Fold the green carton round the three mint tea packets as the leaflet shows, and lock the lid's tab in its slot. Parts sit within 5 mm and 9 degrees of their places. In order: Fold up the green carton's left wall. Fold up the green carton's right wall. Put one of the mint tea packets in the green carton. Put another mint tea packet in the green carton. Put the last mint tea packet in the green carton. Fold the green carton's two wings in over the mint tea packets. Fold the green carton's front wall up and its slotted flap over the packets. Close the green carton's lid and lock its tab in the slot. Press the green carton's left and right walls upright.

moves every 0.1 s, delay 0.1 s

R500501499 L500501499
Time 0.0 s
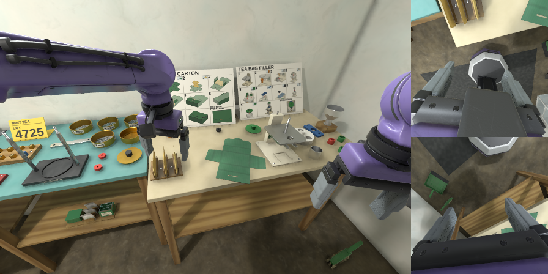C537 R566575294501600500402501520094e612526221 L474581336500600500598500479094e433510262 E512537

R500499499 L500499499
R499493499e498491507 L499493498e502495508
R499484499e498483507 L498484498e501486508
R499476499e498475506 L498476498e501478507
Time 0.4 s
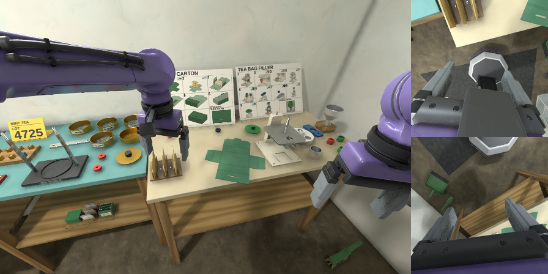C537 R566575294501600500402501520094e611527221 L474581336500600499598500478094e433510262 E512537

R499470499e497472505 L499470498e502476507
R500470498e497472505 L500470499e503476507
R500472498e498473505 L501473499e504476507
R501475498e499474506 L500475499e505476508
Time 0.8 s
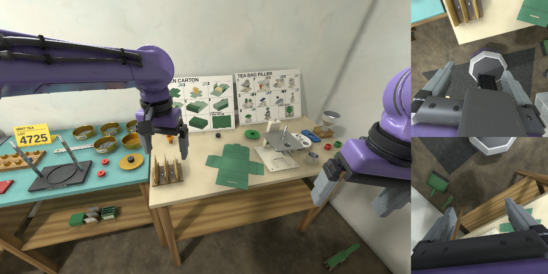C537 R566574294501600500402501520094e611527221 L474580336500600500598500478094e432511262 E512537

R501476498e499474506 L500476499e505476508
R501476498e499474506 L500475499e505476508
R500476498e499474506 L500475499e504476508
R500476499e499474507 L500475498e504476508
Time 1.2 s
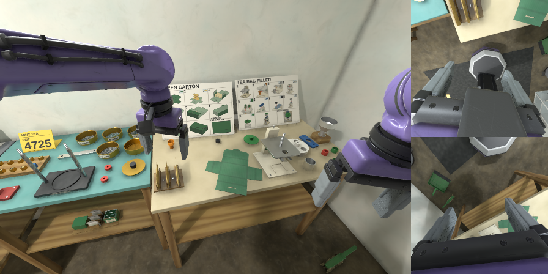C537 R566574294501600500402501520094e611527220 L474580336500600499598500478094e433511262 E512537

R499477499e499474507 L500478498e503476508
R500482499e501477508 L500483499e503478509
L500491499
hold
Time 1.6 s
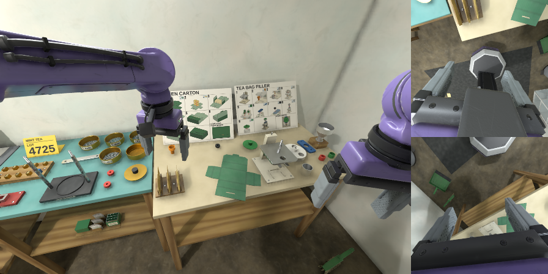C537 R566575294501600500402501520094e611527221 L474581336500600500598500478094e433510262 E512537

hold
hold
hold
hold
B506500507
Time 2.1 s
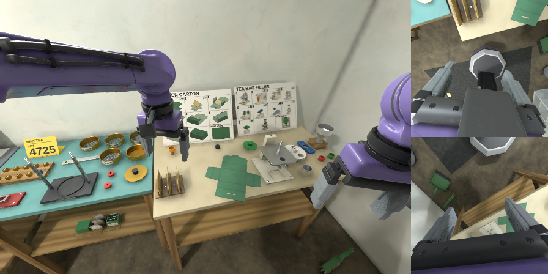C537 R566576294501600500402501520094e612526221 L474581336500600499598500478094e433510262 E512537

B517500521
R499501501 L499501501 B531501537
L498503504 B543502552
B553503563
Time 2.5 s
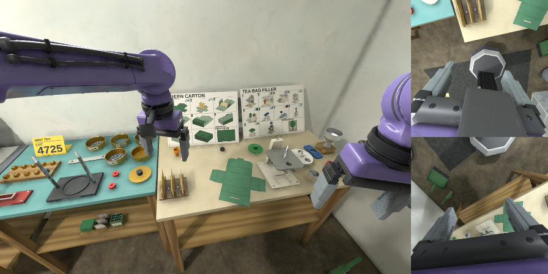C537 R566575294500600500402500520094e612527223 L474581336500600500598500478094e432510264 E512537

R498501502 L497502501 B561503570
B564504573
B564504574
B561504571
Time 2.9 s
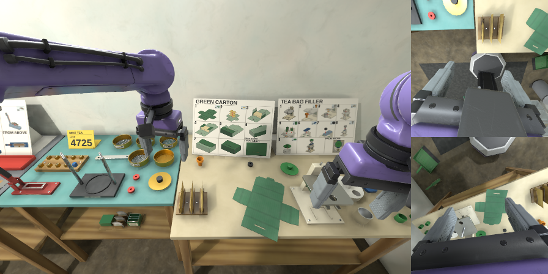C537 R565576294500600500402501520094e611526221 L474581336500600500598500478094e432510262 E512537

B555503563
B545502553
B533501539
L500499495 B520501524
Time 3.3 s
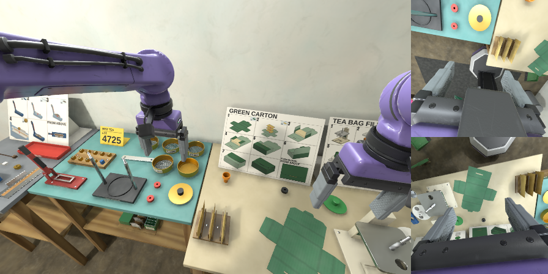C537 R565576293501600499402501520094e611526220 L474582336500600499598500478094e432509260 E512537

hold
R501499494 L501499495
L501499496
hold
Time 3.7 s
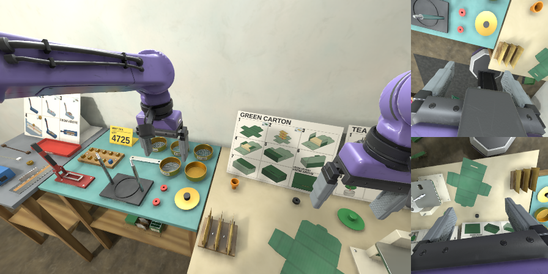C537 R566575294501600499402501520094e612526221 L474581336500600499598500478094e433510261 E512537

hold
hold
hold
hold
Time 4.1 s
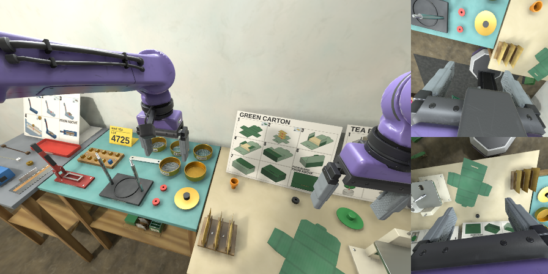C537 R566575293501600500402501520094e612526220 L474581336500600499598500478094e433509261 E512537

hold
hold
hold
E497505
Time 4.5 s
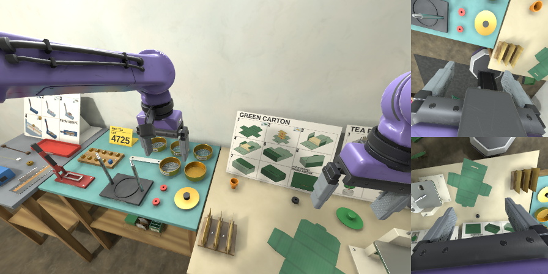C537 R566575294501600500402501520094e612526221 L474581336500600499598500478094e433510262 E512537

E485525
E468552
E456573
E456573
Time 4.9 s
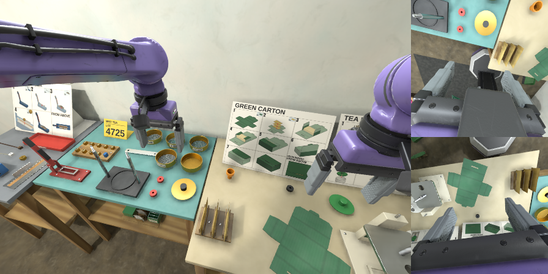C542 R563574297501600500401501515094e612525227 L469580335500600499599500483094e431508259 E509541

E469552
hold
hold
hold
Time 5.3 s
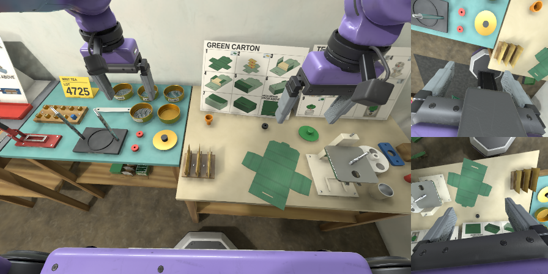C556 R552569309501600500400501500094e611519246 L453574333500600499600500498094e427503252 E500555

hold
hold
hold
R507510503501493501494e511515515 L512509498500508500500
R514520508502486503483e524533522 L525518497500516500500
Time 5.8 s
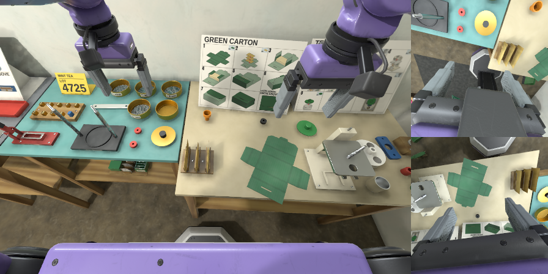C557 R551568309501600500400501500093e611519247 L453574332500600499600500499094e427503251 E500556

R523533514503477505500e535553527 L541528496500526500500
R530541519504472506489e534558521 L552533497500532500500
R532545521504469506500e530556513 L558537496500536500500
R532546520505468506490 L558538495500537500500
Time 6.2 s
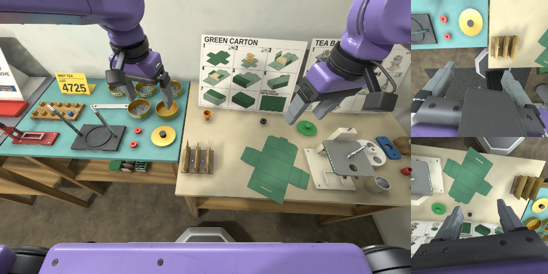C557 R559580315494600503404495471066e622534253 L467584332499600499594500467094e429504257 E500556

R531546520505467506500 L557538495501537499500
R531546520505467506489 L557538495501537499500
R532545520505467506500 L558538495500537499500
R531544519504468506495 L558538496500537499500
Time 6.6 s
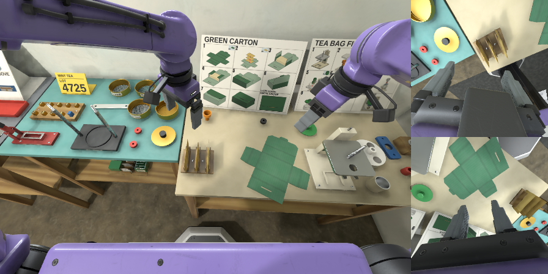C557 R570596322485599504424491436045e630552253 L488597331499600500570500429094e436508268 E500556

R527537516504473505500 L557538496500537499500
R520528512503479504500 L556539496501537499500
R512516507503488502500 L556539495501537499500
L557539495501537499500
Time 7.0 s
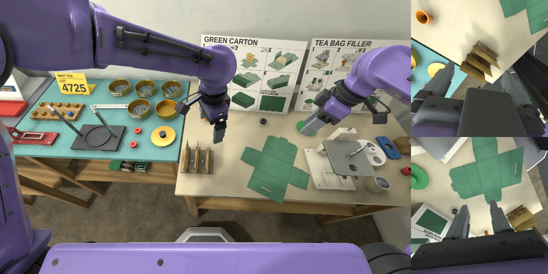C557 R579608328478597501449489415040e632560252 L508611329499600499531500405094e447516280 E500556

L558538495500537499500
L558538496500537499500e538549526
L557537496501537499500e536555525
L556536496501536499500e531563524
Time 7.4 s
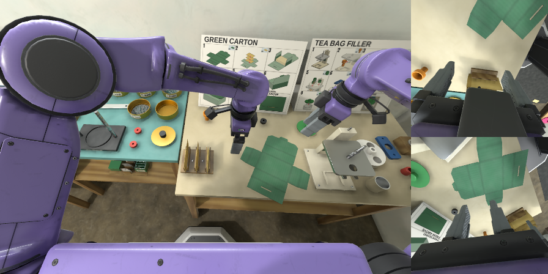C557 R580609329478597502451490414040e632561252 L529624328499600499486499401094e461530289 E500556

L548532496501531499500e525564520
L537526497501523499500e519557514
L520516498501514499500
L509507499
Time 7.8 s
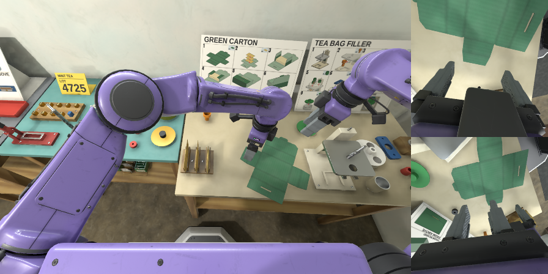C557 R580609328478597502450490414040e632561252 L545635327499600499452499412094e470550295 E500556

hold
hold
L499501499
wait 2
R499501497
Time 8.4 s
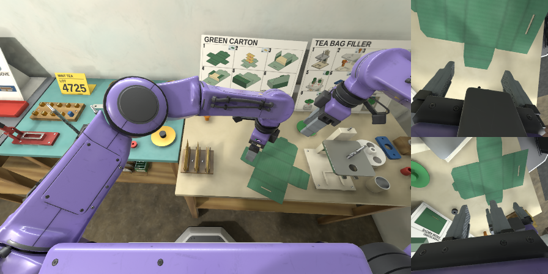C557 R580609329478597502450490414040e632561252 L546636327500600500449500414094e472553296 E500556

L498501498
hold
R500500498
hold
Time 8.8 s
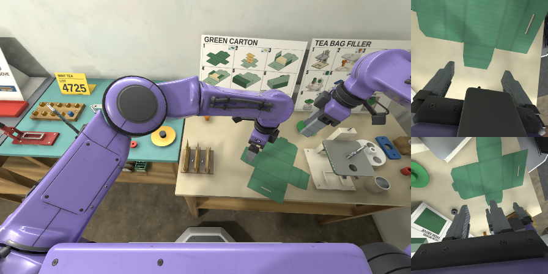C557 R580609328478597502450490414040e632561252 L546636327500600500449500414094e471553296 E500556

hold
Le498509503
Le494519508
Le490527511
Le489534512
Le490536510
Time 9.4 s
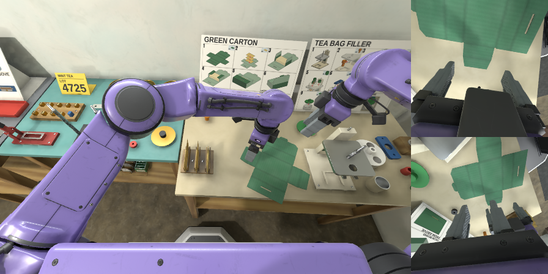C557 R580609328478597502450490414040e632561252 L546636327500600500449500414094e469557298 E500556

hold
hold
hold
hold
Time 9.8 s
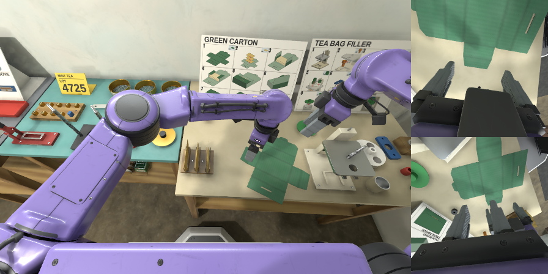C557 R580609328478597502450490414040e632561251 L546636327500600500449500414094e466565301 E500556

L502511499500499500500
L503523501e509520498
L503534501
L502536501
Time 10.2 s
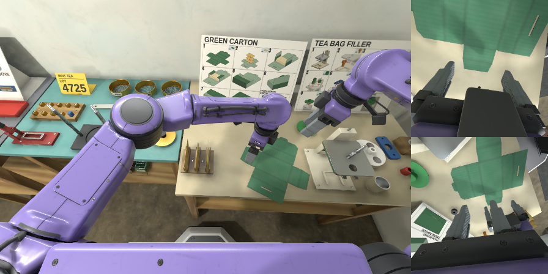C557 R580609328478597502450490414040e632561252 L547641327500600500450499413094e468567301 E500556

L501533500
L500526500501499500500
L500518499
L500511499
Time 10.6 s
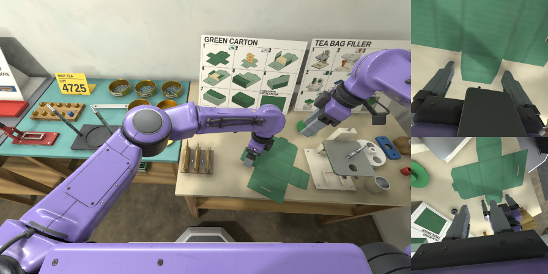C557 R580609328478597502450490414040e632561252 L547652328499600500451500413094e470574300 E500556

L500506498
L499503499500500500472
hold
hold
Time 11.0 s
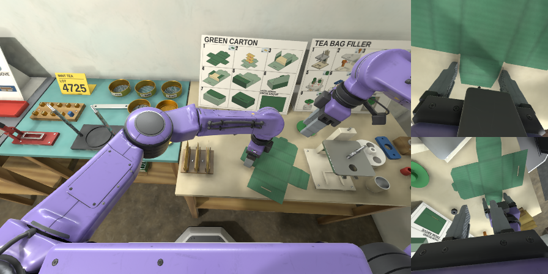C557 R580609328478597502450491414040e632561252 L547653328500600500451500413076e471575299 E500556

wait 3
R500501499 L499502499501500500500
R497501501499498500500 L496501500502499499500
R492502504499497500503 L492499500504498498500
R486503508498495500500 L486497501507495496500e477494510
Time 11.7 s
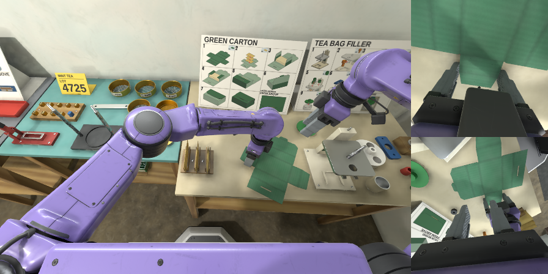C557 R579609329477597501451490413040e632561252 L547653328500600501452501412076e470575300 E500556

R481503511498493500494 L480496501510494495500
R477503513497491500500 L477494500513492494500
R476503514497491500500 L476494500515492494500
R475503514497491500500 L476493499517491494500
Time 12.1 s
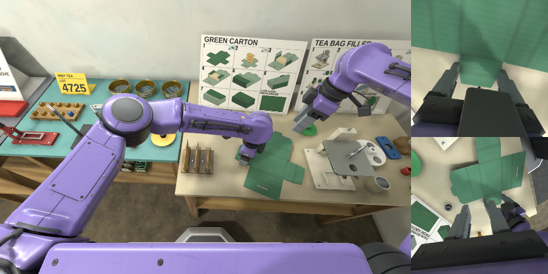C557 R573610333478597496459487410036e629555259 L541651328506599514459515410076e461569303 E500556

R475503514497490499496 L476493499518491494500
R474503514497490499500e475491537 L477493498519491494500e483477500
R474504514497491499500 L478493497519492494500
R476504513497492500500 L480493496519493495500
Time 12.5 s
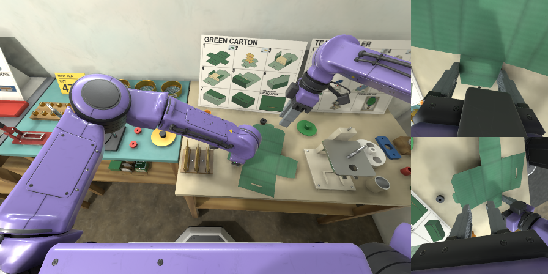C557 R564611338480597489470483406032e621550271 L532649328511592537472538412076e453559304 E500556

R478504511497492500497 L481493496520493495500
R480503510498493500507 L483494495519493496500
R482503509498494499500 L485495495518494496500
R485503507498495499500 L489495496516495497500e509497497
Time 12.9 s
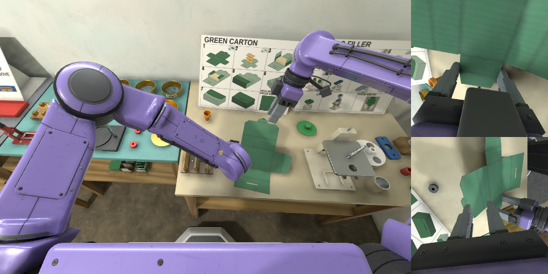C557 R556613343481597483479480404029e613549280 L526646327512581558482559421076e452551302 E500556

R488503505499496500500 L491496496514496498500e509501498
R493502502
R497501500500499500503
hold
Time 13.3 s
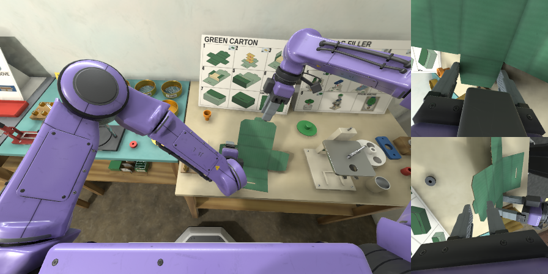C557 R552613345483597481483478404032e609548285 L523644326512571569487570430076e455550301 E500556

R500500499500500500496 L500501499501500500500
hold
hold
hold
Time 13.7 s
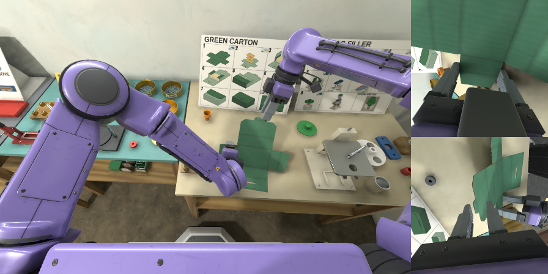C557 R552613345483597481484478404028e608548285 L523644326511571570487571430076e455550301 E500556

hold
R500508498499500500500
R500514498498500500500
R500519498497500500500
R500518498
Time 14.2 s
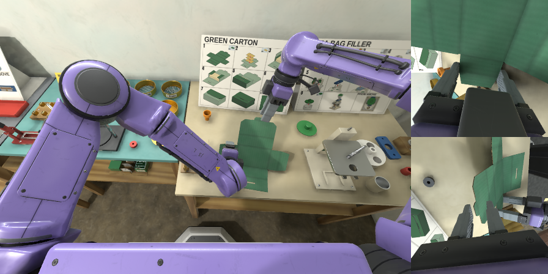C557 R552616345483596479484476404028e608549286 L523644326511571570487571430076e455550301 E500556

R499510494
R498501490500500500503
R498493487506500499500
R498490487511500498486e513498487
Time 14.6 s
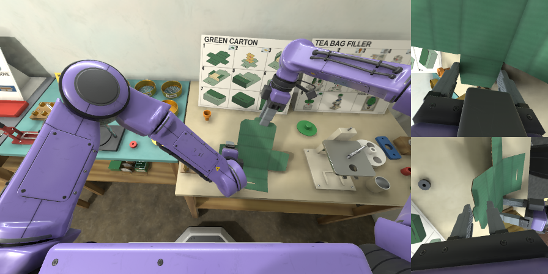C557 R552619343483596478484475405031e608550286 L523644326511571570487571430076e455550301 E500556

R499490489516500498500
R499492492518500499479
R500495495515500500500
R499497498510500501500
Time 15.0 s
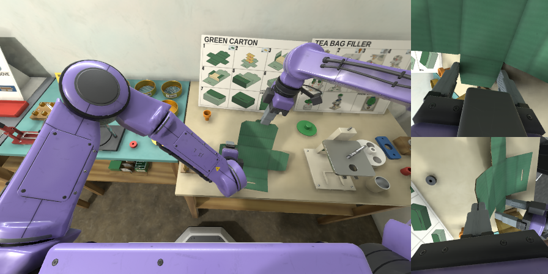C557 R552616340485599497483494402001e615549279 L523644326512571570487571431076e455550301 E500556

R500498500505500502500
hold
hold
hold
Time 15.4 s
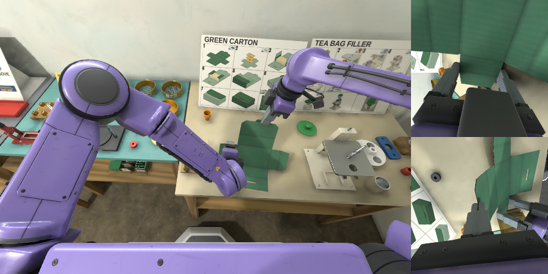C557 R552615340484599503483500401001e617549276 L523644326512570570487571431076e455550301 E500556

R499498492508500500500 L499504499495500501500
R498497486516500500500 L499505500492500502500
R497497480520500500500 L499506501489500502500
R497498478519500500500 L500505500489499502500
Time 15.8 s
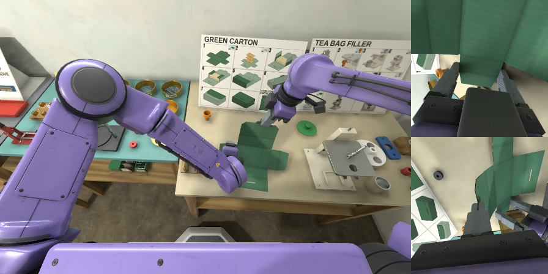C557 R551615337485598514484511402001e620550272 L523645327511574566486567427076e454550301 E500556

R496501477518500499500 L500506501488499502500
R496504479517500499500 L500506502488499502500
R497509487516500499500 L500507503486500502500
R499513497516500499500 L500508503484500502500
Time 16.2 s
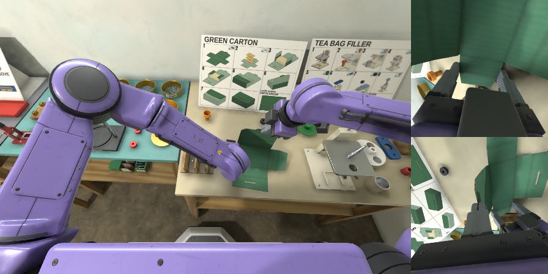C557 R550616330487593535484533407001e626553263 L523646328508583555485555418076e451550302 E500556

R500518505515499499500 L500509503482500502500
R501521507515499498500e502515504 L500509502481500502500e490520506
R501524505515500497500 L500508502482500502500e492521506
R501526505514500497500 L501507502484499502500e495521505
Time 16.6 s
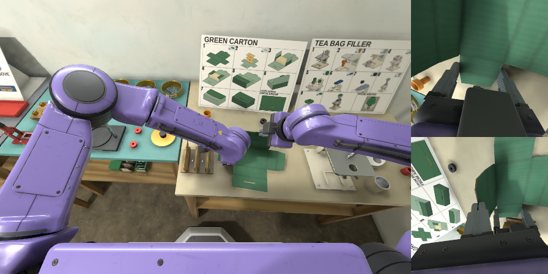C557 R550621332487584553485551415001e629558261 L523649329505594533482533407076e448554304 E500556

R502524513508500498500 L502506502487499501500e498520504
R504519523501500500500 L501505502489499501500
R506516531497500501500 L500505501488500502500
R506518532496499501500 L500506500488500502500
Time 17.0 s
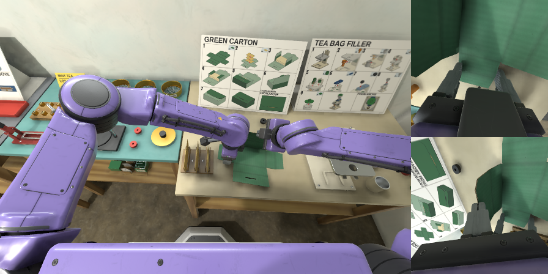C557 R551629338489579560486558420001e628562263 L523651329502599516483516403066e447560305 E500556

R506523530495499501500 L500506500488500502500
R506529527494499501500 L500506500489500501500
R506529525492501500500 L500505500492500501500
R505528523490502498500
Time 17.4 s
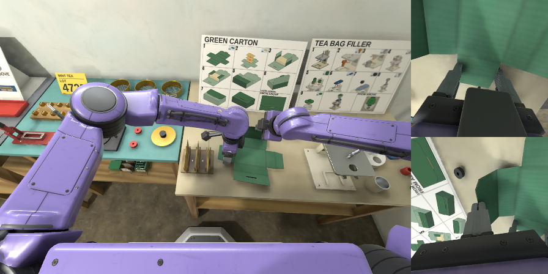C557 R553636350488582555486554417001e625560270 L523653330500600502482502402066e448564306 E500556

R505527519488503496500 L500505499
R504529516487503496500 L499505499
R503531510487503495500e473505531
R502531507488503495500 L500506499
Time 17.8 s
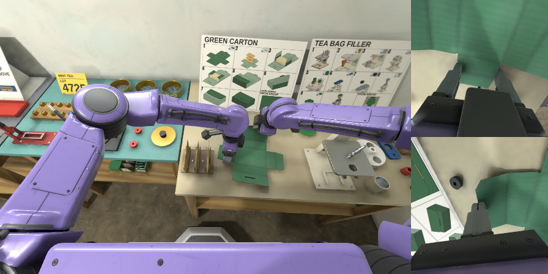C557 R555645357493590544484543411001e617559281 L523653330500600500482500402067e449565306 E500556

R500523501491502496500
R499515498494501497515
R499508495492500497508
R498506493487501496514
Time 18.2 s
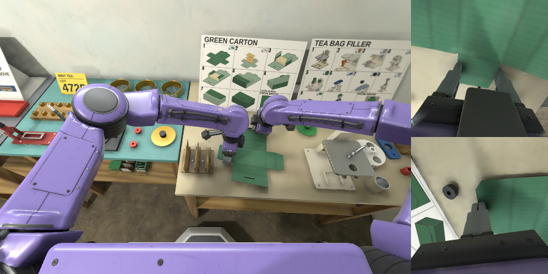C557 R555652359497594535484534408011e611560287 L523653330500600501482501402067e449565306 E500556

R499503493483502496500 L500505499499500500500
R498504491482501497506
R498504490483500499500
R498504491485500501500
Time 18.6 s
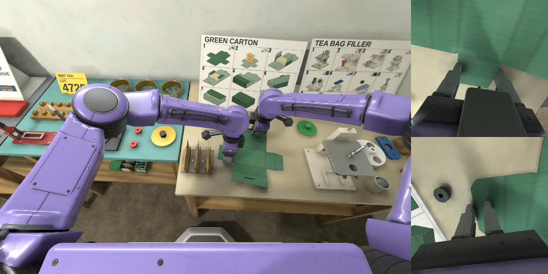C557 R555652356502599517483517403020e606559291 L524653330500600501482501402067e449565306 E500556

R499503492488500501500
R499503494492500501500
R500502497495500501500
hold
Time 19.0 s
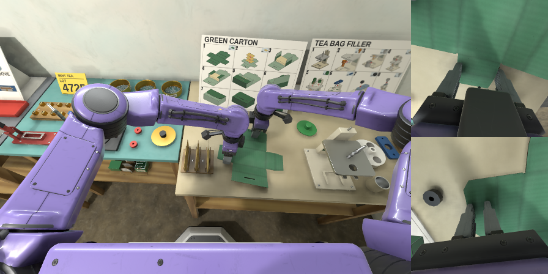C557 R554653354501600503483503401020e603560294 L524653330500600501482501402067e449565306 E500556

hold
hold
L499501500499501500522
L499497501499502500525
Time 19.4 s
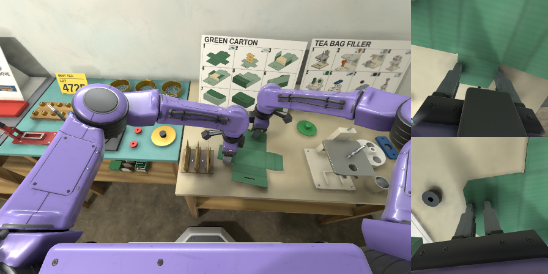C557 R554653354500600502483502401020e602560294 L523653330500600501482501402067e449565306 E500556

L498498503499503500500
L499500503500503500500
L498504501
L499505500500501500500
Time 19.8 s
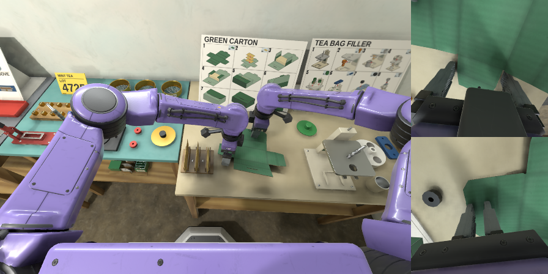C557 R554653354500600502483502401020e602560294 L523652331500600500479500402092e448565306 E500556

L499506499
hold
L500504499
hold
L500504499500500500474
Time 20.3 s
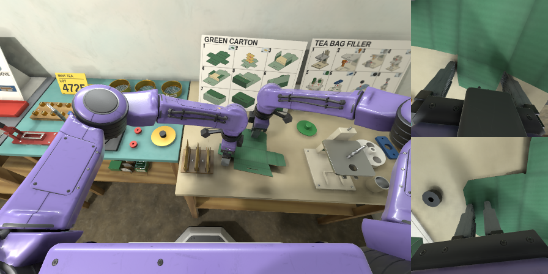C557 R554653354500600502483502401020e602560294 L523653331500600500478500402092e448566306 E500556

hold
hold
R501502499
hold
hold
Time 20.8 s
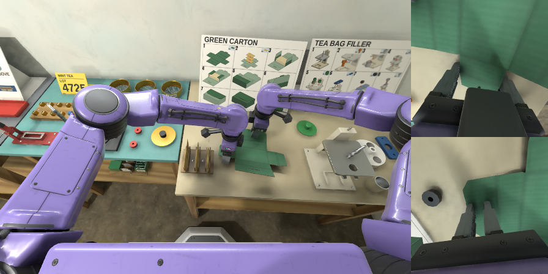C557 R554653354500600502483502401020e602560294 L523653331500600500478500402073e449566306 E500556

L499504499500500500490
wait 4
L499503499500500500519
L499502499
R501499499
R501497499
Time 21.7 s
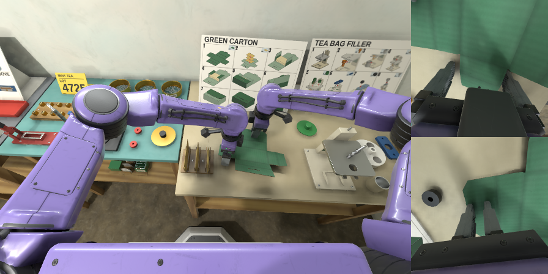C557 R554653354500600502483502401020e602560294 L523653331500600500478500402093e449566306 E500556

R501492499e499502501
R501487499
R501481500501501501500
R502478502502501502505
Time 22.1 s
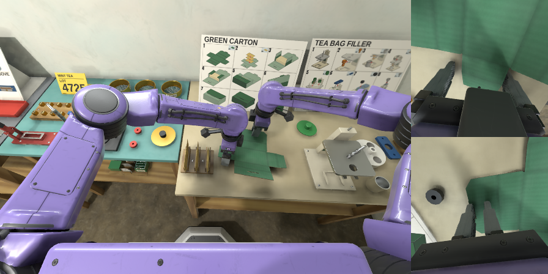C557 R554650353500600502483502401020e603560293 L523653331500600500478500402093e448566306 E500556

R502475503502502503500
R501473503502502503500
R501473503501503503497
R501476502501502503500e503497497
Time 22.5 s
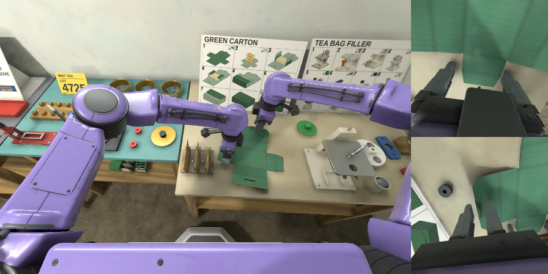C557 R555640355497600505481504402025e606556290 L523653331500600500478500402093e448566306 E500556

R501485501
hold
hold
hold
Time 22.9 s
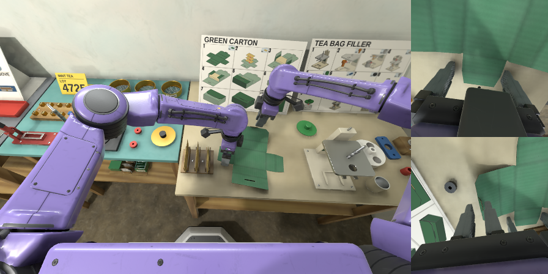C557 R555635355495600505479504402022e608555288 L523653331500600500478500402093e448566306 E500556

hold
R500500499
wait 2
R499502487500500505507 L501501496e500506500
R497502475501500509515 L501501494e499506500
R496503461501500513500
R495504455501500515507 L501502495500501500500
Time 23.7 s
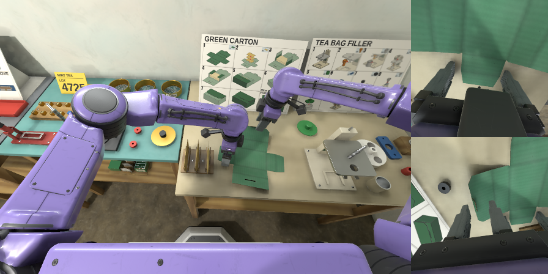C557 R554635350488599506479503402037e611555285 L523653330500600500478500402092e448565305 E500556

R492510453501500515500 L501503497
R489517453501500515505 L500504498500500500495
R486525454501500513500
R485529457501500512500 L500504499500500500495
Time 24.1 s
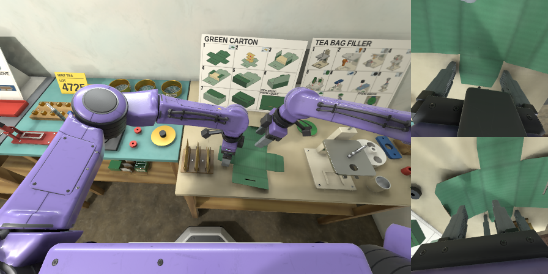C557 R551639335471595507479501402049e622560274 L523653330500600500478500403087e448566306 E500556

R487528468501500509500 L500504499
R491525479501500506500 L500504499500500500495
R496522490
R498521495500500501504 L500504499500500500495
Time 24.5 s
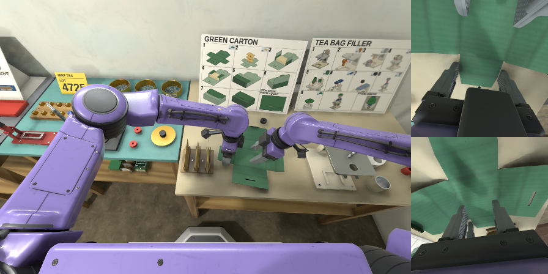C557 R547648324461592509479501402049e627565267 L523653330500600500478500403079e448565306 E500556

R500515498
L500503499500500500495
L500501499
L500498499500500499500
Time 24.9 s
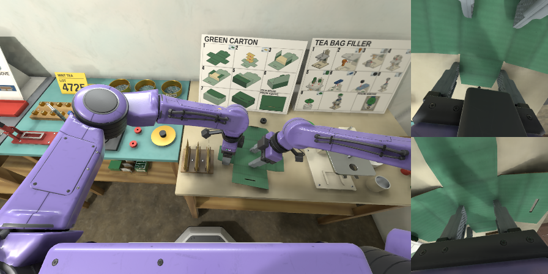C557 R547651324461592509479500402052e627567268 L523653330500600500478500403076e449566306 E500556

L500495498
L501492498500500498500
R500505499500500500503 L503490498500500497500
R500505499500500500503 L505489498499501496500
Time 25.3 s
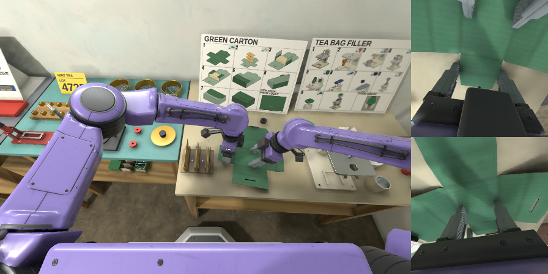C557 R546651323461591509479500402052e627566268 L523651330501600500478500402076e448565306 E500556

R500505499500501500503 L508488498499501496500
R500505499500501500496 L511488497499501496500
L514490497499500495500
L516493496499500495500
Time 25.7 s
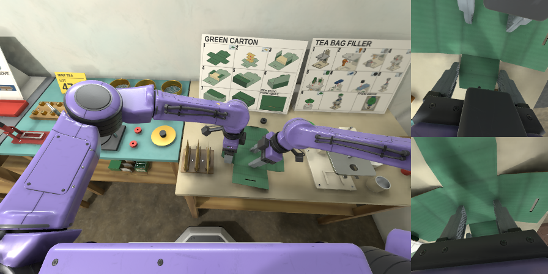C557 R547651324461591509478501402051e627567268 L526647329505600499478500403077e447563306 E500556

L517496496499500495500e504510501
Re497505506 L518499496499500495500
L517502496499500495500
L515504496
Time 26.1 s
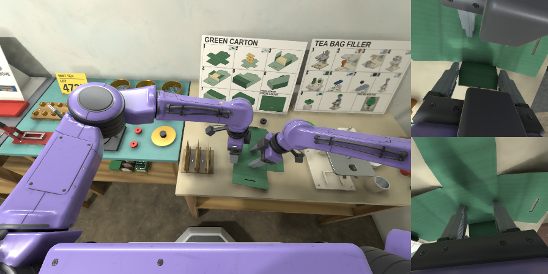C557 R546652324461591509478501402051e627567268 L531645328510599498478500402077e448564306 E500556

L512505496500501497500
L509505497
hold
L502504498499500499500
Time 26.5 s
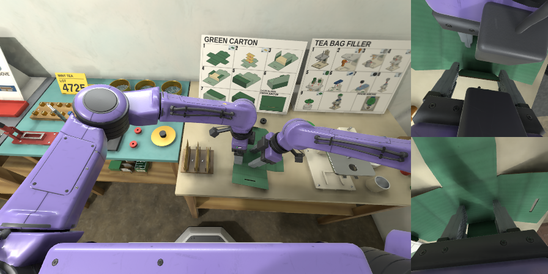C557 R546652324461591509478501402051e627568267 L535645328513599498478501403077e449566306 E500556

hold
hold
L500503499499500500514
hold
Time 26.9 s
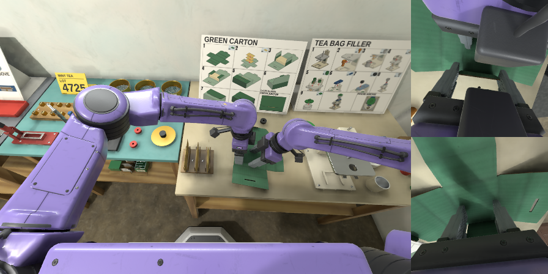C557 R546652324460591509478501402051e627568267 L535646327514599498477501403076e450566306 E500556

hold
hold
R502504499499500499508
R509498498498499493500
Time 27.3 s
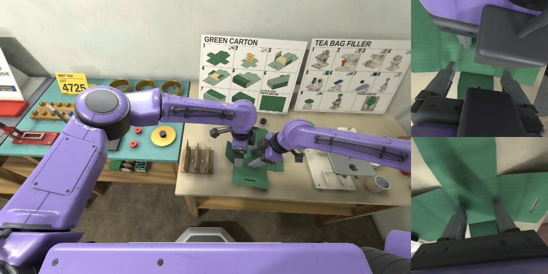C557 R546652324460591509478501402051e627568267 L535646327513599497477500403090e450566306 E500556

R519492496497499487516 L501500499500500499495
R531490494497499482500 L510499497500500497500
R538493492496500479515 L519499495499499493500
R543499490495500478500 L524500493498499490500
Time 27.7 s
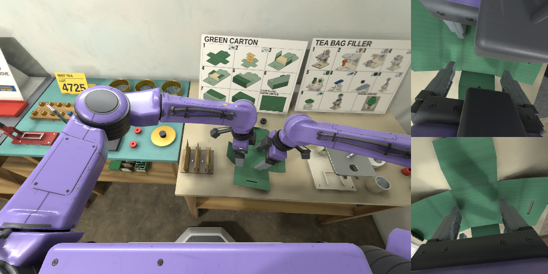C557 R554649322475597506480501402087e627565267 L537646327516599496478500403090e450566305 E500556

R543503490495500478503 L524503494498499488500
R534508492497500483500 L518507495497500485495
R523512494498500489500 L512512497497500484500e484529502
R512512496 L506516497498500487495
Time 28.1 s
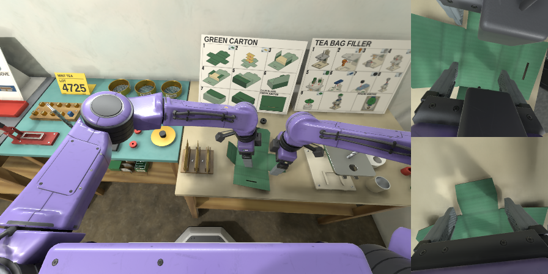C557 R567651319497600501480501402092e627562266 L544647325530595493478500402080e450570305 E500556

R506510498 L503518498499500492500
R502506499 L501513498500500496495
R501505499
L500505498500500500495
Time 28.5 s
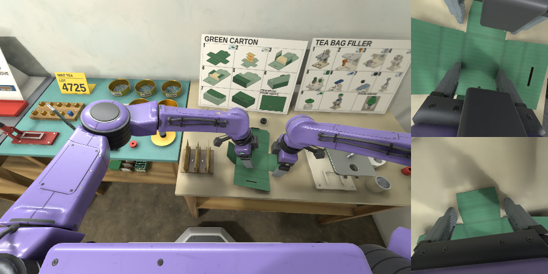C557 R569653319500600501480501402092e627563267 L546651325540591492478501402070e446576306 E500556

hold
L500505500500500500495
R501503499500500500495
L500505500500500500495
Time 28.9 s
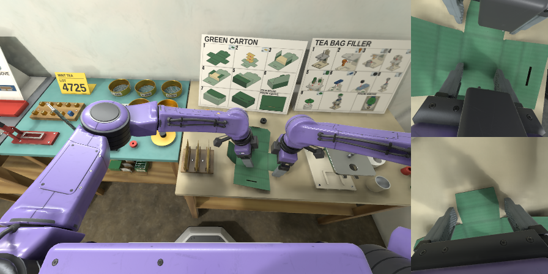C557 R569653319500600500480501402090e627562268 L546651325540591492478501402061e446577306 E500556

R501503500500500500495
L500505500500500501495
R500503499500500500495
L500505500500500501497
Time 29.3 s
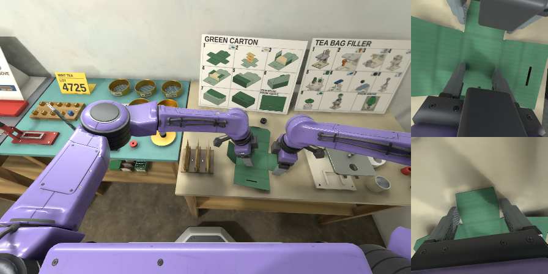C557 R570653319500600500480500402078e627562268 L546651325540591491478500402053e446577306 E500556

R500503498500500500495
hold
R500503499500500500495
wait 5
R500502499
R500499499
R500496499500500501500
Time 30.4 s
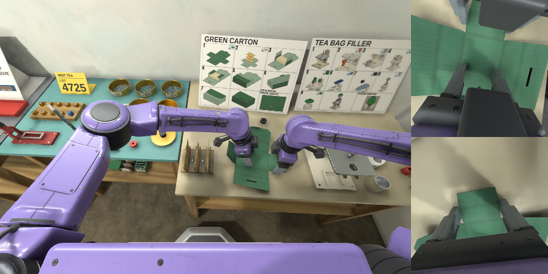C557 R569653319500600501480501402076e627562267 L546651325540591491478500402051e446577306 E500556

R499493499500500502500
R498491500501500503500
R496490500501500503500 L499506499
R493489501501500504500
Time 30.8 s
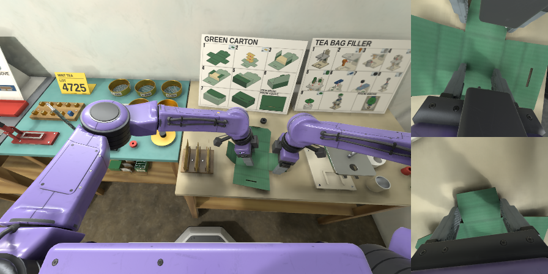C557 R569651319499600501479500402076e627562266 L546650325539591491478500402051e446576306 E500556

R491488502501500504500
R489490502501500504500
R487493503501500505500
R484495503501500505500
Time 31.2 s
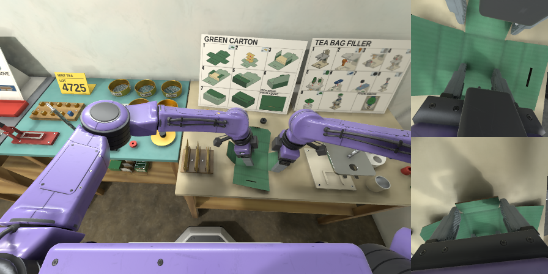C557 R566647320495600501479500402076e627561265 L546651325539592492478501402051e446577306 E500556

R483498503501500505500 L500505499500500500500
R484500503501500504500e495502511
R485503503501499504500e495502511
R488504502501499504500e495502510
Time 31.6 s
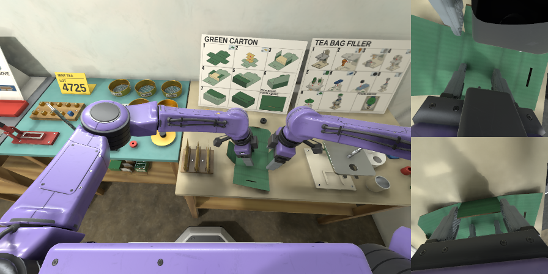C557 R561645321490599502479500402077e627561267 L546651325540591492478501402051e446577306 E500556

R490505501e496501509
R494505501501500502500e496502508
hold
R499504500500500501500
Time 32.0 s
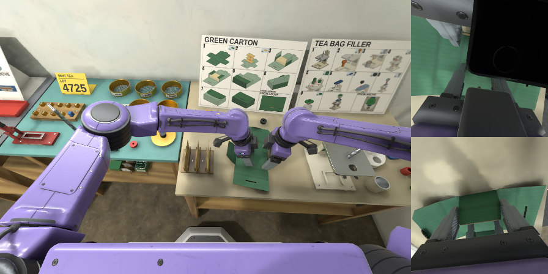C557 R558646322487599503479501402076e626562269 L546652325540591492478501402051e446577306 E500556

hold
hold
hold
R501503499500500500514
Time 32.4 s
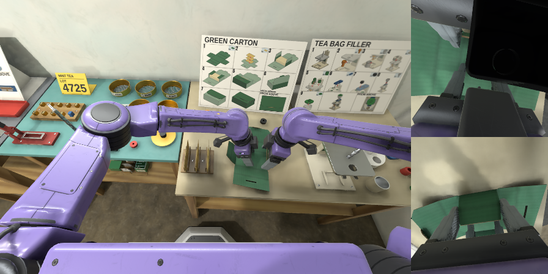C557 R558646322487599503479501402076e626562269 L546652325540591492478501402051e446577306 E500556

hold
hold
hold
R503499499
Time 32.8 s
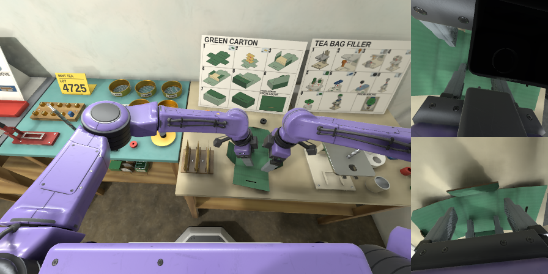C557 R558647321487599503479501402090e626562269 L546651325540591492478501402051e446577306 E500556

R509495498
R514488497500500501495 L497498500500500501496
R517479496 L492486501501500502500
R517472496501498502487 L487471502501500503495e491484502
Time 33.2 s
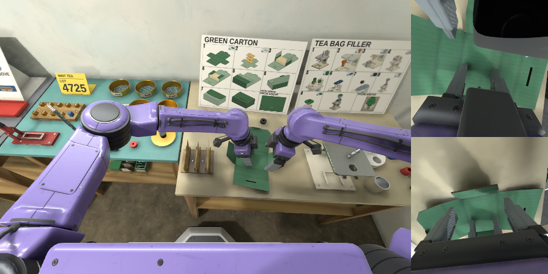C557 R561644321486599503479501402085e627562265 L545651325539592492478500402047e446577306 E500556

R517468496501495503500 L483458502501500504500
R516472496502489503489 L481456501500497505497
R514480499503480503500 L481459501500494505500e488474499
R511489501504473503488 L480468500498486506500e488477498
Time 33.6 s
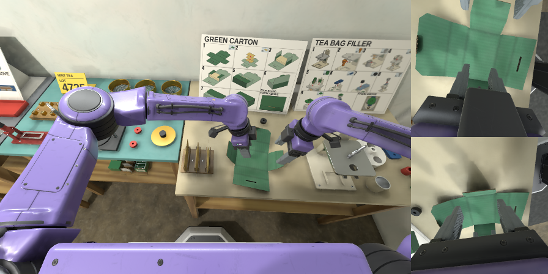C557 R567633320482598504487502401066e632564256 L540637326535593493480500402039e442568306 E500556

R509493503504469503500 L478477499497477506500
R508495502504468503488 L476485498495470506497
R508494502504468504500 L475488497495467507507
R509495501505468504489 L475488497495466507500
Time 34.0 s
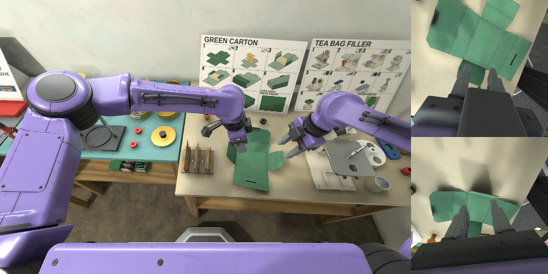C557 R570630321477597501525507403042e633565253 L532629326530595499508496400036e436557305 E500556

R509495502505468504500 L475488497495466507500e495474492
R509495502505468504488 L475489497495465507497e495476491
R508495502505467503500 L475492496494465507500e497478491
R508495502505467503490 L475495497495465507506e500478491
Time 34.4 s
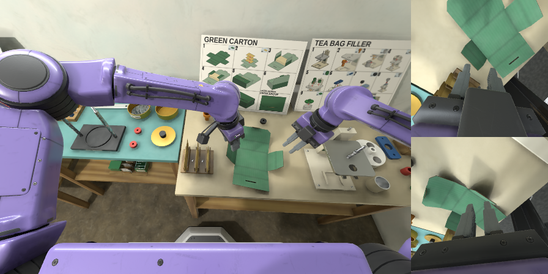C557 R574628322473596497560514421019e633566252 L523625325521598504549493413036e434546301 E500556

R509495501505467503500 L475499496495466507500e501481491
R508495501504470504491 L475502496495467507504e502484492
R507496501504474503500 L475505495495467507500e503486493
R505497500503481502500 L475506495495466506500e504488494
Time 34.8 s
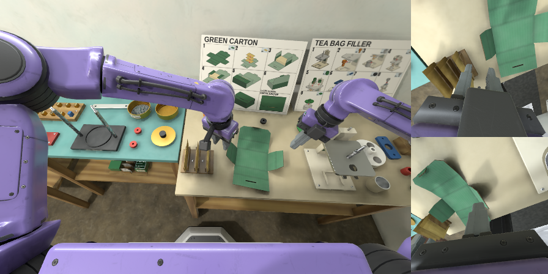C557 R577626323471595491584521451000e632565253 L514624325511599504581493442030e433537297 E500556

R503499499502489501500 L475508495495466506500e505489494
L477508495496468506500e505492495
L481506496496473506500
L487504496497482504503
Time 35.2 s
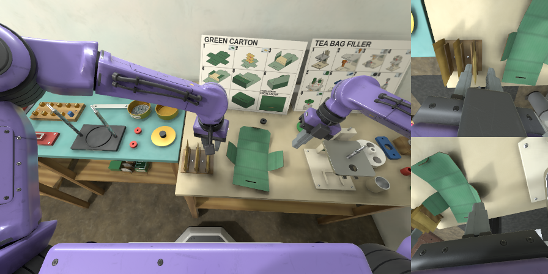C557 R578626324471595489590523463000e632565254 L505627323503600502598498479030e434532294 E500556

L493502498499491502500
L497502498500497501496
L500501499
L500501499500500500500
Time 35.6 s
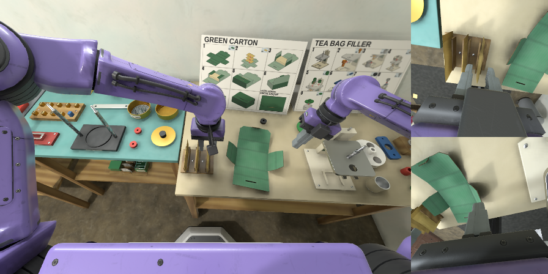C557 R578626324471595489590523463000e632565254 L503627323500600500600500491028e435530293 E500556

hold
hold
hold
L501511496500499500500
L502521494500498500500
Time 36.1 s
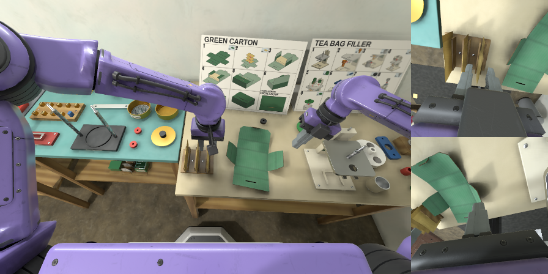C557 R578626324471595489590523463000e632565254 L503628323500600500600500491028e435530293 E500556

L502530495
L501529497e507518511
L500519499
L499509498500500500472
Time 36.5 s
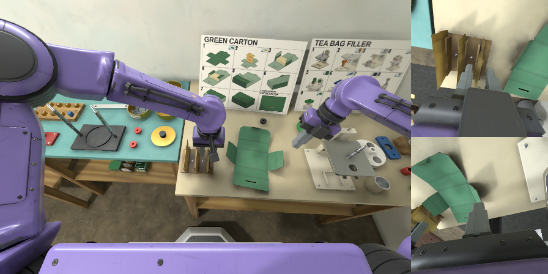C557 R578626324471595489590523463000e632565254 L503637322500600499600500493028e438533295 E500556

hold
hold
L500501499
hold
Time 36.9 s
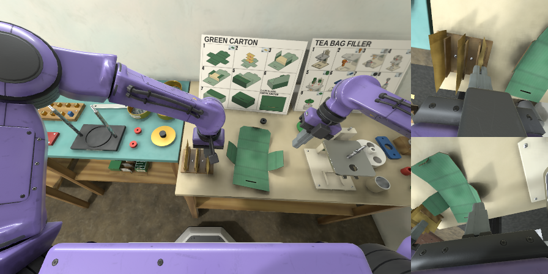C557 R578626324471595489590523463000e632565254 L503638322500600500600500493002e439534296 E500556

L500501499
L500498499
L500487498
L500473498
L500460499
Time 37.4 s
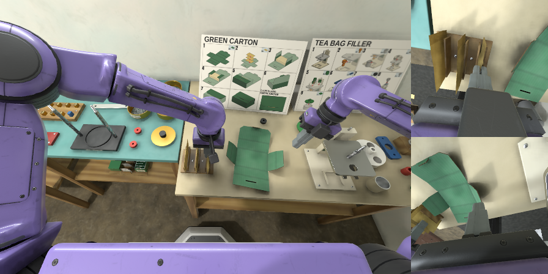C557 R578626324471595489590523463000e632565254 L503637321500600499600500493002e438534295 E500556

L500454499500501500500e489486490
L505460500501506501500e495491494
L511471500503513502500e504497499
L519486502505522504500e516504504
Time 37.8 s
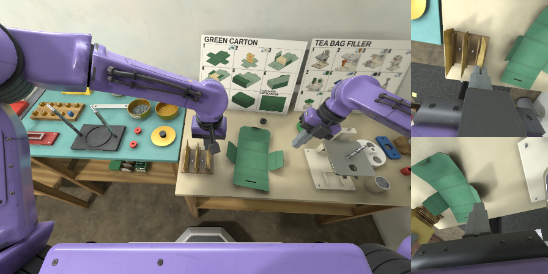C557 R578626324471595489590523463000e632565254 L504622322500600500600500491002e435527291 E500556

L524496503507529505500e523509507
L528502504508533506500e526513509
R500500499 L529502504508534506500e526514509
L529502503508533506500e525514508
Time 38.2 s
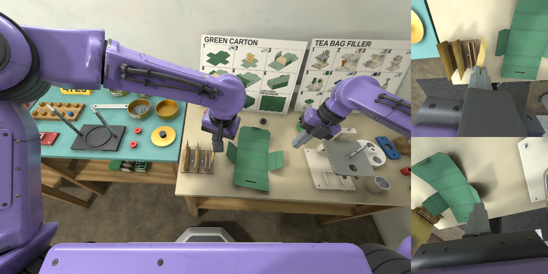C557 R578626324471595489590523463000e632565254 L511618323495600508592507461002e441528292 E500556

L529502503508533506500e523514507
L530503503508534505500e522515507
L530505504508534505500e520517507
L530508504508534505500e520518507
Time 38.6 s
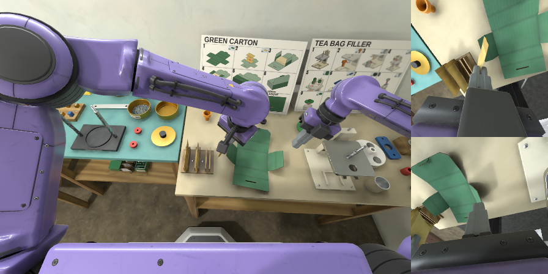C557 R578626324471595489590523463000e632565254 L522619325493598520568519429002e450532294 E500556

L529512503509533506500e519520507
L529516502509533506500e519522507
L530519503509533505500e518525508
L530521503508534505500e518526507
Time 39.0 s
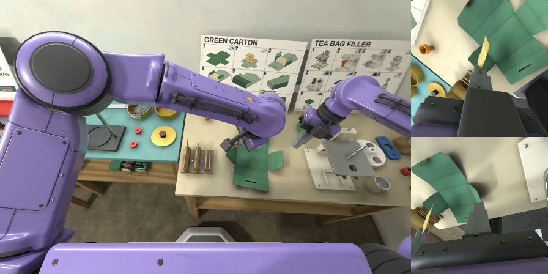C557 R578626324471595489590523463000e632565254 L533623326497595531532530410002e457538295 E500556

L530522504508533505500e516527507
L526520502507529505500e513526506
L521516501506524504500
L513510500504515502500
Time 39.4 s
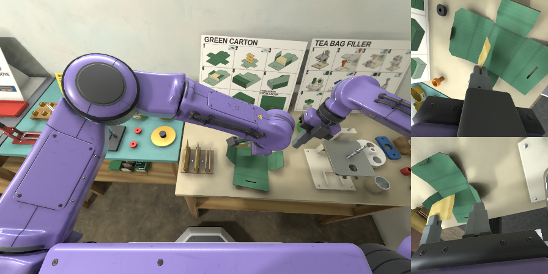C557 R578626324471595489590523463000e632565254 L544630327505592539493540408002e464546297 E500556

hold
hold
hold
hold
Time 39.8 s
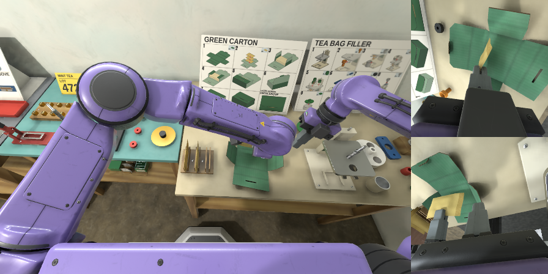C557 R578626324471595489590523463000e632565254 L547632328508591542480542412002e465548297 E500556

hold
hold
hold
hold
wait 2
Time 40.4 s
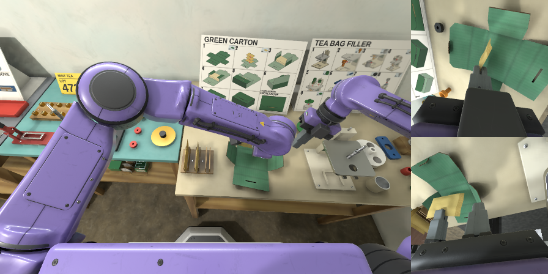C557 R578626324471595489590523463000e632565254 L547632328508591542480542412002e465548297 E500556

hold
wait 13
L502511499500501500500
L503521499
L503526496504501499500
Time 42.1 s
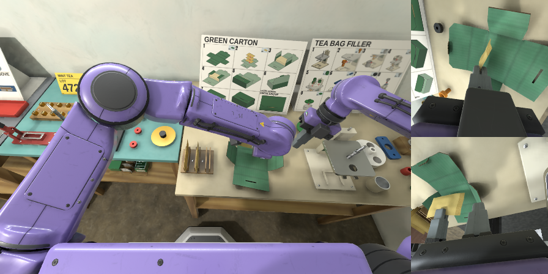C557 R578626324471595489590523463000e632565254 L547634328508591541480542412002e465549298 E500556

L501523492508501498500e505513502
L498518488512501497500e501514504
L496515485513500497500e499516505
L497514487514500497500e501518504
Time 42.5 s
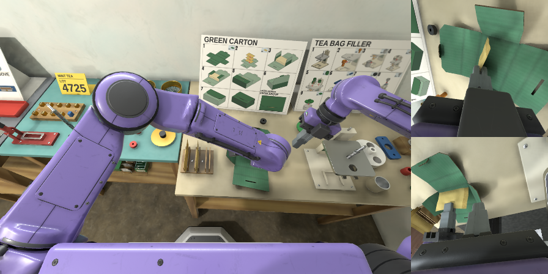C557 R578626324471595489590523463000e632565254 L547642325511586550480551416002e468553298 E500556

L498515488513500497500e502521504
L499517490511500497500e501525505
L499516491510500498500e500527505
L499511494
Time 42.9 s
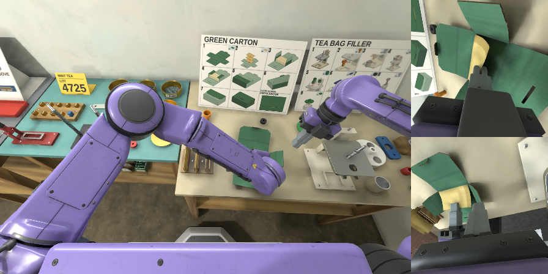C557 R578626324471595489590523463000e632565254 L547647322514577562482563425002e469559299 E500556

L499506497504500499514
L499501499501500499511
hold
L500500499
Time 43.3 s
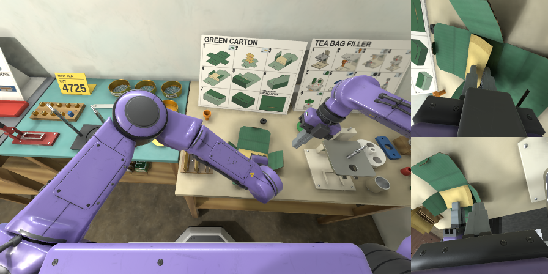C557 R578626324471595489590523463000e632565254 L547649321514574565483567428013e469563299 E500556

L499500497500500501504
L498500489e497506502
L496496480500500500505e494511504
L495488476498500500500e490505505
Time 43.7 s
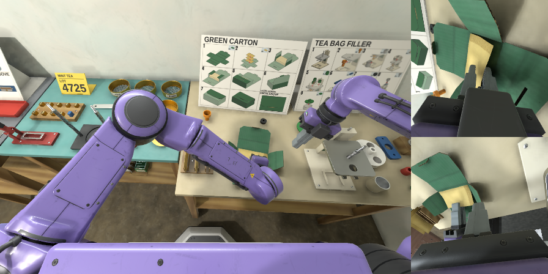C557 R578626324471595489590523463000e632565254 L546649319514575565482567428021e469563299 E500556

L495477479496500501500e488494504
L495466484493499502500e484484504
L494458488490497502504e480479504
L489458494489491499500e478479504
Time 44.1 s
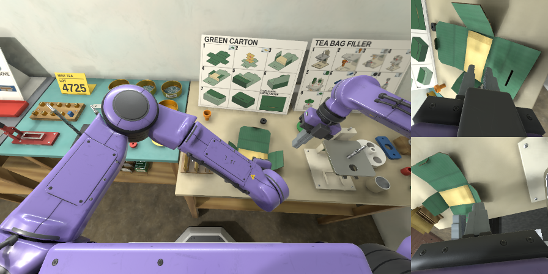C557 R578626324471595489590523463000e632565254 L544640312513578561482562424025e466562301 E500556

L482465499488485497500
L473477504489477495500
L467485506489471494500
L464488507489468493500e472489503
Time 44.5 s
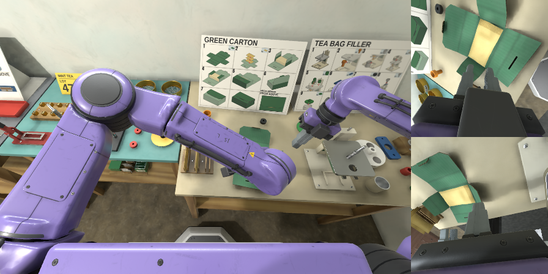C557 R578626324471595489590523463000e632565254 L538629312506586551500551414025e458554302 E500556

L464489507489466492504e471491503
L464490507489466492500e469492502
L464490507489466492500e469490500
L464492507489466492500e468493500
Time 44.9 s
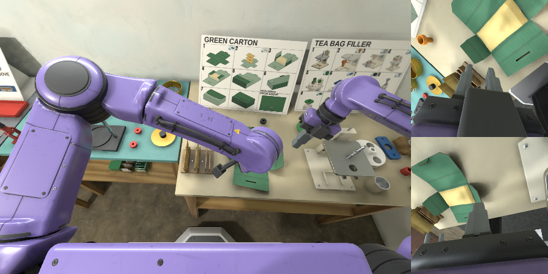C557 R578626324471595489590523463000e632565254 L525624315496592540540538416029e449549302 E500556

L465495507489466492500e467496500
L465499507489466493500e468499500
L466503507489467493500e468502499
L467506506489467493503e467505499
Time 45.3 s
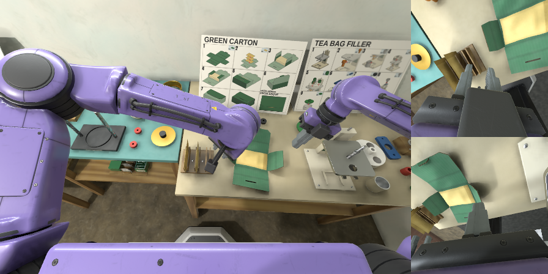C557 R578626324471595489590523463000e632565254 L512623318492597524574522436029e437546302 E500556

L467508506490467492500
L467509506490467492496
L467509506490469492500
L472508505491473494500e470511496
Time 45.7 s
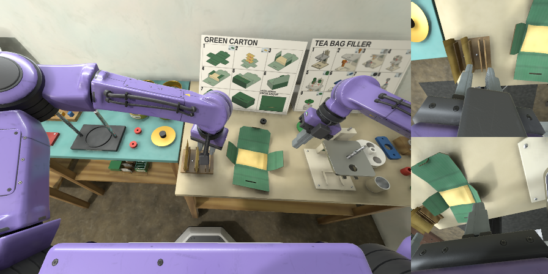C557 R578626324471595489590523463000e632565254 L501626320495599509595507469028e425546300 E500556

L478506504493478495500
L487504502495486497500
hold
hold
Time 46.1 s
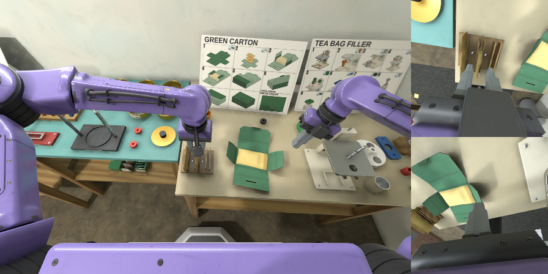C557 R578626324471595489590523463000e632565254 L493627322500600500600500493028e416548298 E500556

hold
hold
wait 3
L501500499
hold
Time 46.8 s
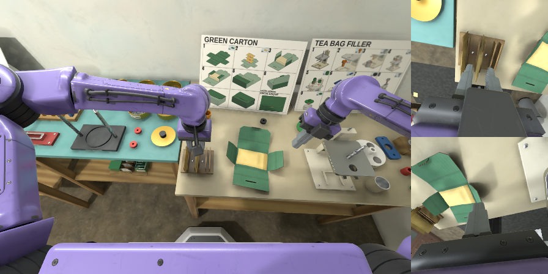C557 R578626324471595489590523463000e632565254 L493627322500600499600500493028e415549298 E500556

hold
hold
L500512499
L500523499
L500530499
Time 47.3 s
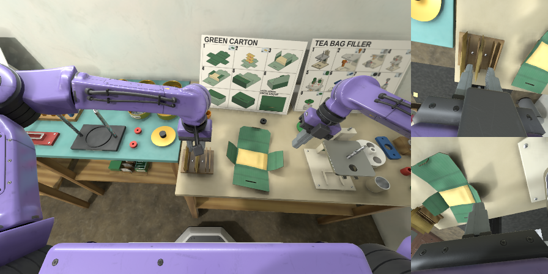C557 R578626324471595489590523463000e632565254 L494628322500600499600500493028e416549298 E500556

L500528499e505518507
L500519499e503515505
L500509499501500500472
L500502499
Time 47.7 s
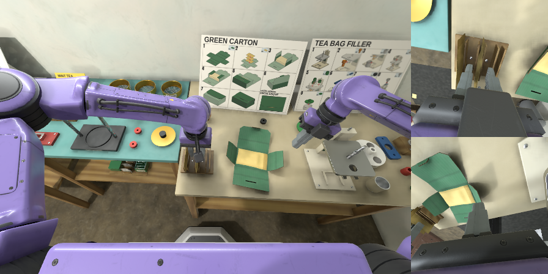C557 R578626324471595489590523463000e632565254 L494638322500600499600500493028e417553300 E500556

hold
hold
hold
hold
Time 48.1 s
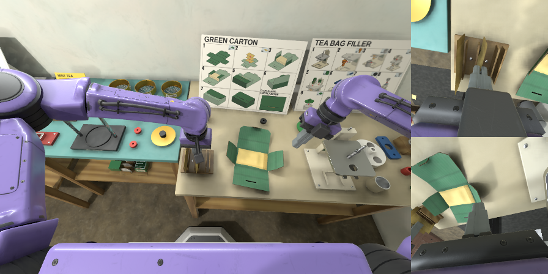C557 R578626324471595489590523463000e632565254 L494638322500600500600500493002e417554300 E500556

L500498499
L500487499
L500473499
L500459498e497484494
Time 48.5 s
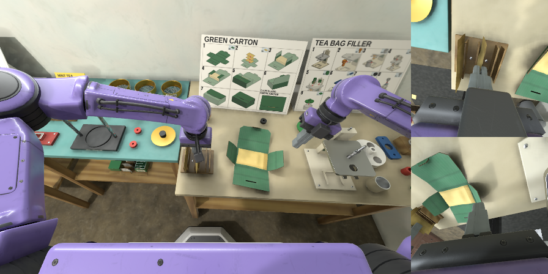C557 R578626324471595489590523463000e632565254 L494635322500600500600500494002e417553300 E500556

L501453498500502500500e498482493
L507460499501507501500e505486497
L514472501503514503500e516489501
L524487502505522505500e527498508
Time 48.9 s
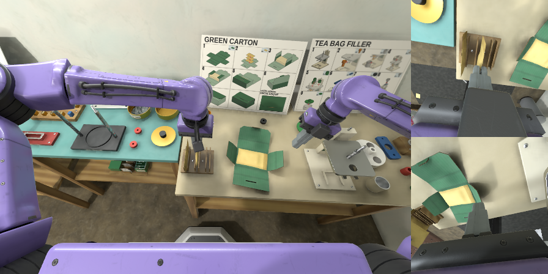C557 R578626324471595489590523463000e632565254 L495621322500600501599500489002e416546297 E500556

L531496503507529505500e534505511
L535501503508532506500e536510512
L536502503508534505500e537512511
L536502503508534506500e535512509
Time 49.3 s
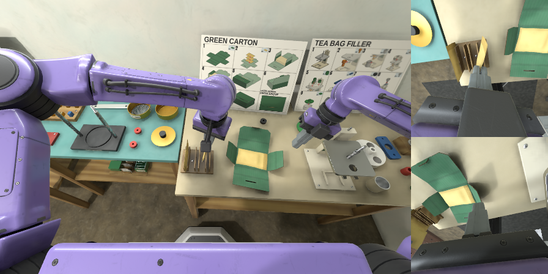C557 R578626324471595489590523463000e632565254 L506618323494599510589509456002e426545300 E500556

L536502502508534505500e533514508
L537504502509534505500e532514506
L538505503509534505500e531516505
L538507503508534506500e531520505
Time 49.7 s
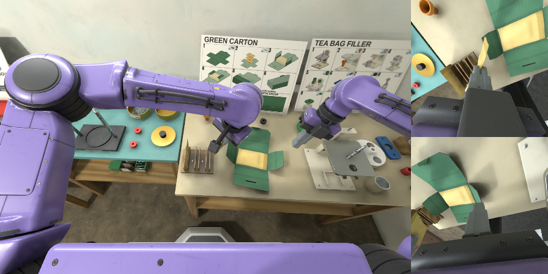C557 R578626324471595489590523463000e632565254 L519619325494597522563520425002e438548302 E500556

L537510503508534506500
L537514503508534505500
L537517504509533505500e525526502
L538519503508533505500e524529501
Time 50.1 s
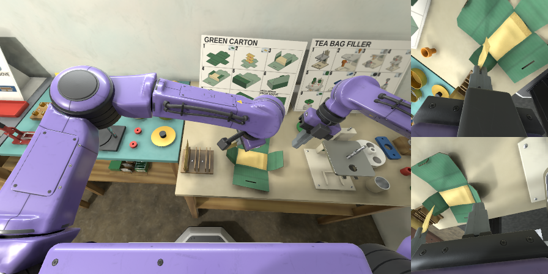C557 R578626324471595489590523463000e632565254 L532623326498595532526532409002e449554303 E500556

L538519502508533505500e523529500
L534517501507530504500e519524499
L527514501507525503500e515521499
L516509500504515502500
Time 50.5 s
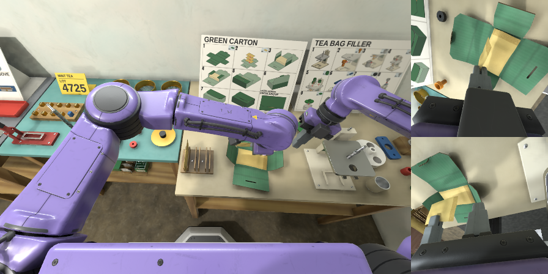C557 R578626324471595489590523463000e632565254 L545629327506592540488540409002e458562303 E500556

hold
L501501500501502500500
hold
hold
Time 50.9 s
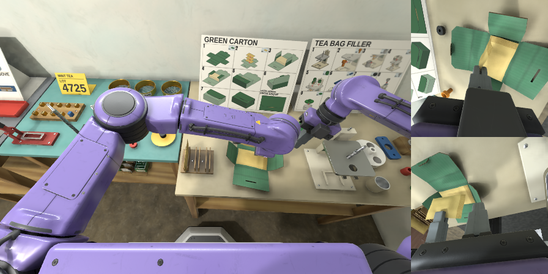C557 R578626324471595489590523463000e632565254 L548630327509591541479542412002e461565303 E500556

hold
hold
hold
hold
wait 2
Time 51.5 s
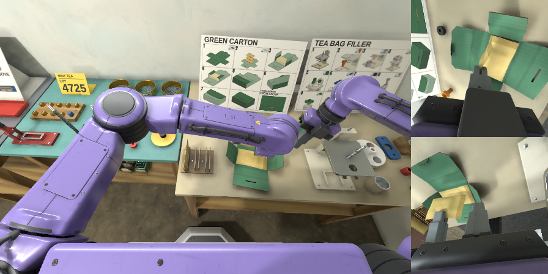C557 R578626324471595489590523463000e632565254 L548630328509591542479542412002e460565303 E500556

hold
hold
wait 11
L500511499
L500521499
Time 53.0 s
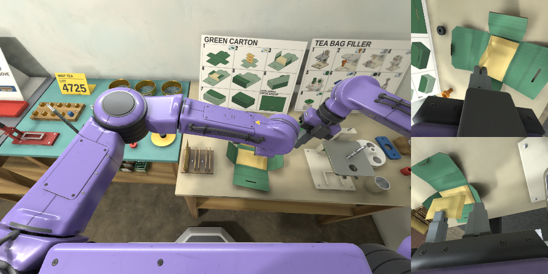C557 R578626324471595489590523463000e632565254 L548630328509591542479542412002e460565303 E500556

L499526496504500499500
L498523492508501498500e499511501
L497518488512501497500e498508501
L496515486513500497500
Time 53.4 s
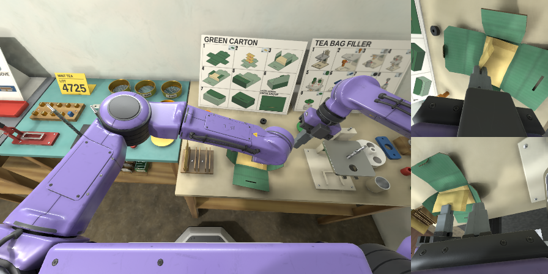C557 R578626324471595489590523463000e632565254 L548639326510588547479548415002e461568303 E500556

L497514486513500497500
L498515488512500497500
L498516490511500498500
L498516492510500498500
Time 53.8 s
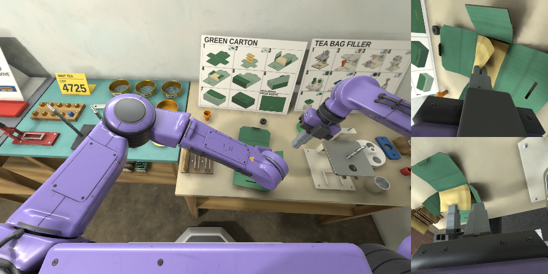C557 R578626324471595489590523463000e632565254 L547644322513579560481561423002e462569303 E500556

L499511494507500498500
L500505496503500499514
L499501498501500500511
hold
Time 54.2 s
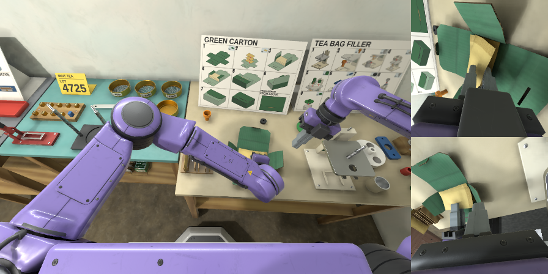C557 R578626324471595489590523463000e632565254 L547647321514574565482567428016e465570302 E500556

hold
L500500498500500500504
L498499490
L495496480500500500508e497499501
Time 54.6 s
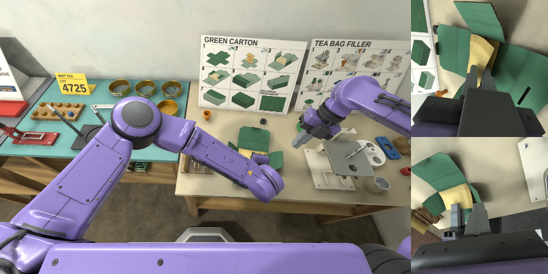C557 R578626324471595489590523463000e632565254 L547647320514574565482567428017e465570302 E500556

L494489476498500500500e494496502
L494480478495500501503e493491502
L495468484492499502500e488484503
L493460488489496502500e485481503
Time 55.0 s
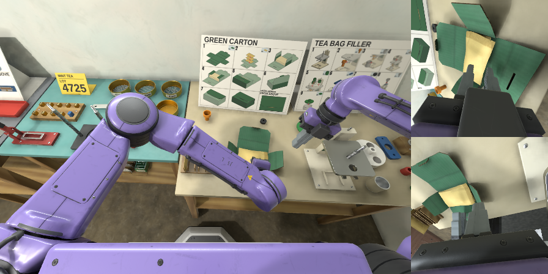C557 R578626324471595489590523463000e632565254 L545642313514576563482564426024e464568302 E500556

L486462494488490499500
L476470500488483497500
L467480504489475494500
L461485506489470493505e469486504
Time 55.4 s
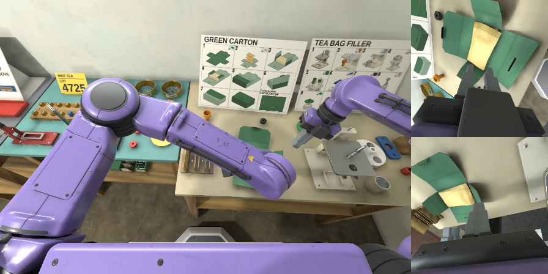C557 R578626324471595489590523463000e632565254 L539630312508584553493553416024e458560303 E500556

L458489508489468493500e466490504
L457490509489467493500e465492503
L458490508489467493497
L458490507489466492500
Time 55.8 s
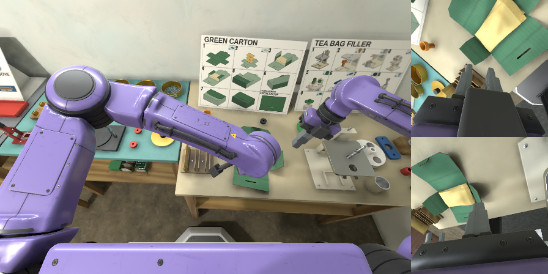C557 R578626324471595489590523463000e632565254 L525625315498591542531541414028e447554304 E500556

L458492507489466492500e461493498
L458495506489466492500e461496497
L458500506489467493500e461500496
L459504507489467493500e461502495
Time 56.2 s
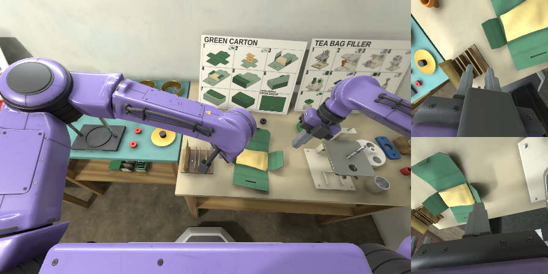C557 R578626324471595489590523463000e632565254 L510623317493596528567525430026e434550303 E500556

L459507507489467493504e461506494
L460508507490467492500e460508492
L460509506490468493500e460509490
L462509506490469493500e463511489
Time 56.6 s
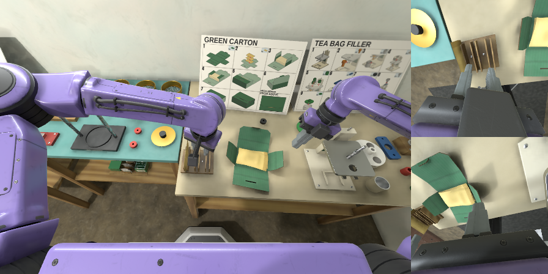C557 R578626324471595489590523463000e632565254 L496625320494599512591511460030e420551300 E500556

L467508505491473494500e469511490
L474507504493478495500
L485504502496487497500
L493502500498494499503
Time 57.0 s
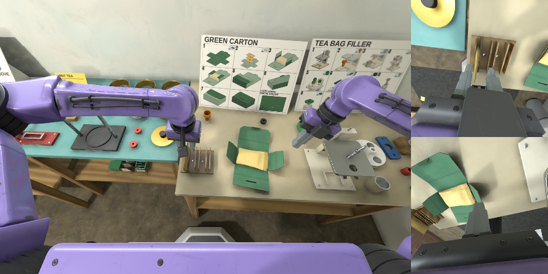C557 R578626324471595489590523463000e632565254 L484627322500600501600501490030e407553296 E500556

hold
L500501499500500500496
hold
hold
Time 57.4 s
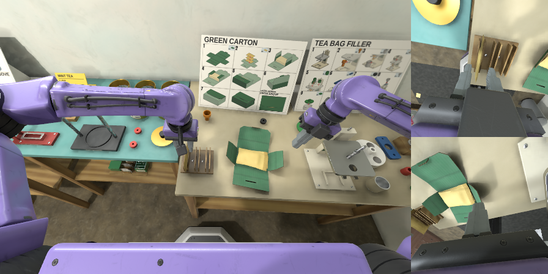C557 R578626324471595489590523463000e632565254 L483628322500600500600500493028e405554295 E500556

L500500499
hold
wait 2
L499511500
L499522500
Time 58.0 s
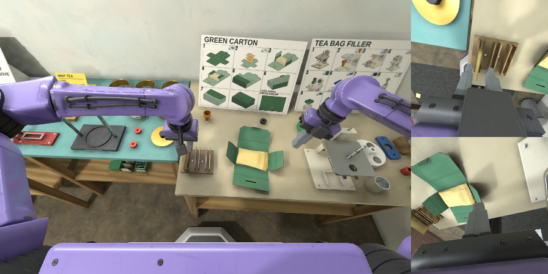C557 R578626324471595489590523463000e632565254 L484628322500600500600500493028e405554295 E500556

L499530500
L500528500e503518506
L500519499
L500509498500500500472
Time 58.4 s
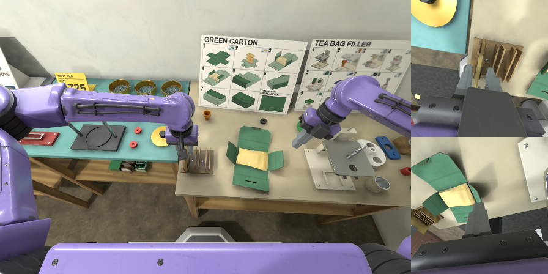C557 R578626324471595489590523463000e632565254 L483636323500600500600500493028e406557297 E500556

L500502498
hold
hold
hold
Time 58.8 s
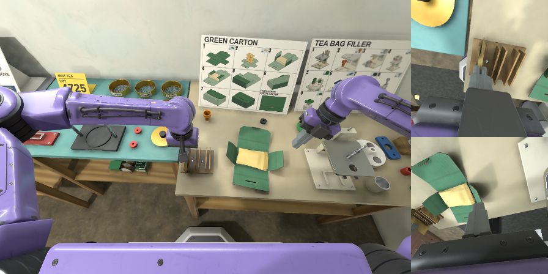C557 R578626324471595489590523463000e632565254 L483638323500600499600500493002e406559297 E500556

hold
L500498499
L500487499
L500473499
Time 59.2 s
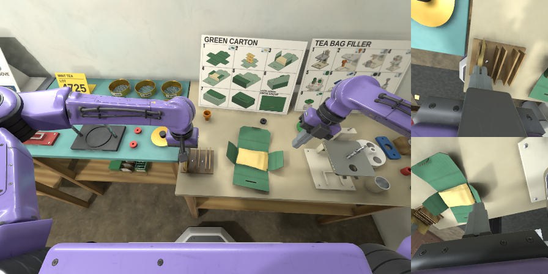C557 R578626324471595489590523463000e632565254 L483638323500600499600500493002e406559297 E500556

L500459499e499482495
L502453499e501481495
L509459499502506501500e508484499
L518471500503514503500e519489506
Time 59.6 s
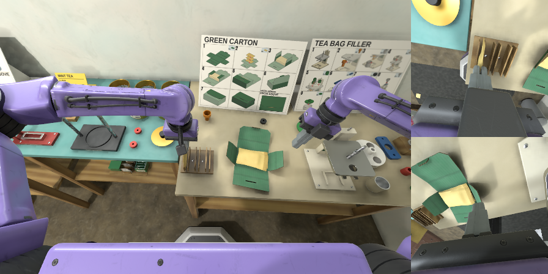C557 R578626324471595489590523463000e632565254 L484626323500600500600500493002e405553295 E500556

L529486501505523505500
L537496502507529506500
L541502503508532505500
L543503502508534505500e541510516
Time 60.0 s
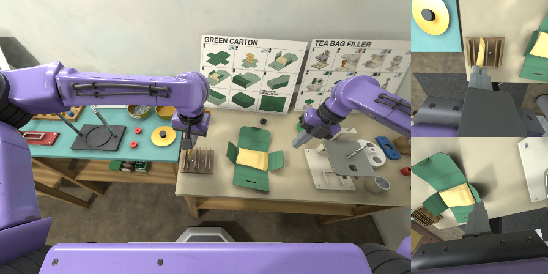C557 R578626324471595489590523463000e632565254 L492618323496600505595506470002e414549298 E500556

L543503502508534505500e541513514
L544503502508534505500e541515512
L545503503509534505500e541516510
L545504503509535506500e539517508
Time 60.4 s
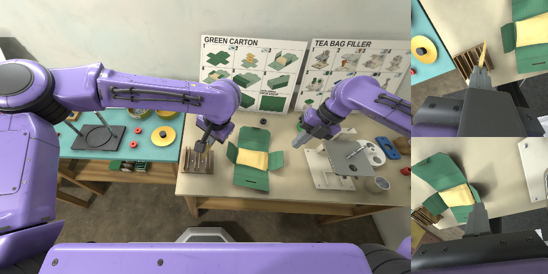C557 R578626324471595489590523463000e632565254 L508619325493598517575516435002e429551302 E500556

L545506503509535506500e537519506
L544509503508534505500e535520504
L544512503508533505500e533524503
L544515503508533505500e531527502
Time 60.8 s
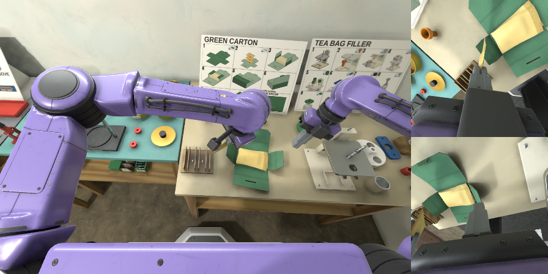C557 R578626324471595489590523463000e632565254 L524620326496596528540528413002e443556304 E500556

L545517502509534505500e531527500
L544517502509534505500e529526498
L539515501508530504500e525524497
L532512501506525503500e520520497
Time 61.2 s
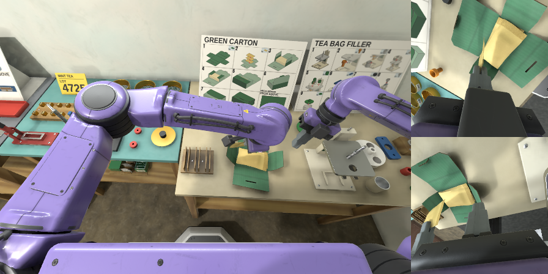C557 R578626324471595489590523463000e632565254 L540626327503593538501538407002e454564304 E500556

L519507500504515502500e512514498
L508504500
L501501500501502500500
hold
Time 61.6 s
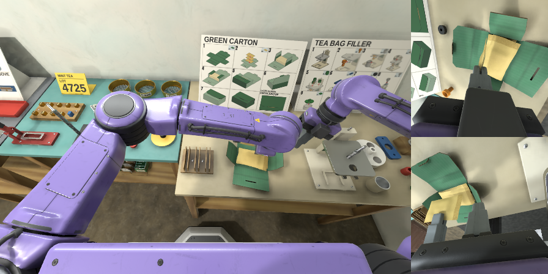C557 R578626324471595489590523463000e632565254 L548629327508591541479542412002e460568303 E500556

hold
hold
hold
hold
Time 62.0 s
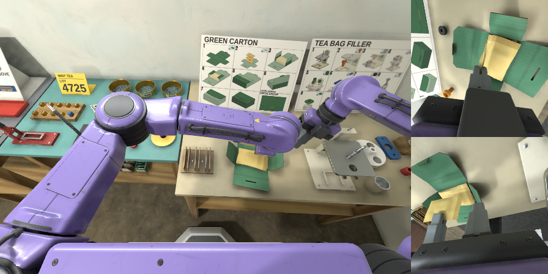C557 R578626324471595489590523463000e632565254 L548629328509591541479542412002e460568303 E500556

hold
hold
hold
hold
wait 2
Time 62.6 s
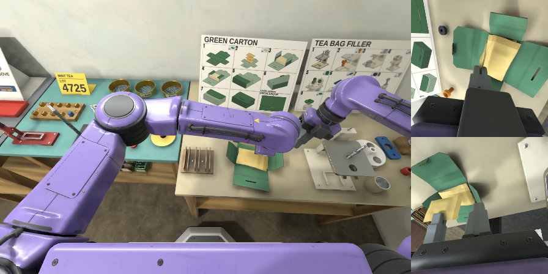C557 R578626324471595489590523463000e632565254 L548629328509591541479542412002e460568303 E500556

hold
hold
hold
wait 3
L500511499
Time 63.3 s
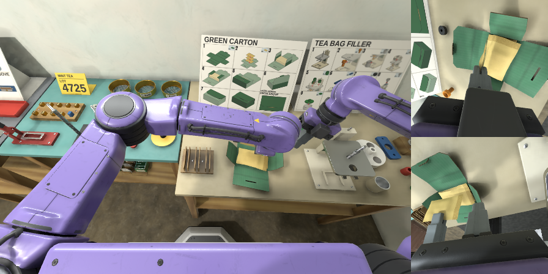C557 R578626324471595489590523463000e632565254 L548629328509591541479542412002e460568303 E500556

L499521500501500500500
L499526497504500499500
L498522493508500498500e499511501
L498518487511500497500e499508501
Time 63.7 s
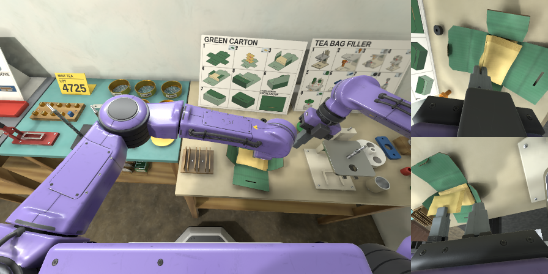C557 R578626324471595489590523463000e632565254 L548635327509590544479544413002e460570303 E500556

L497515485514500496500e500506501
L497514487514500497500e503504500
Re498499507 L497516489512500497500e503506499
L498517491511500498500e506507498
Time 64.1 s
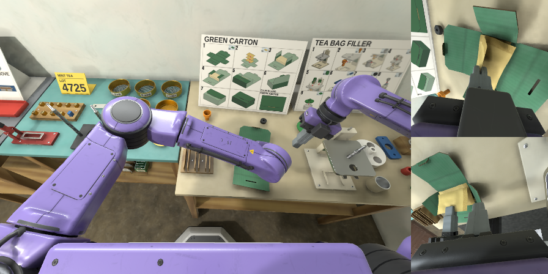C557 R578625324471595489590523463000e632565254 L547640323512581557481559421002e460571303 E500556

L498516492509500498500e506508498
L499511494507500499500
L499505496503500499515
L499501498501500500511
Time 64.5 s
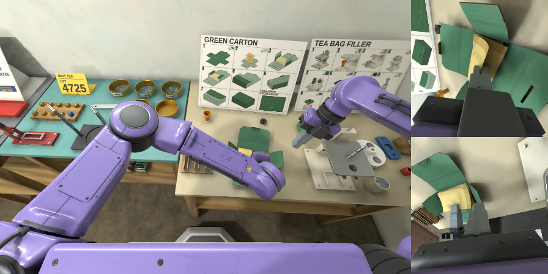C557 R578626324471595489590523463000e632566254 L547645321514574565483567428002e463574303 E500556

hold
hold
hold
hold
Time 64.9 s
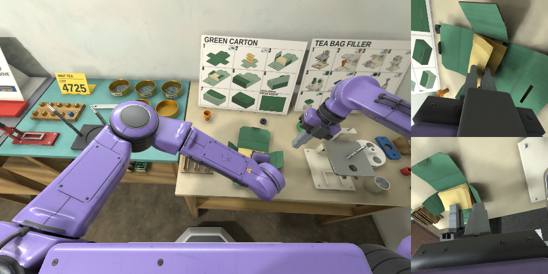C557 R578626324471595489590523463000e632566254 L547645321514574565483567428013e463574302 E500556

L499500496500500500505
L497498487
L495495478500500500507
L495485475497500500500e496494502
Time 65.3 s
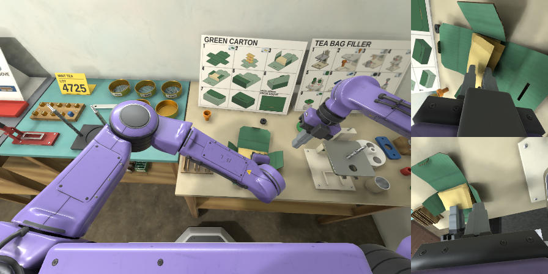C557 R578626324471595489590523463000e632566254 L546645319514575565483567428021e463573302 E500556

L495474480494500501500e489489503
L491466487491502500500e478486506
L485464495490504498493e463488509
L474473505491508492500
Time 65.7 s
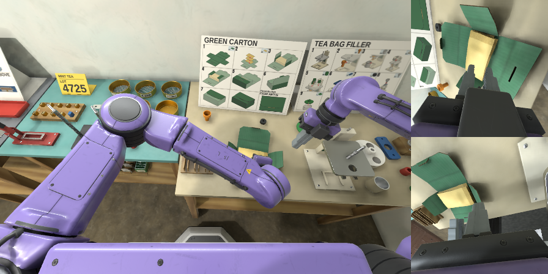C557 R578626324471595489590523463000e632566254 L544636312515579559481561423021e460569303 E500556

R499501499 L463484514494511486494
R498507501500499502500 L454495520497514481500
R496514502500497505500e497498509 L451499521499515479494e392527487
R496519503501495508500e497501511 L454503520499514480500e400529476
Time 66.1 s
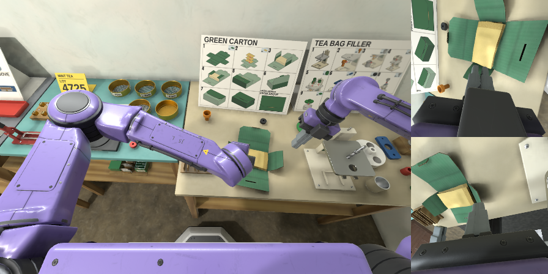C557 R578627324470595489590525463000e632566254 L531630317536579550481559421000e435569306 E500556

R496521503502495508500e497502510 L461507518499512483500
R496520503502495508500e496504513 L477513514500508488500
R496518503501495507500 L492518510500505493500
R498512502501497505500 L502516506
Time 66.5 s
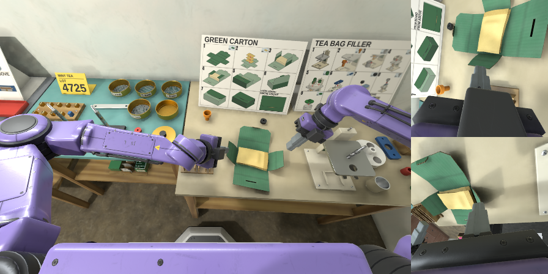C557 R576634326461591488589534470000e632567256 L519633324557570543482562423000e406578298 E500556

hold
hold
hold
L499500498
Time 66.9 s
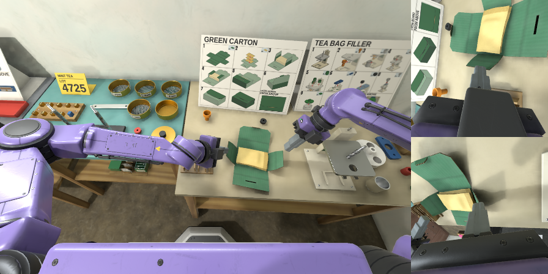C557 R575636326459590488588537471000e631568257 L519636325558569542482562424000e404581297 E500556

hold
R500504498 L502502501501499501500
R499508496500499499500 L506505503501498503500
R498511495 L509507504501497503500
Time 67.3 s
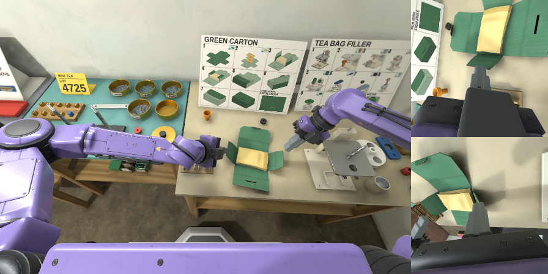C557 R575637326459590488588537471000e632568256 L520636325558569543482562424000e405581297 E500556

R497511497 L509507502
R496508499 L507506500500499501500
R494505500 L506504498
R493502500 L505502497
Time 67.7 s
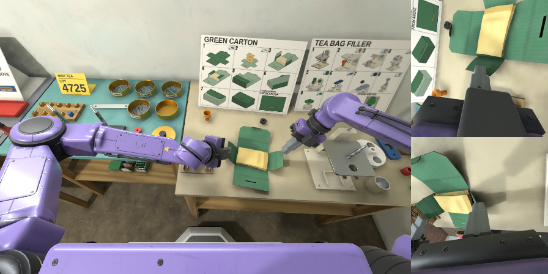C557 R574640326459591488589536472000e631568257 L522638326555571544482562424000e409582299 E500556

R494502500 L506501497
R491501500500500499500 L509500497500500501500
R487500501499500498500 L513499496500499502500
R482500502499499496500 L518500495501497505500
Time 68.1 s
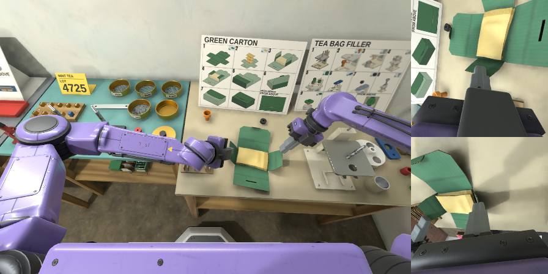C557 R572640327460591488589535472000e631568259 L525637326554571545482562424000e412582301 E500556

R478502503498498494500 L521502494501494507500
R477505504498498492500 L524506494501492510500e546501512
R477507504498498491500 L524508494502491511500
R479508504498498490500 L522508494503491512500
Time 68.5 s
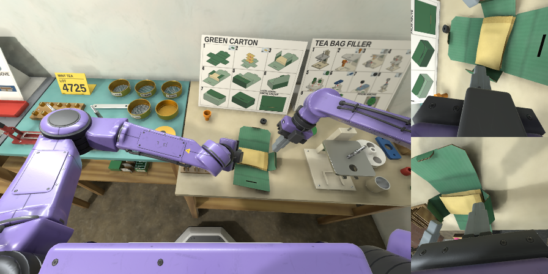C557 R565640328468593485592527473000e627565266 L532638324544575550482562423000e423581304 E500556

R481510503498498490500 L518510494503491512500
R485510502498498492500 L514509496502492510500
R490508501499498494500 L509508496502494507500
R494505500 L505505497501496504500
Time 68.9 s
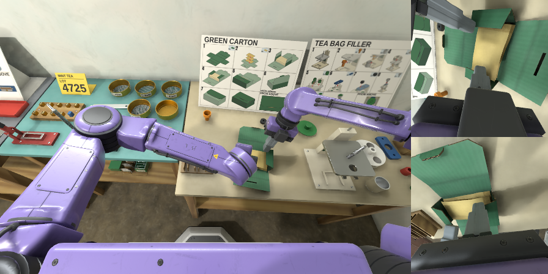C557 R559643329479596481595516475000e621562276 L538641323528578556482562423000e440580306 E500556

R497503499500500498500
L501501498500499501500
R500501499
L500501499
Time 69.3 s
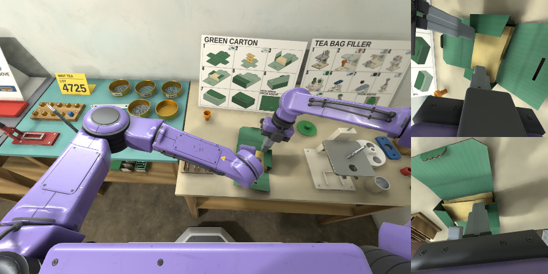C557 R558644329481596481596514475000e619561279 L539642323525578557482562423000e445580306 E500556

hold
hold
hold
hold
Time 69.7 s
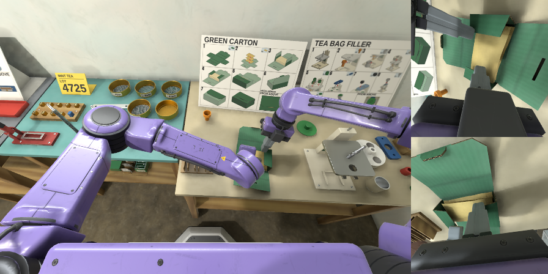C557 R558644330481596481596514475000e619561279 L539642323525578557482562423000e445580306 E500556

L500502500
hold
hold
L499501499
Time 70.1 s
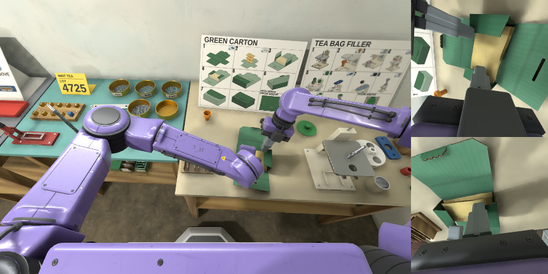C557 R558644330481596481596514475000e619561279 L539642323525578557482562423000e445580306 E500556

hold
hold
hold
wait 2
R497500500500500500514 L502501498
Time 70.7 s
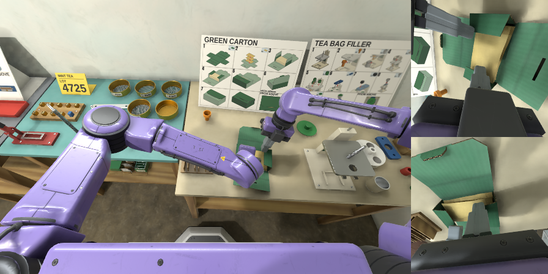C557 R558644330481596481596514475000e619561279 L539642323525578557482562424000e445580306 E500556

R493499501500500500540 L503501498
R487498502500500500540 L503501498
R483498503500500500540e487501515 L502500498
R480497504500499499532e485502517 L502500499
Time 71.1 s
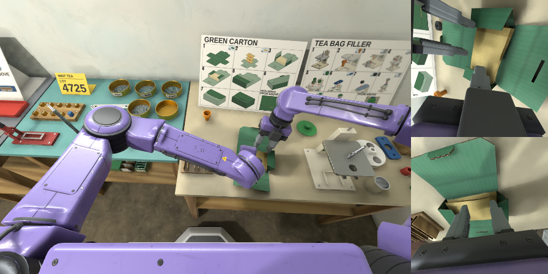C557 R555643330481596481596514475054e617560280 L540642323525578557482562423000e446580306 E500556

R481498503500499498500e484501517 L501500499
R487501501499499495500e481497518
R494503500499498492500
R498504499499498491500
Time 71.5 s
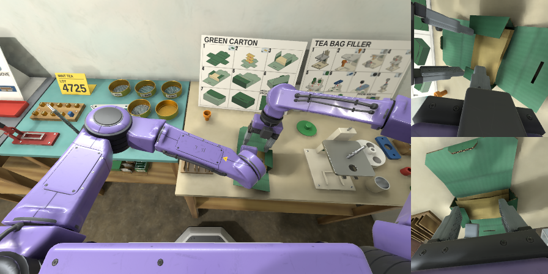C557 R549643332485597480597510476072e613560285 L540642323525578557482562423000e446580306 E500556

R500504498499498492500 L500500498
R500503498499499495500 L499494493
L498489485499500501500e501497500
R500501499500500499500 L498490469496498503500e506495500
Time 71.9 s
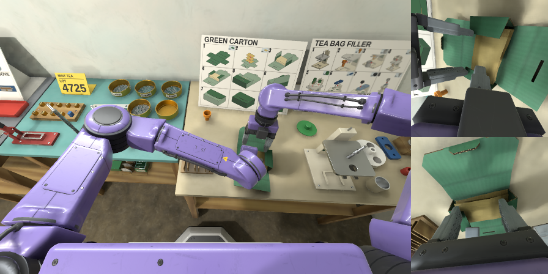C557 R549644331494597478598501478072e608558288 L540641321525578557482562423000e446580306 E500556

R500501499501500499500 L498496455494497506500e514496499
R500502499507500498500 L497502443492496507500e523496497
R501503498513500497500 L497505439491495508500e526496496
R501504498518500496500 L497508443491495508500e526498495
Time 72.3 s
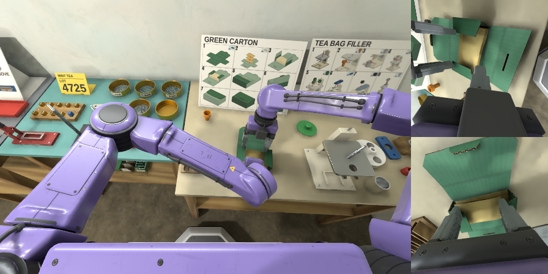C557 R549644332496598482598500478072e608557289 L539639306518584552481555418000e451577305 E500556

R500504498518500496500 L497511453492496507500
R499502499513500498500 L498517469494498505500
L499523484495499503500
L500527496496499502500e498518499
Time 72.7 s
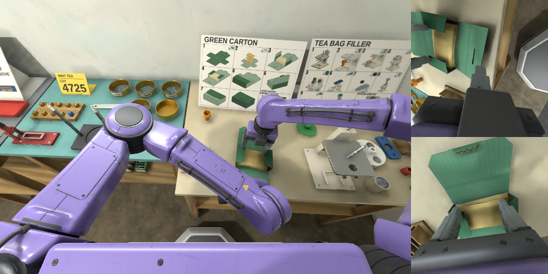C557 R549644332500600501598501478072e611555286 L538643291509589545481546413000e460576304 E500556

R500502499 L501526502497499501500e496520499
L501518503
L500510501499500500500
hold
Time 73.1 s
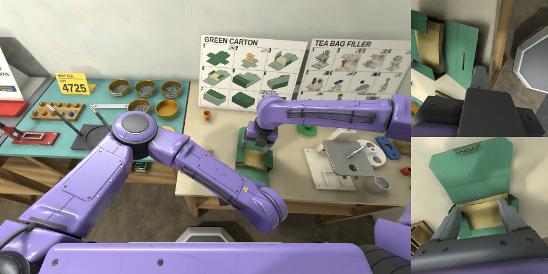C557 R549645331500600502598501478072e611555285 L539651292508590542481543412000e461582303 E500556

hold
L500500499
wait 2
L500500499
L501499499
hold
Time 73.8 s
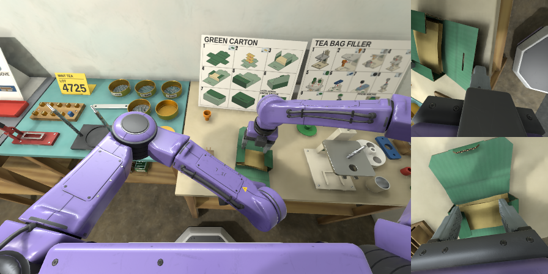C557 R549645331500600502598501478072e611555285 L539651292508591542481542411000e460582303 E500556

hold
hold
L502499501500499500500
L503497503
L503492504
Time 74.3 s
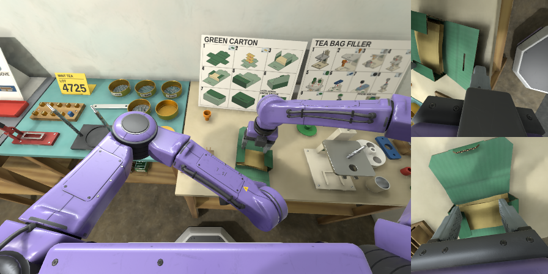C557 R549645331500600502598501478072e611555285 L539651292508591542481542411000e461582303 E500556

L502487505500499500500
L502482509
L503480513e492494503
L503479518e491495503
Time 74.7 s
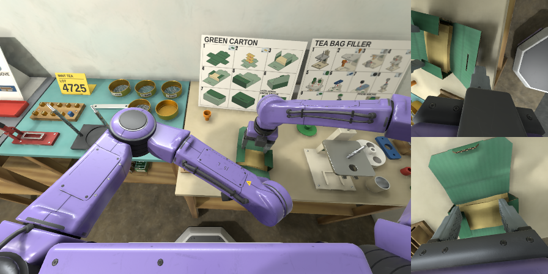C557 R549645332500600502598501478072e611555285 L540646294507591541482542411000e461579303 E500556

L504479522501500500500e491495503
L505481527503500500500e491495503
L505484530505500499500e493498502
L505488531506500498500e493498502
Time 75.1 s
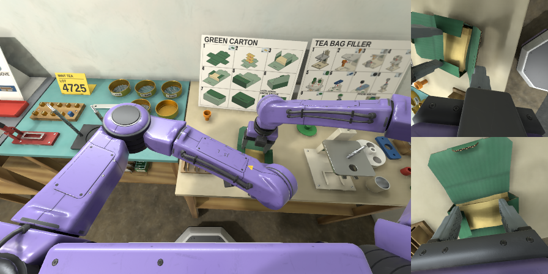C557 R549645332500600502598501478072e611555285 L541639302507590543482543412000e459576304 E500556

L505492529508500498514e496501501
L504499521508500498507
L503506512509500499507
L501511505509500499500
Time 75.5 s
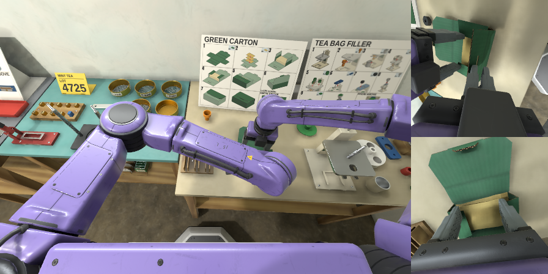C557 R549645331500600502598501478072e611555285 L543636312509586550483551416004e458576304 E500556

L500513502509500499509
L500512502507500498500
L501510502
L501507501
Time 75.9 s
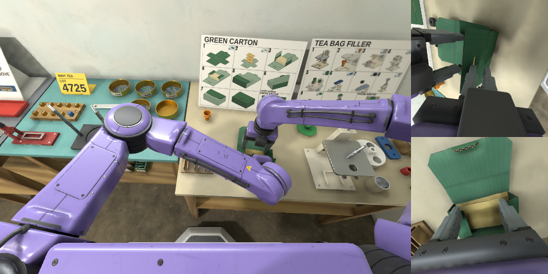C557 R549645332500600502598501478072e611555285 L543640313510580559484560421014e459576304 E500556

hold
hold
hold
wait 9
R500500499494500501500 L500505502
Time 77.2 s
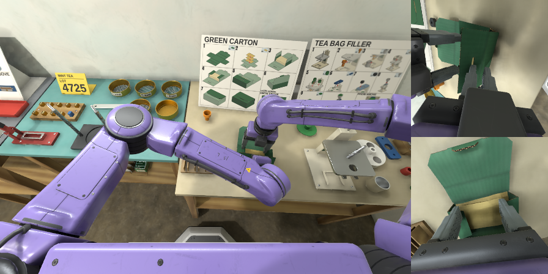C557 R549645332500600502598501478072e611555285 L544640313511580559485560422014e460577304 E500556

R500500499490500502500 L501507505
R500500500490500502500 L501509506e497510500
L501511505
L501510503
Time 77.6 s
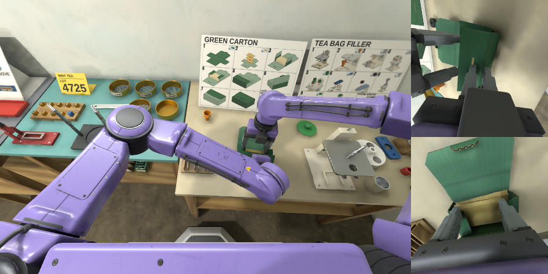C557 R549644331498600492598500478072e610556287 L544642315511579560484561422015e460578304 E500556

R501501499 L501509501
L501508500
L500508499
L500507499
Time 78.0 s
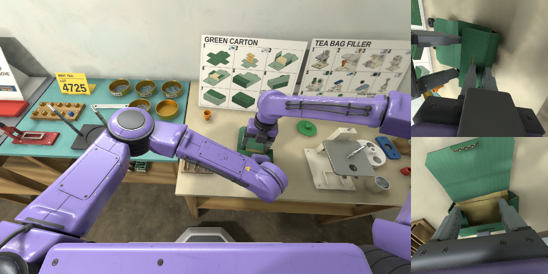C557 R549644332498600492598500478072e610556287 L544644316511579560485561422016e460579303 E500556

hold
hold
hold
hold
hold
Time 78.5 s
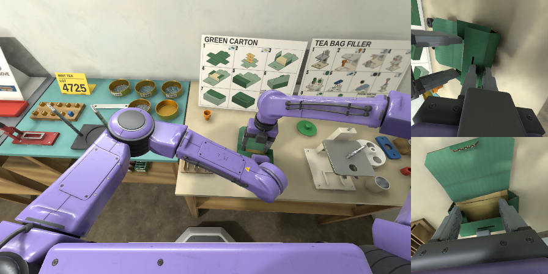C557 R549644332498600492598500478072e610556287 L544644316511579560485561422016e460580303 E500556

R501502500
hold
hold
hold
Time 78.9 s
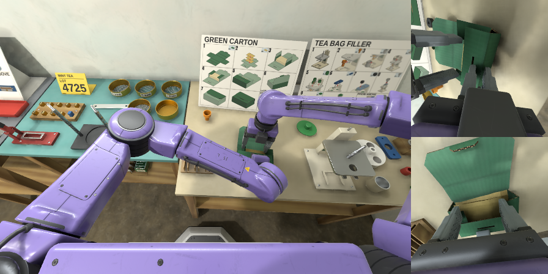C557 R549644332498600492598500478072e610556287 L544644316511579560485561422016e460580303 E500556

hold
hold
R500500500 L500504498
R500497502500500500503
R501489505500501500497
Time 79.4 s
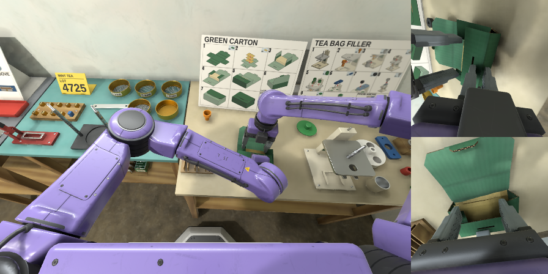C557 R549644332498600491598500478072e610556287 L544644316511579560485561422016e460580303 E500556

R502482509500504499485
R504483513499512498500 L500503498
R505490517499522497490e488496509
R506498520498530496500e485498512
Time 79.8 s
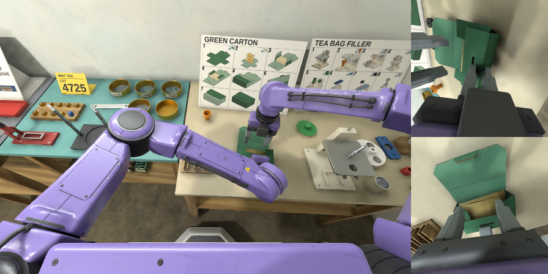C557 R550639335498600491595499470050e609553287 L544644316511579560485561422016e460580303 E500556

R506500521498534496490e483499513
R506501521498535496500
R506500522498535496490
R507500522498535495500
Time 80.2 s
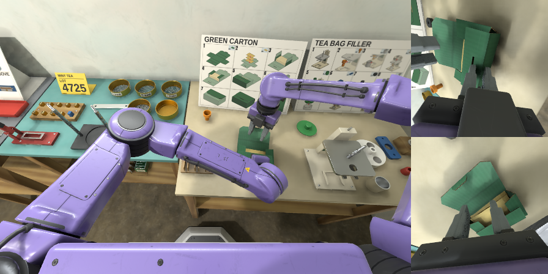C557 R552638343499599489575493434030e605552290 L544644316511580560485561422016e460579303 E500556

R507501522498535495490
R507501521498535495500
R507501522498535496490e480506514
R506501522498535496500e480508514
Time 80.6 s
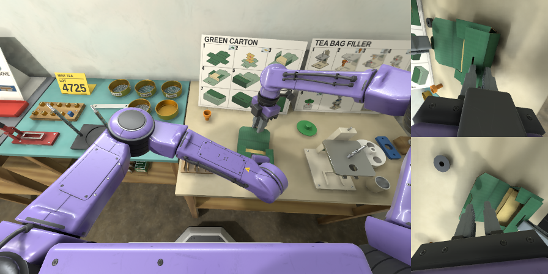C557 R554638351499599486540487409010e598550293 L544644316511580560485561422016e460579303 E500556

R507502521498535496490e480509514
R506502520498533496500e479509513
R505504517498530496500
R503511510499521497500
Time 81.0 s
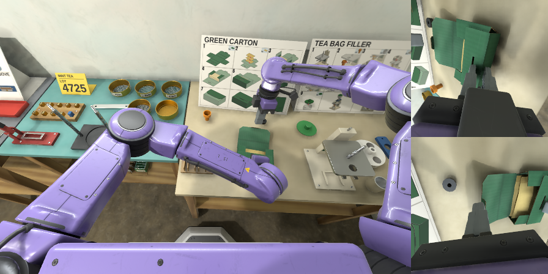C557 R556639358498599484498484401000e593551297 L544644316511580560485561422016e460580303 E500556

R501519503500512498500
R500526496500505499500
R499527494
R499520495
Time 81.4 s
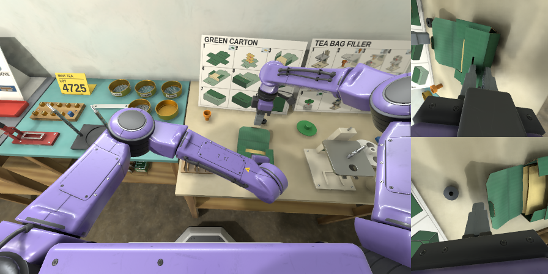C557 R556645360498598483482483403000e589554299 L544644316511580560485561422016e460580303 E500556

hold
hold
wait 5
R501500498
hold
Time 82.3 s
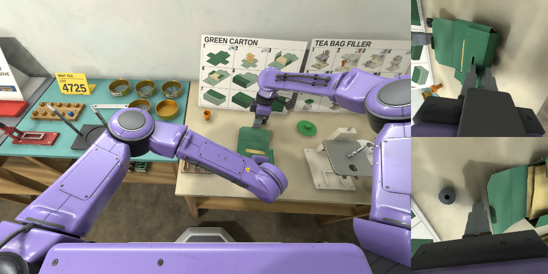C557 R556649359498599483482483403000e589556300 L544644316511580560485561422016e460580303 E500556

hold
hold
R499497495
R498491490
R498482483
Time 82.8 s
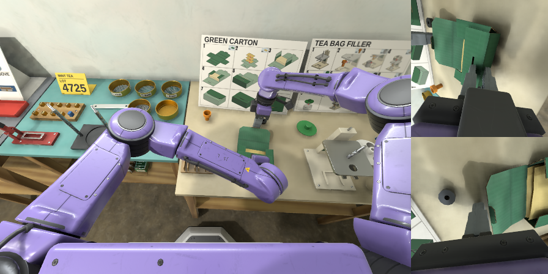C557 R556648359498599483482483403000e589555299 L544644316511580560485561422016e460580303 E500556

R497475477
R496473469e515481486
R494474464499500501516
R495481466498500501500
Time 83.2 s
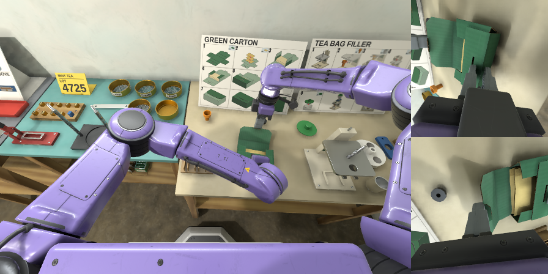C557 R555640352498599484482484403000e594548295 L544644316511580560484560422016e460580303 E500556

R496488472496500501525
R496496477493500501500
R496502478491500501515
R496508479490500502500
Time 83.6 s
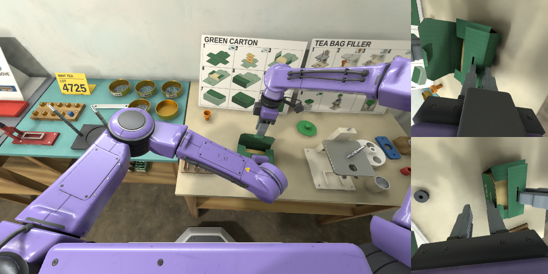C557 R553635342496598480482480404030e598543290 L544644316511580560484561422016e460580303 E500556

R496513480489500502507
R496517481489500502500
R497518483489500502500
R498514484492500501500
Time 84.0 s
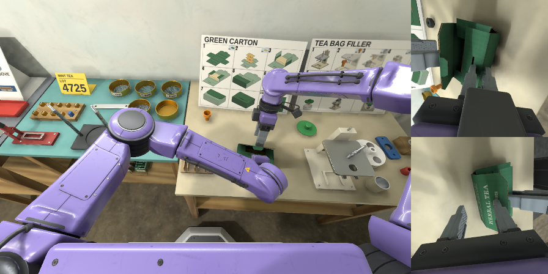C557 R551638335494595468483467407052e598545292 L544644316511580560485561422016e460580303 E500556

R498509486495500501500
R499505488
R499504489
hold
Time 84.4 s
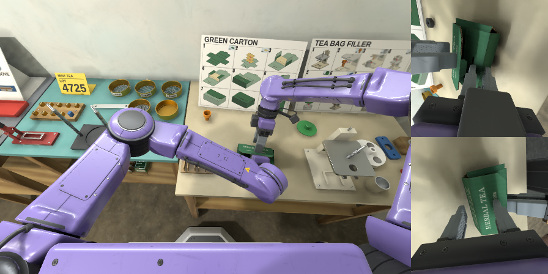C557 R550642330493592461483460410051e597547293 L544644316511580559484560422016e460580303 E500556

hold
R500501498
hold
hold
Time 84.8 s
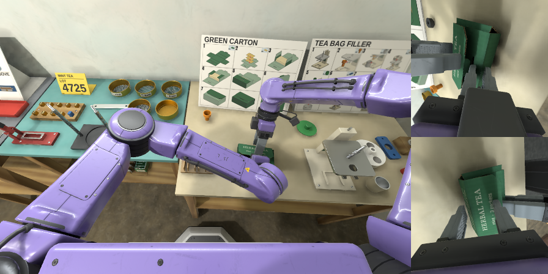C557 R550642329493592461483460410051e598547292 L544644316511580559484560422016e460580303 E500556

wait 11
L500503498
hold
R500503498 L499503498
R499505497
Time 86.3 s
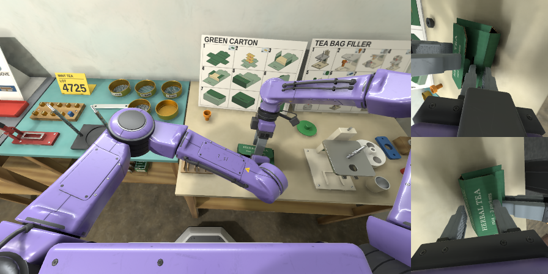C557 R550642328493592461483460410052e598547292 L544644316511580560485560422016e460580303 E500556

R499507496
R499507497
R500507498
R500506498
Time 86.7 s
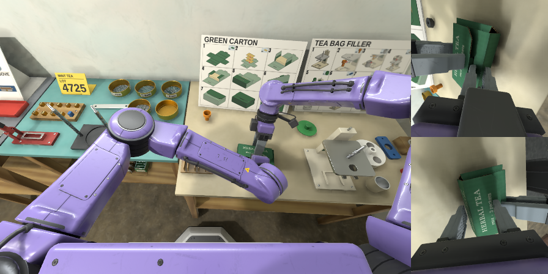C557 R550644328493592461484460410052e598548293 L544644316511580560485561422016e460580303 E500556

hold
hold
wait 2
L500503501
L501503503
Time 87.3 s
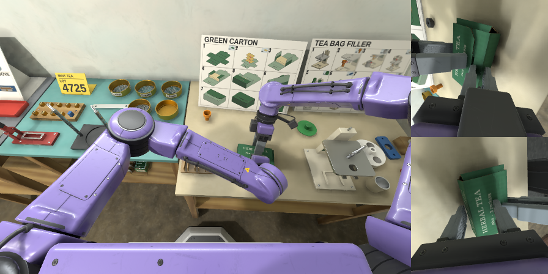C557 R550645328493592461483460410052e597548293 L544644316511580560484561422016e460580303 E500556

hold
hold
R500503499 L500503501
hold
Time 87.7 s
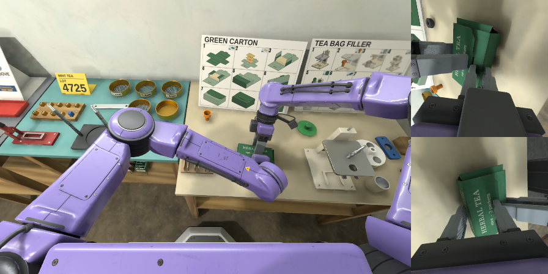C557 R550645328493592461484460410052e598548293 L544644316511580559484560422016e460579303 E500556

R500505499
R500506499
R500506499
R500506499
hold
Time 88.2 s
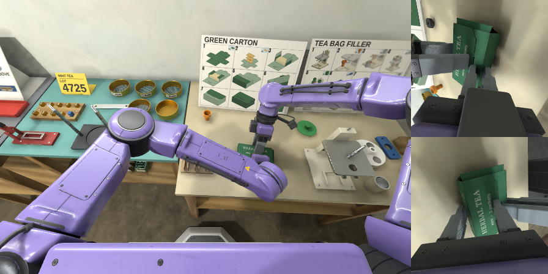C557 R550646328493592460484460410052e597549294 L544644317511580559484560422016e460580304 E500556

hold
hold
L497495496500500500507
R501503499501500500495 L493487492500500500505e491495503
R502495501 L482482494e483491505
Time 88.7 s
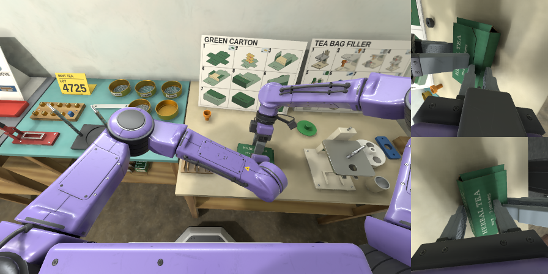C557 R550646328493591460484459410053e597549294 L544644316511580559484560422023e459579303 E500556

R506487503501500500487e503499498 L472484501498499501500e471492507
R514481501e509496493 L469490510492499502500e464495507
R523482497502500499491e516494487 L472494515485500504497e464500506
R532487490508500498500 L478498519477500506507e471505503
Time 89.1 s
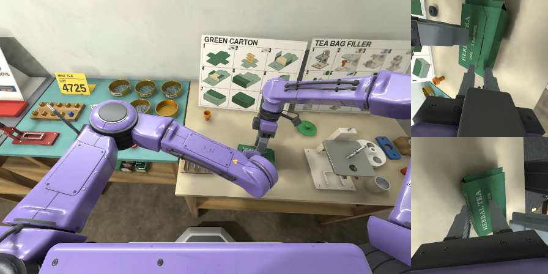C557 R553641328493591460484459410028e599547291 L535638317510583555484556419018e451576305 E500556

R537493484515501496492 L483500520472500506500e480508501
R537498479521501495500 L486501520470500506500e489509500
R534500478525500494496 L487500518470500506500e499506500
R527500480524500494500 L488500515474500505500e503507499
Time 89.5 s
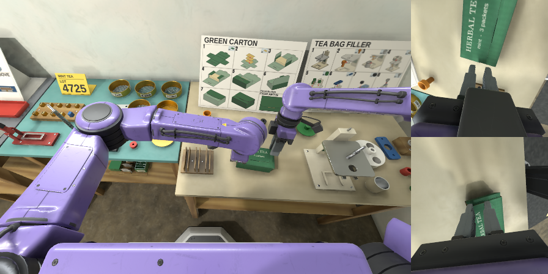C557 R565639323496598478481478404016e611543280 L529639324503597525481525405018e443578306 E500556

R520500484519500495500 L491499512479500504503
R511500490512500497500 L494500507487501502500
R505501494505500498500 L497501503494500501495
hold
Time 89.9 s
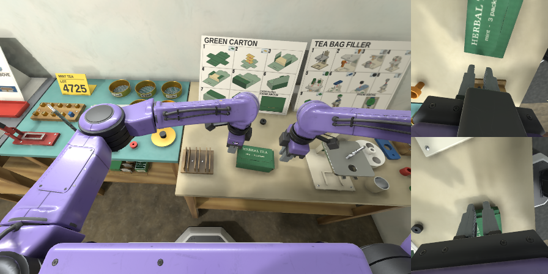C557 R572639318501600500481500402016e622543265 L526638328498600501479500402021e444579306 E500556

hold
hold
hold
hold
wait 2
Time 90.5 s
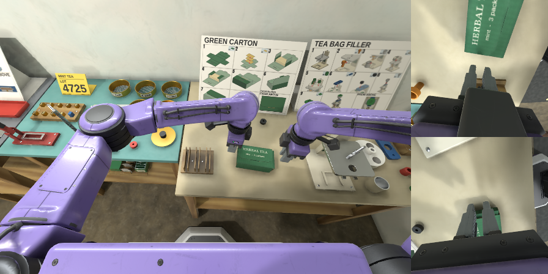C557 R572639318502600500481500402016e622543264 L526638328498600500480500402016e445579306 E500556

L499501499
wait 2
R501511499 L500512498
R501521499e496509514 L501522497
R501529499500499500500 L502529496500500501500
R500528499 L502528497
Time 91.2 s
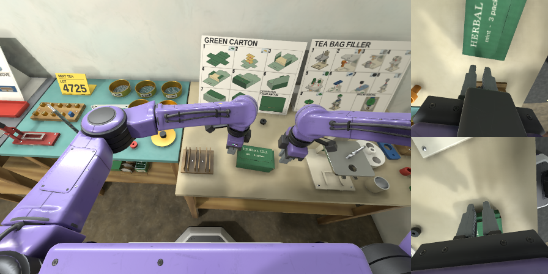C557 R572643318502600500481500402016e622543266 L526643328498600500480500402016e445580306 E500556

R495519500 L505520497e508514497
R489510500 L507511497e509511497
R486503501 L509503496
R488501500 L507500497
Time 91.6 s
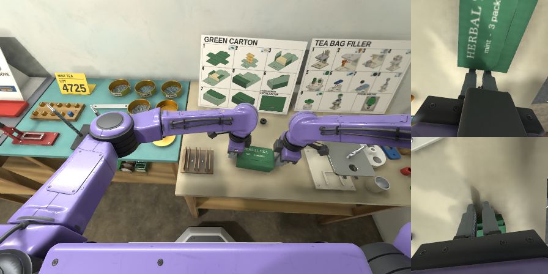C557 R570649319502600500482500402016e620545270 L528649327497600500480500402016e447584305 E500556

R492500500 L505500498
R496501500
hold
hold
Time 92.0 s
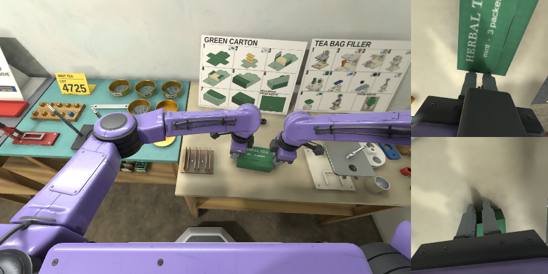C557 R567650319502600500482500402016e617544273 L529649327497600500480500402015e449584305 E500556

hold
R502501499 L498501499
R505499498500500500509 L495499499500500499510
R507492497 L493492500
R507482497500500500528 L493482500500500500527
R504471498501500501500e507496485 L496470500500500499500e495487502
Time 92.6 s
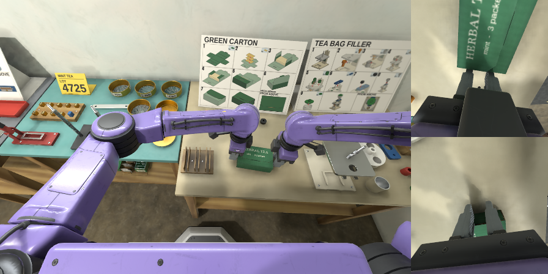C557 R569649319502600500482500402025e618544271 L528648327498600500480500402025e447584305 E500556

R501462498501500502527e508495482 L499462499500500498527e495485502
R497456499501500506500e511498477 L503455499499500494500e492485502
R494453500501500510514e512501476 L506453498498500490515e489486502
R493459500502500511500e512505478 L506458498498500489500e489490502
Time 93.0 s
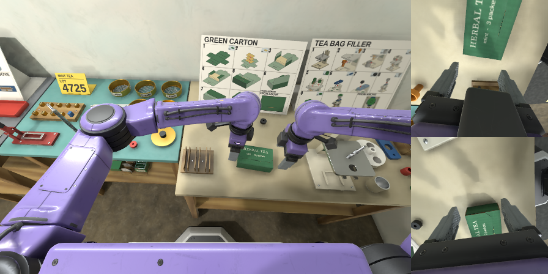C557 R569637319499600501482501402079e622543263 L527636328501600500480500402079e445578306 E500556

R494467500502500510500e508505485 L506467497498500490500e491494501
R496481499e503503495 L504481498e496498500
hold
L500499499
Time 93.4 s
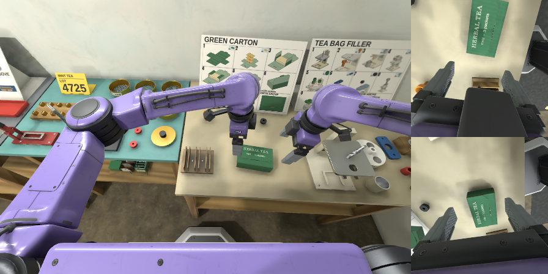C557 R567624319487599504482501402093e627545255 L530623327513599498480501402094e441574307 E500556

hold
hold
hold
hold
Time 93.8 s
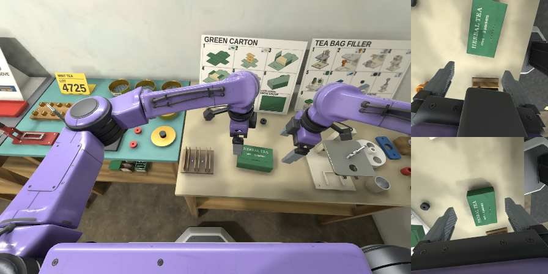C557 R567623319487599503482501402093e627545255 L530622327513599498480500402094e441574306 E500556

hold
hold
hold
hold
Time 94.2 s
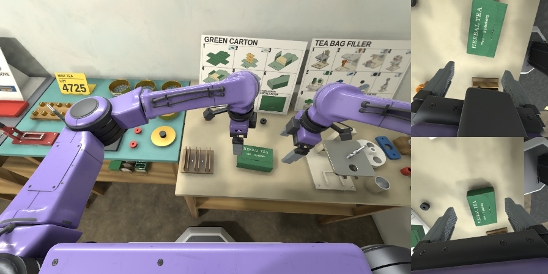C557 R567623319487599503482501402093e627545255 L530622327513599498480500402094e441574306 E500556

hold
hold
hold
hold
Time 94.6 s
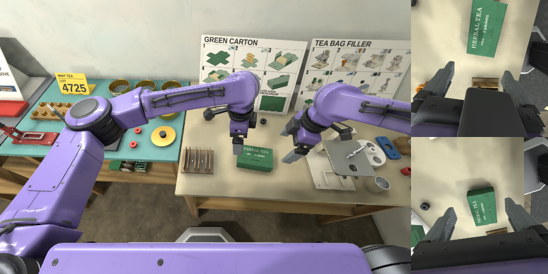C557 R567623319487599503482501402093e627545255 L530622327513599498480500402094e441574306 E500556

done
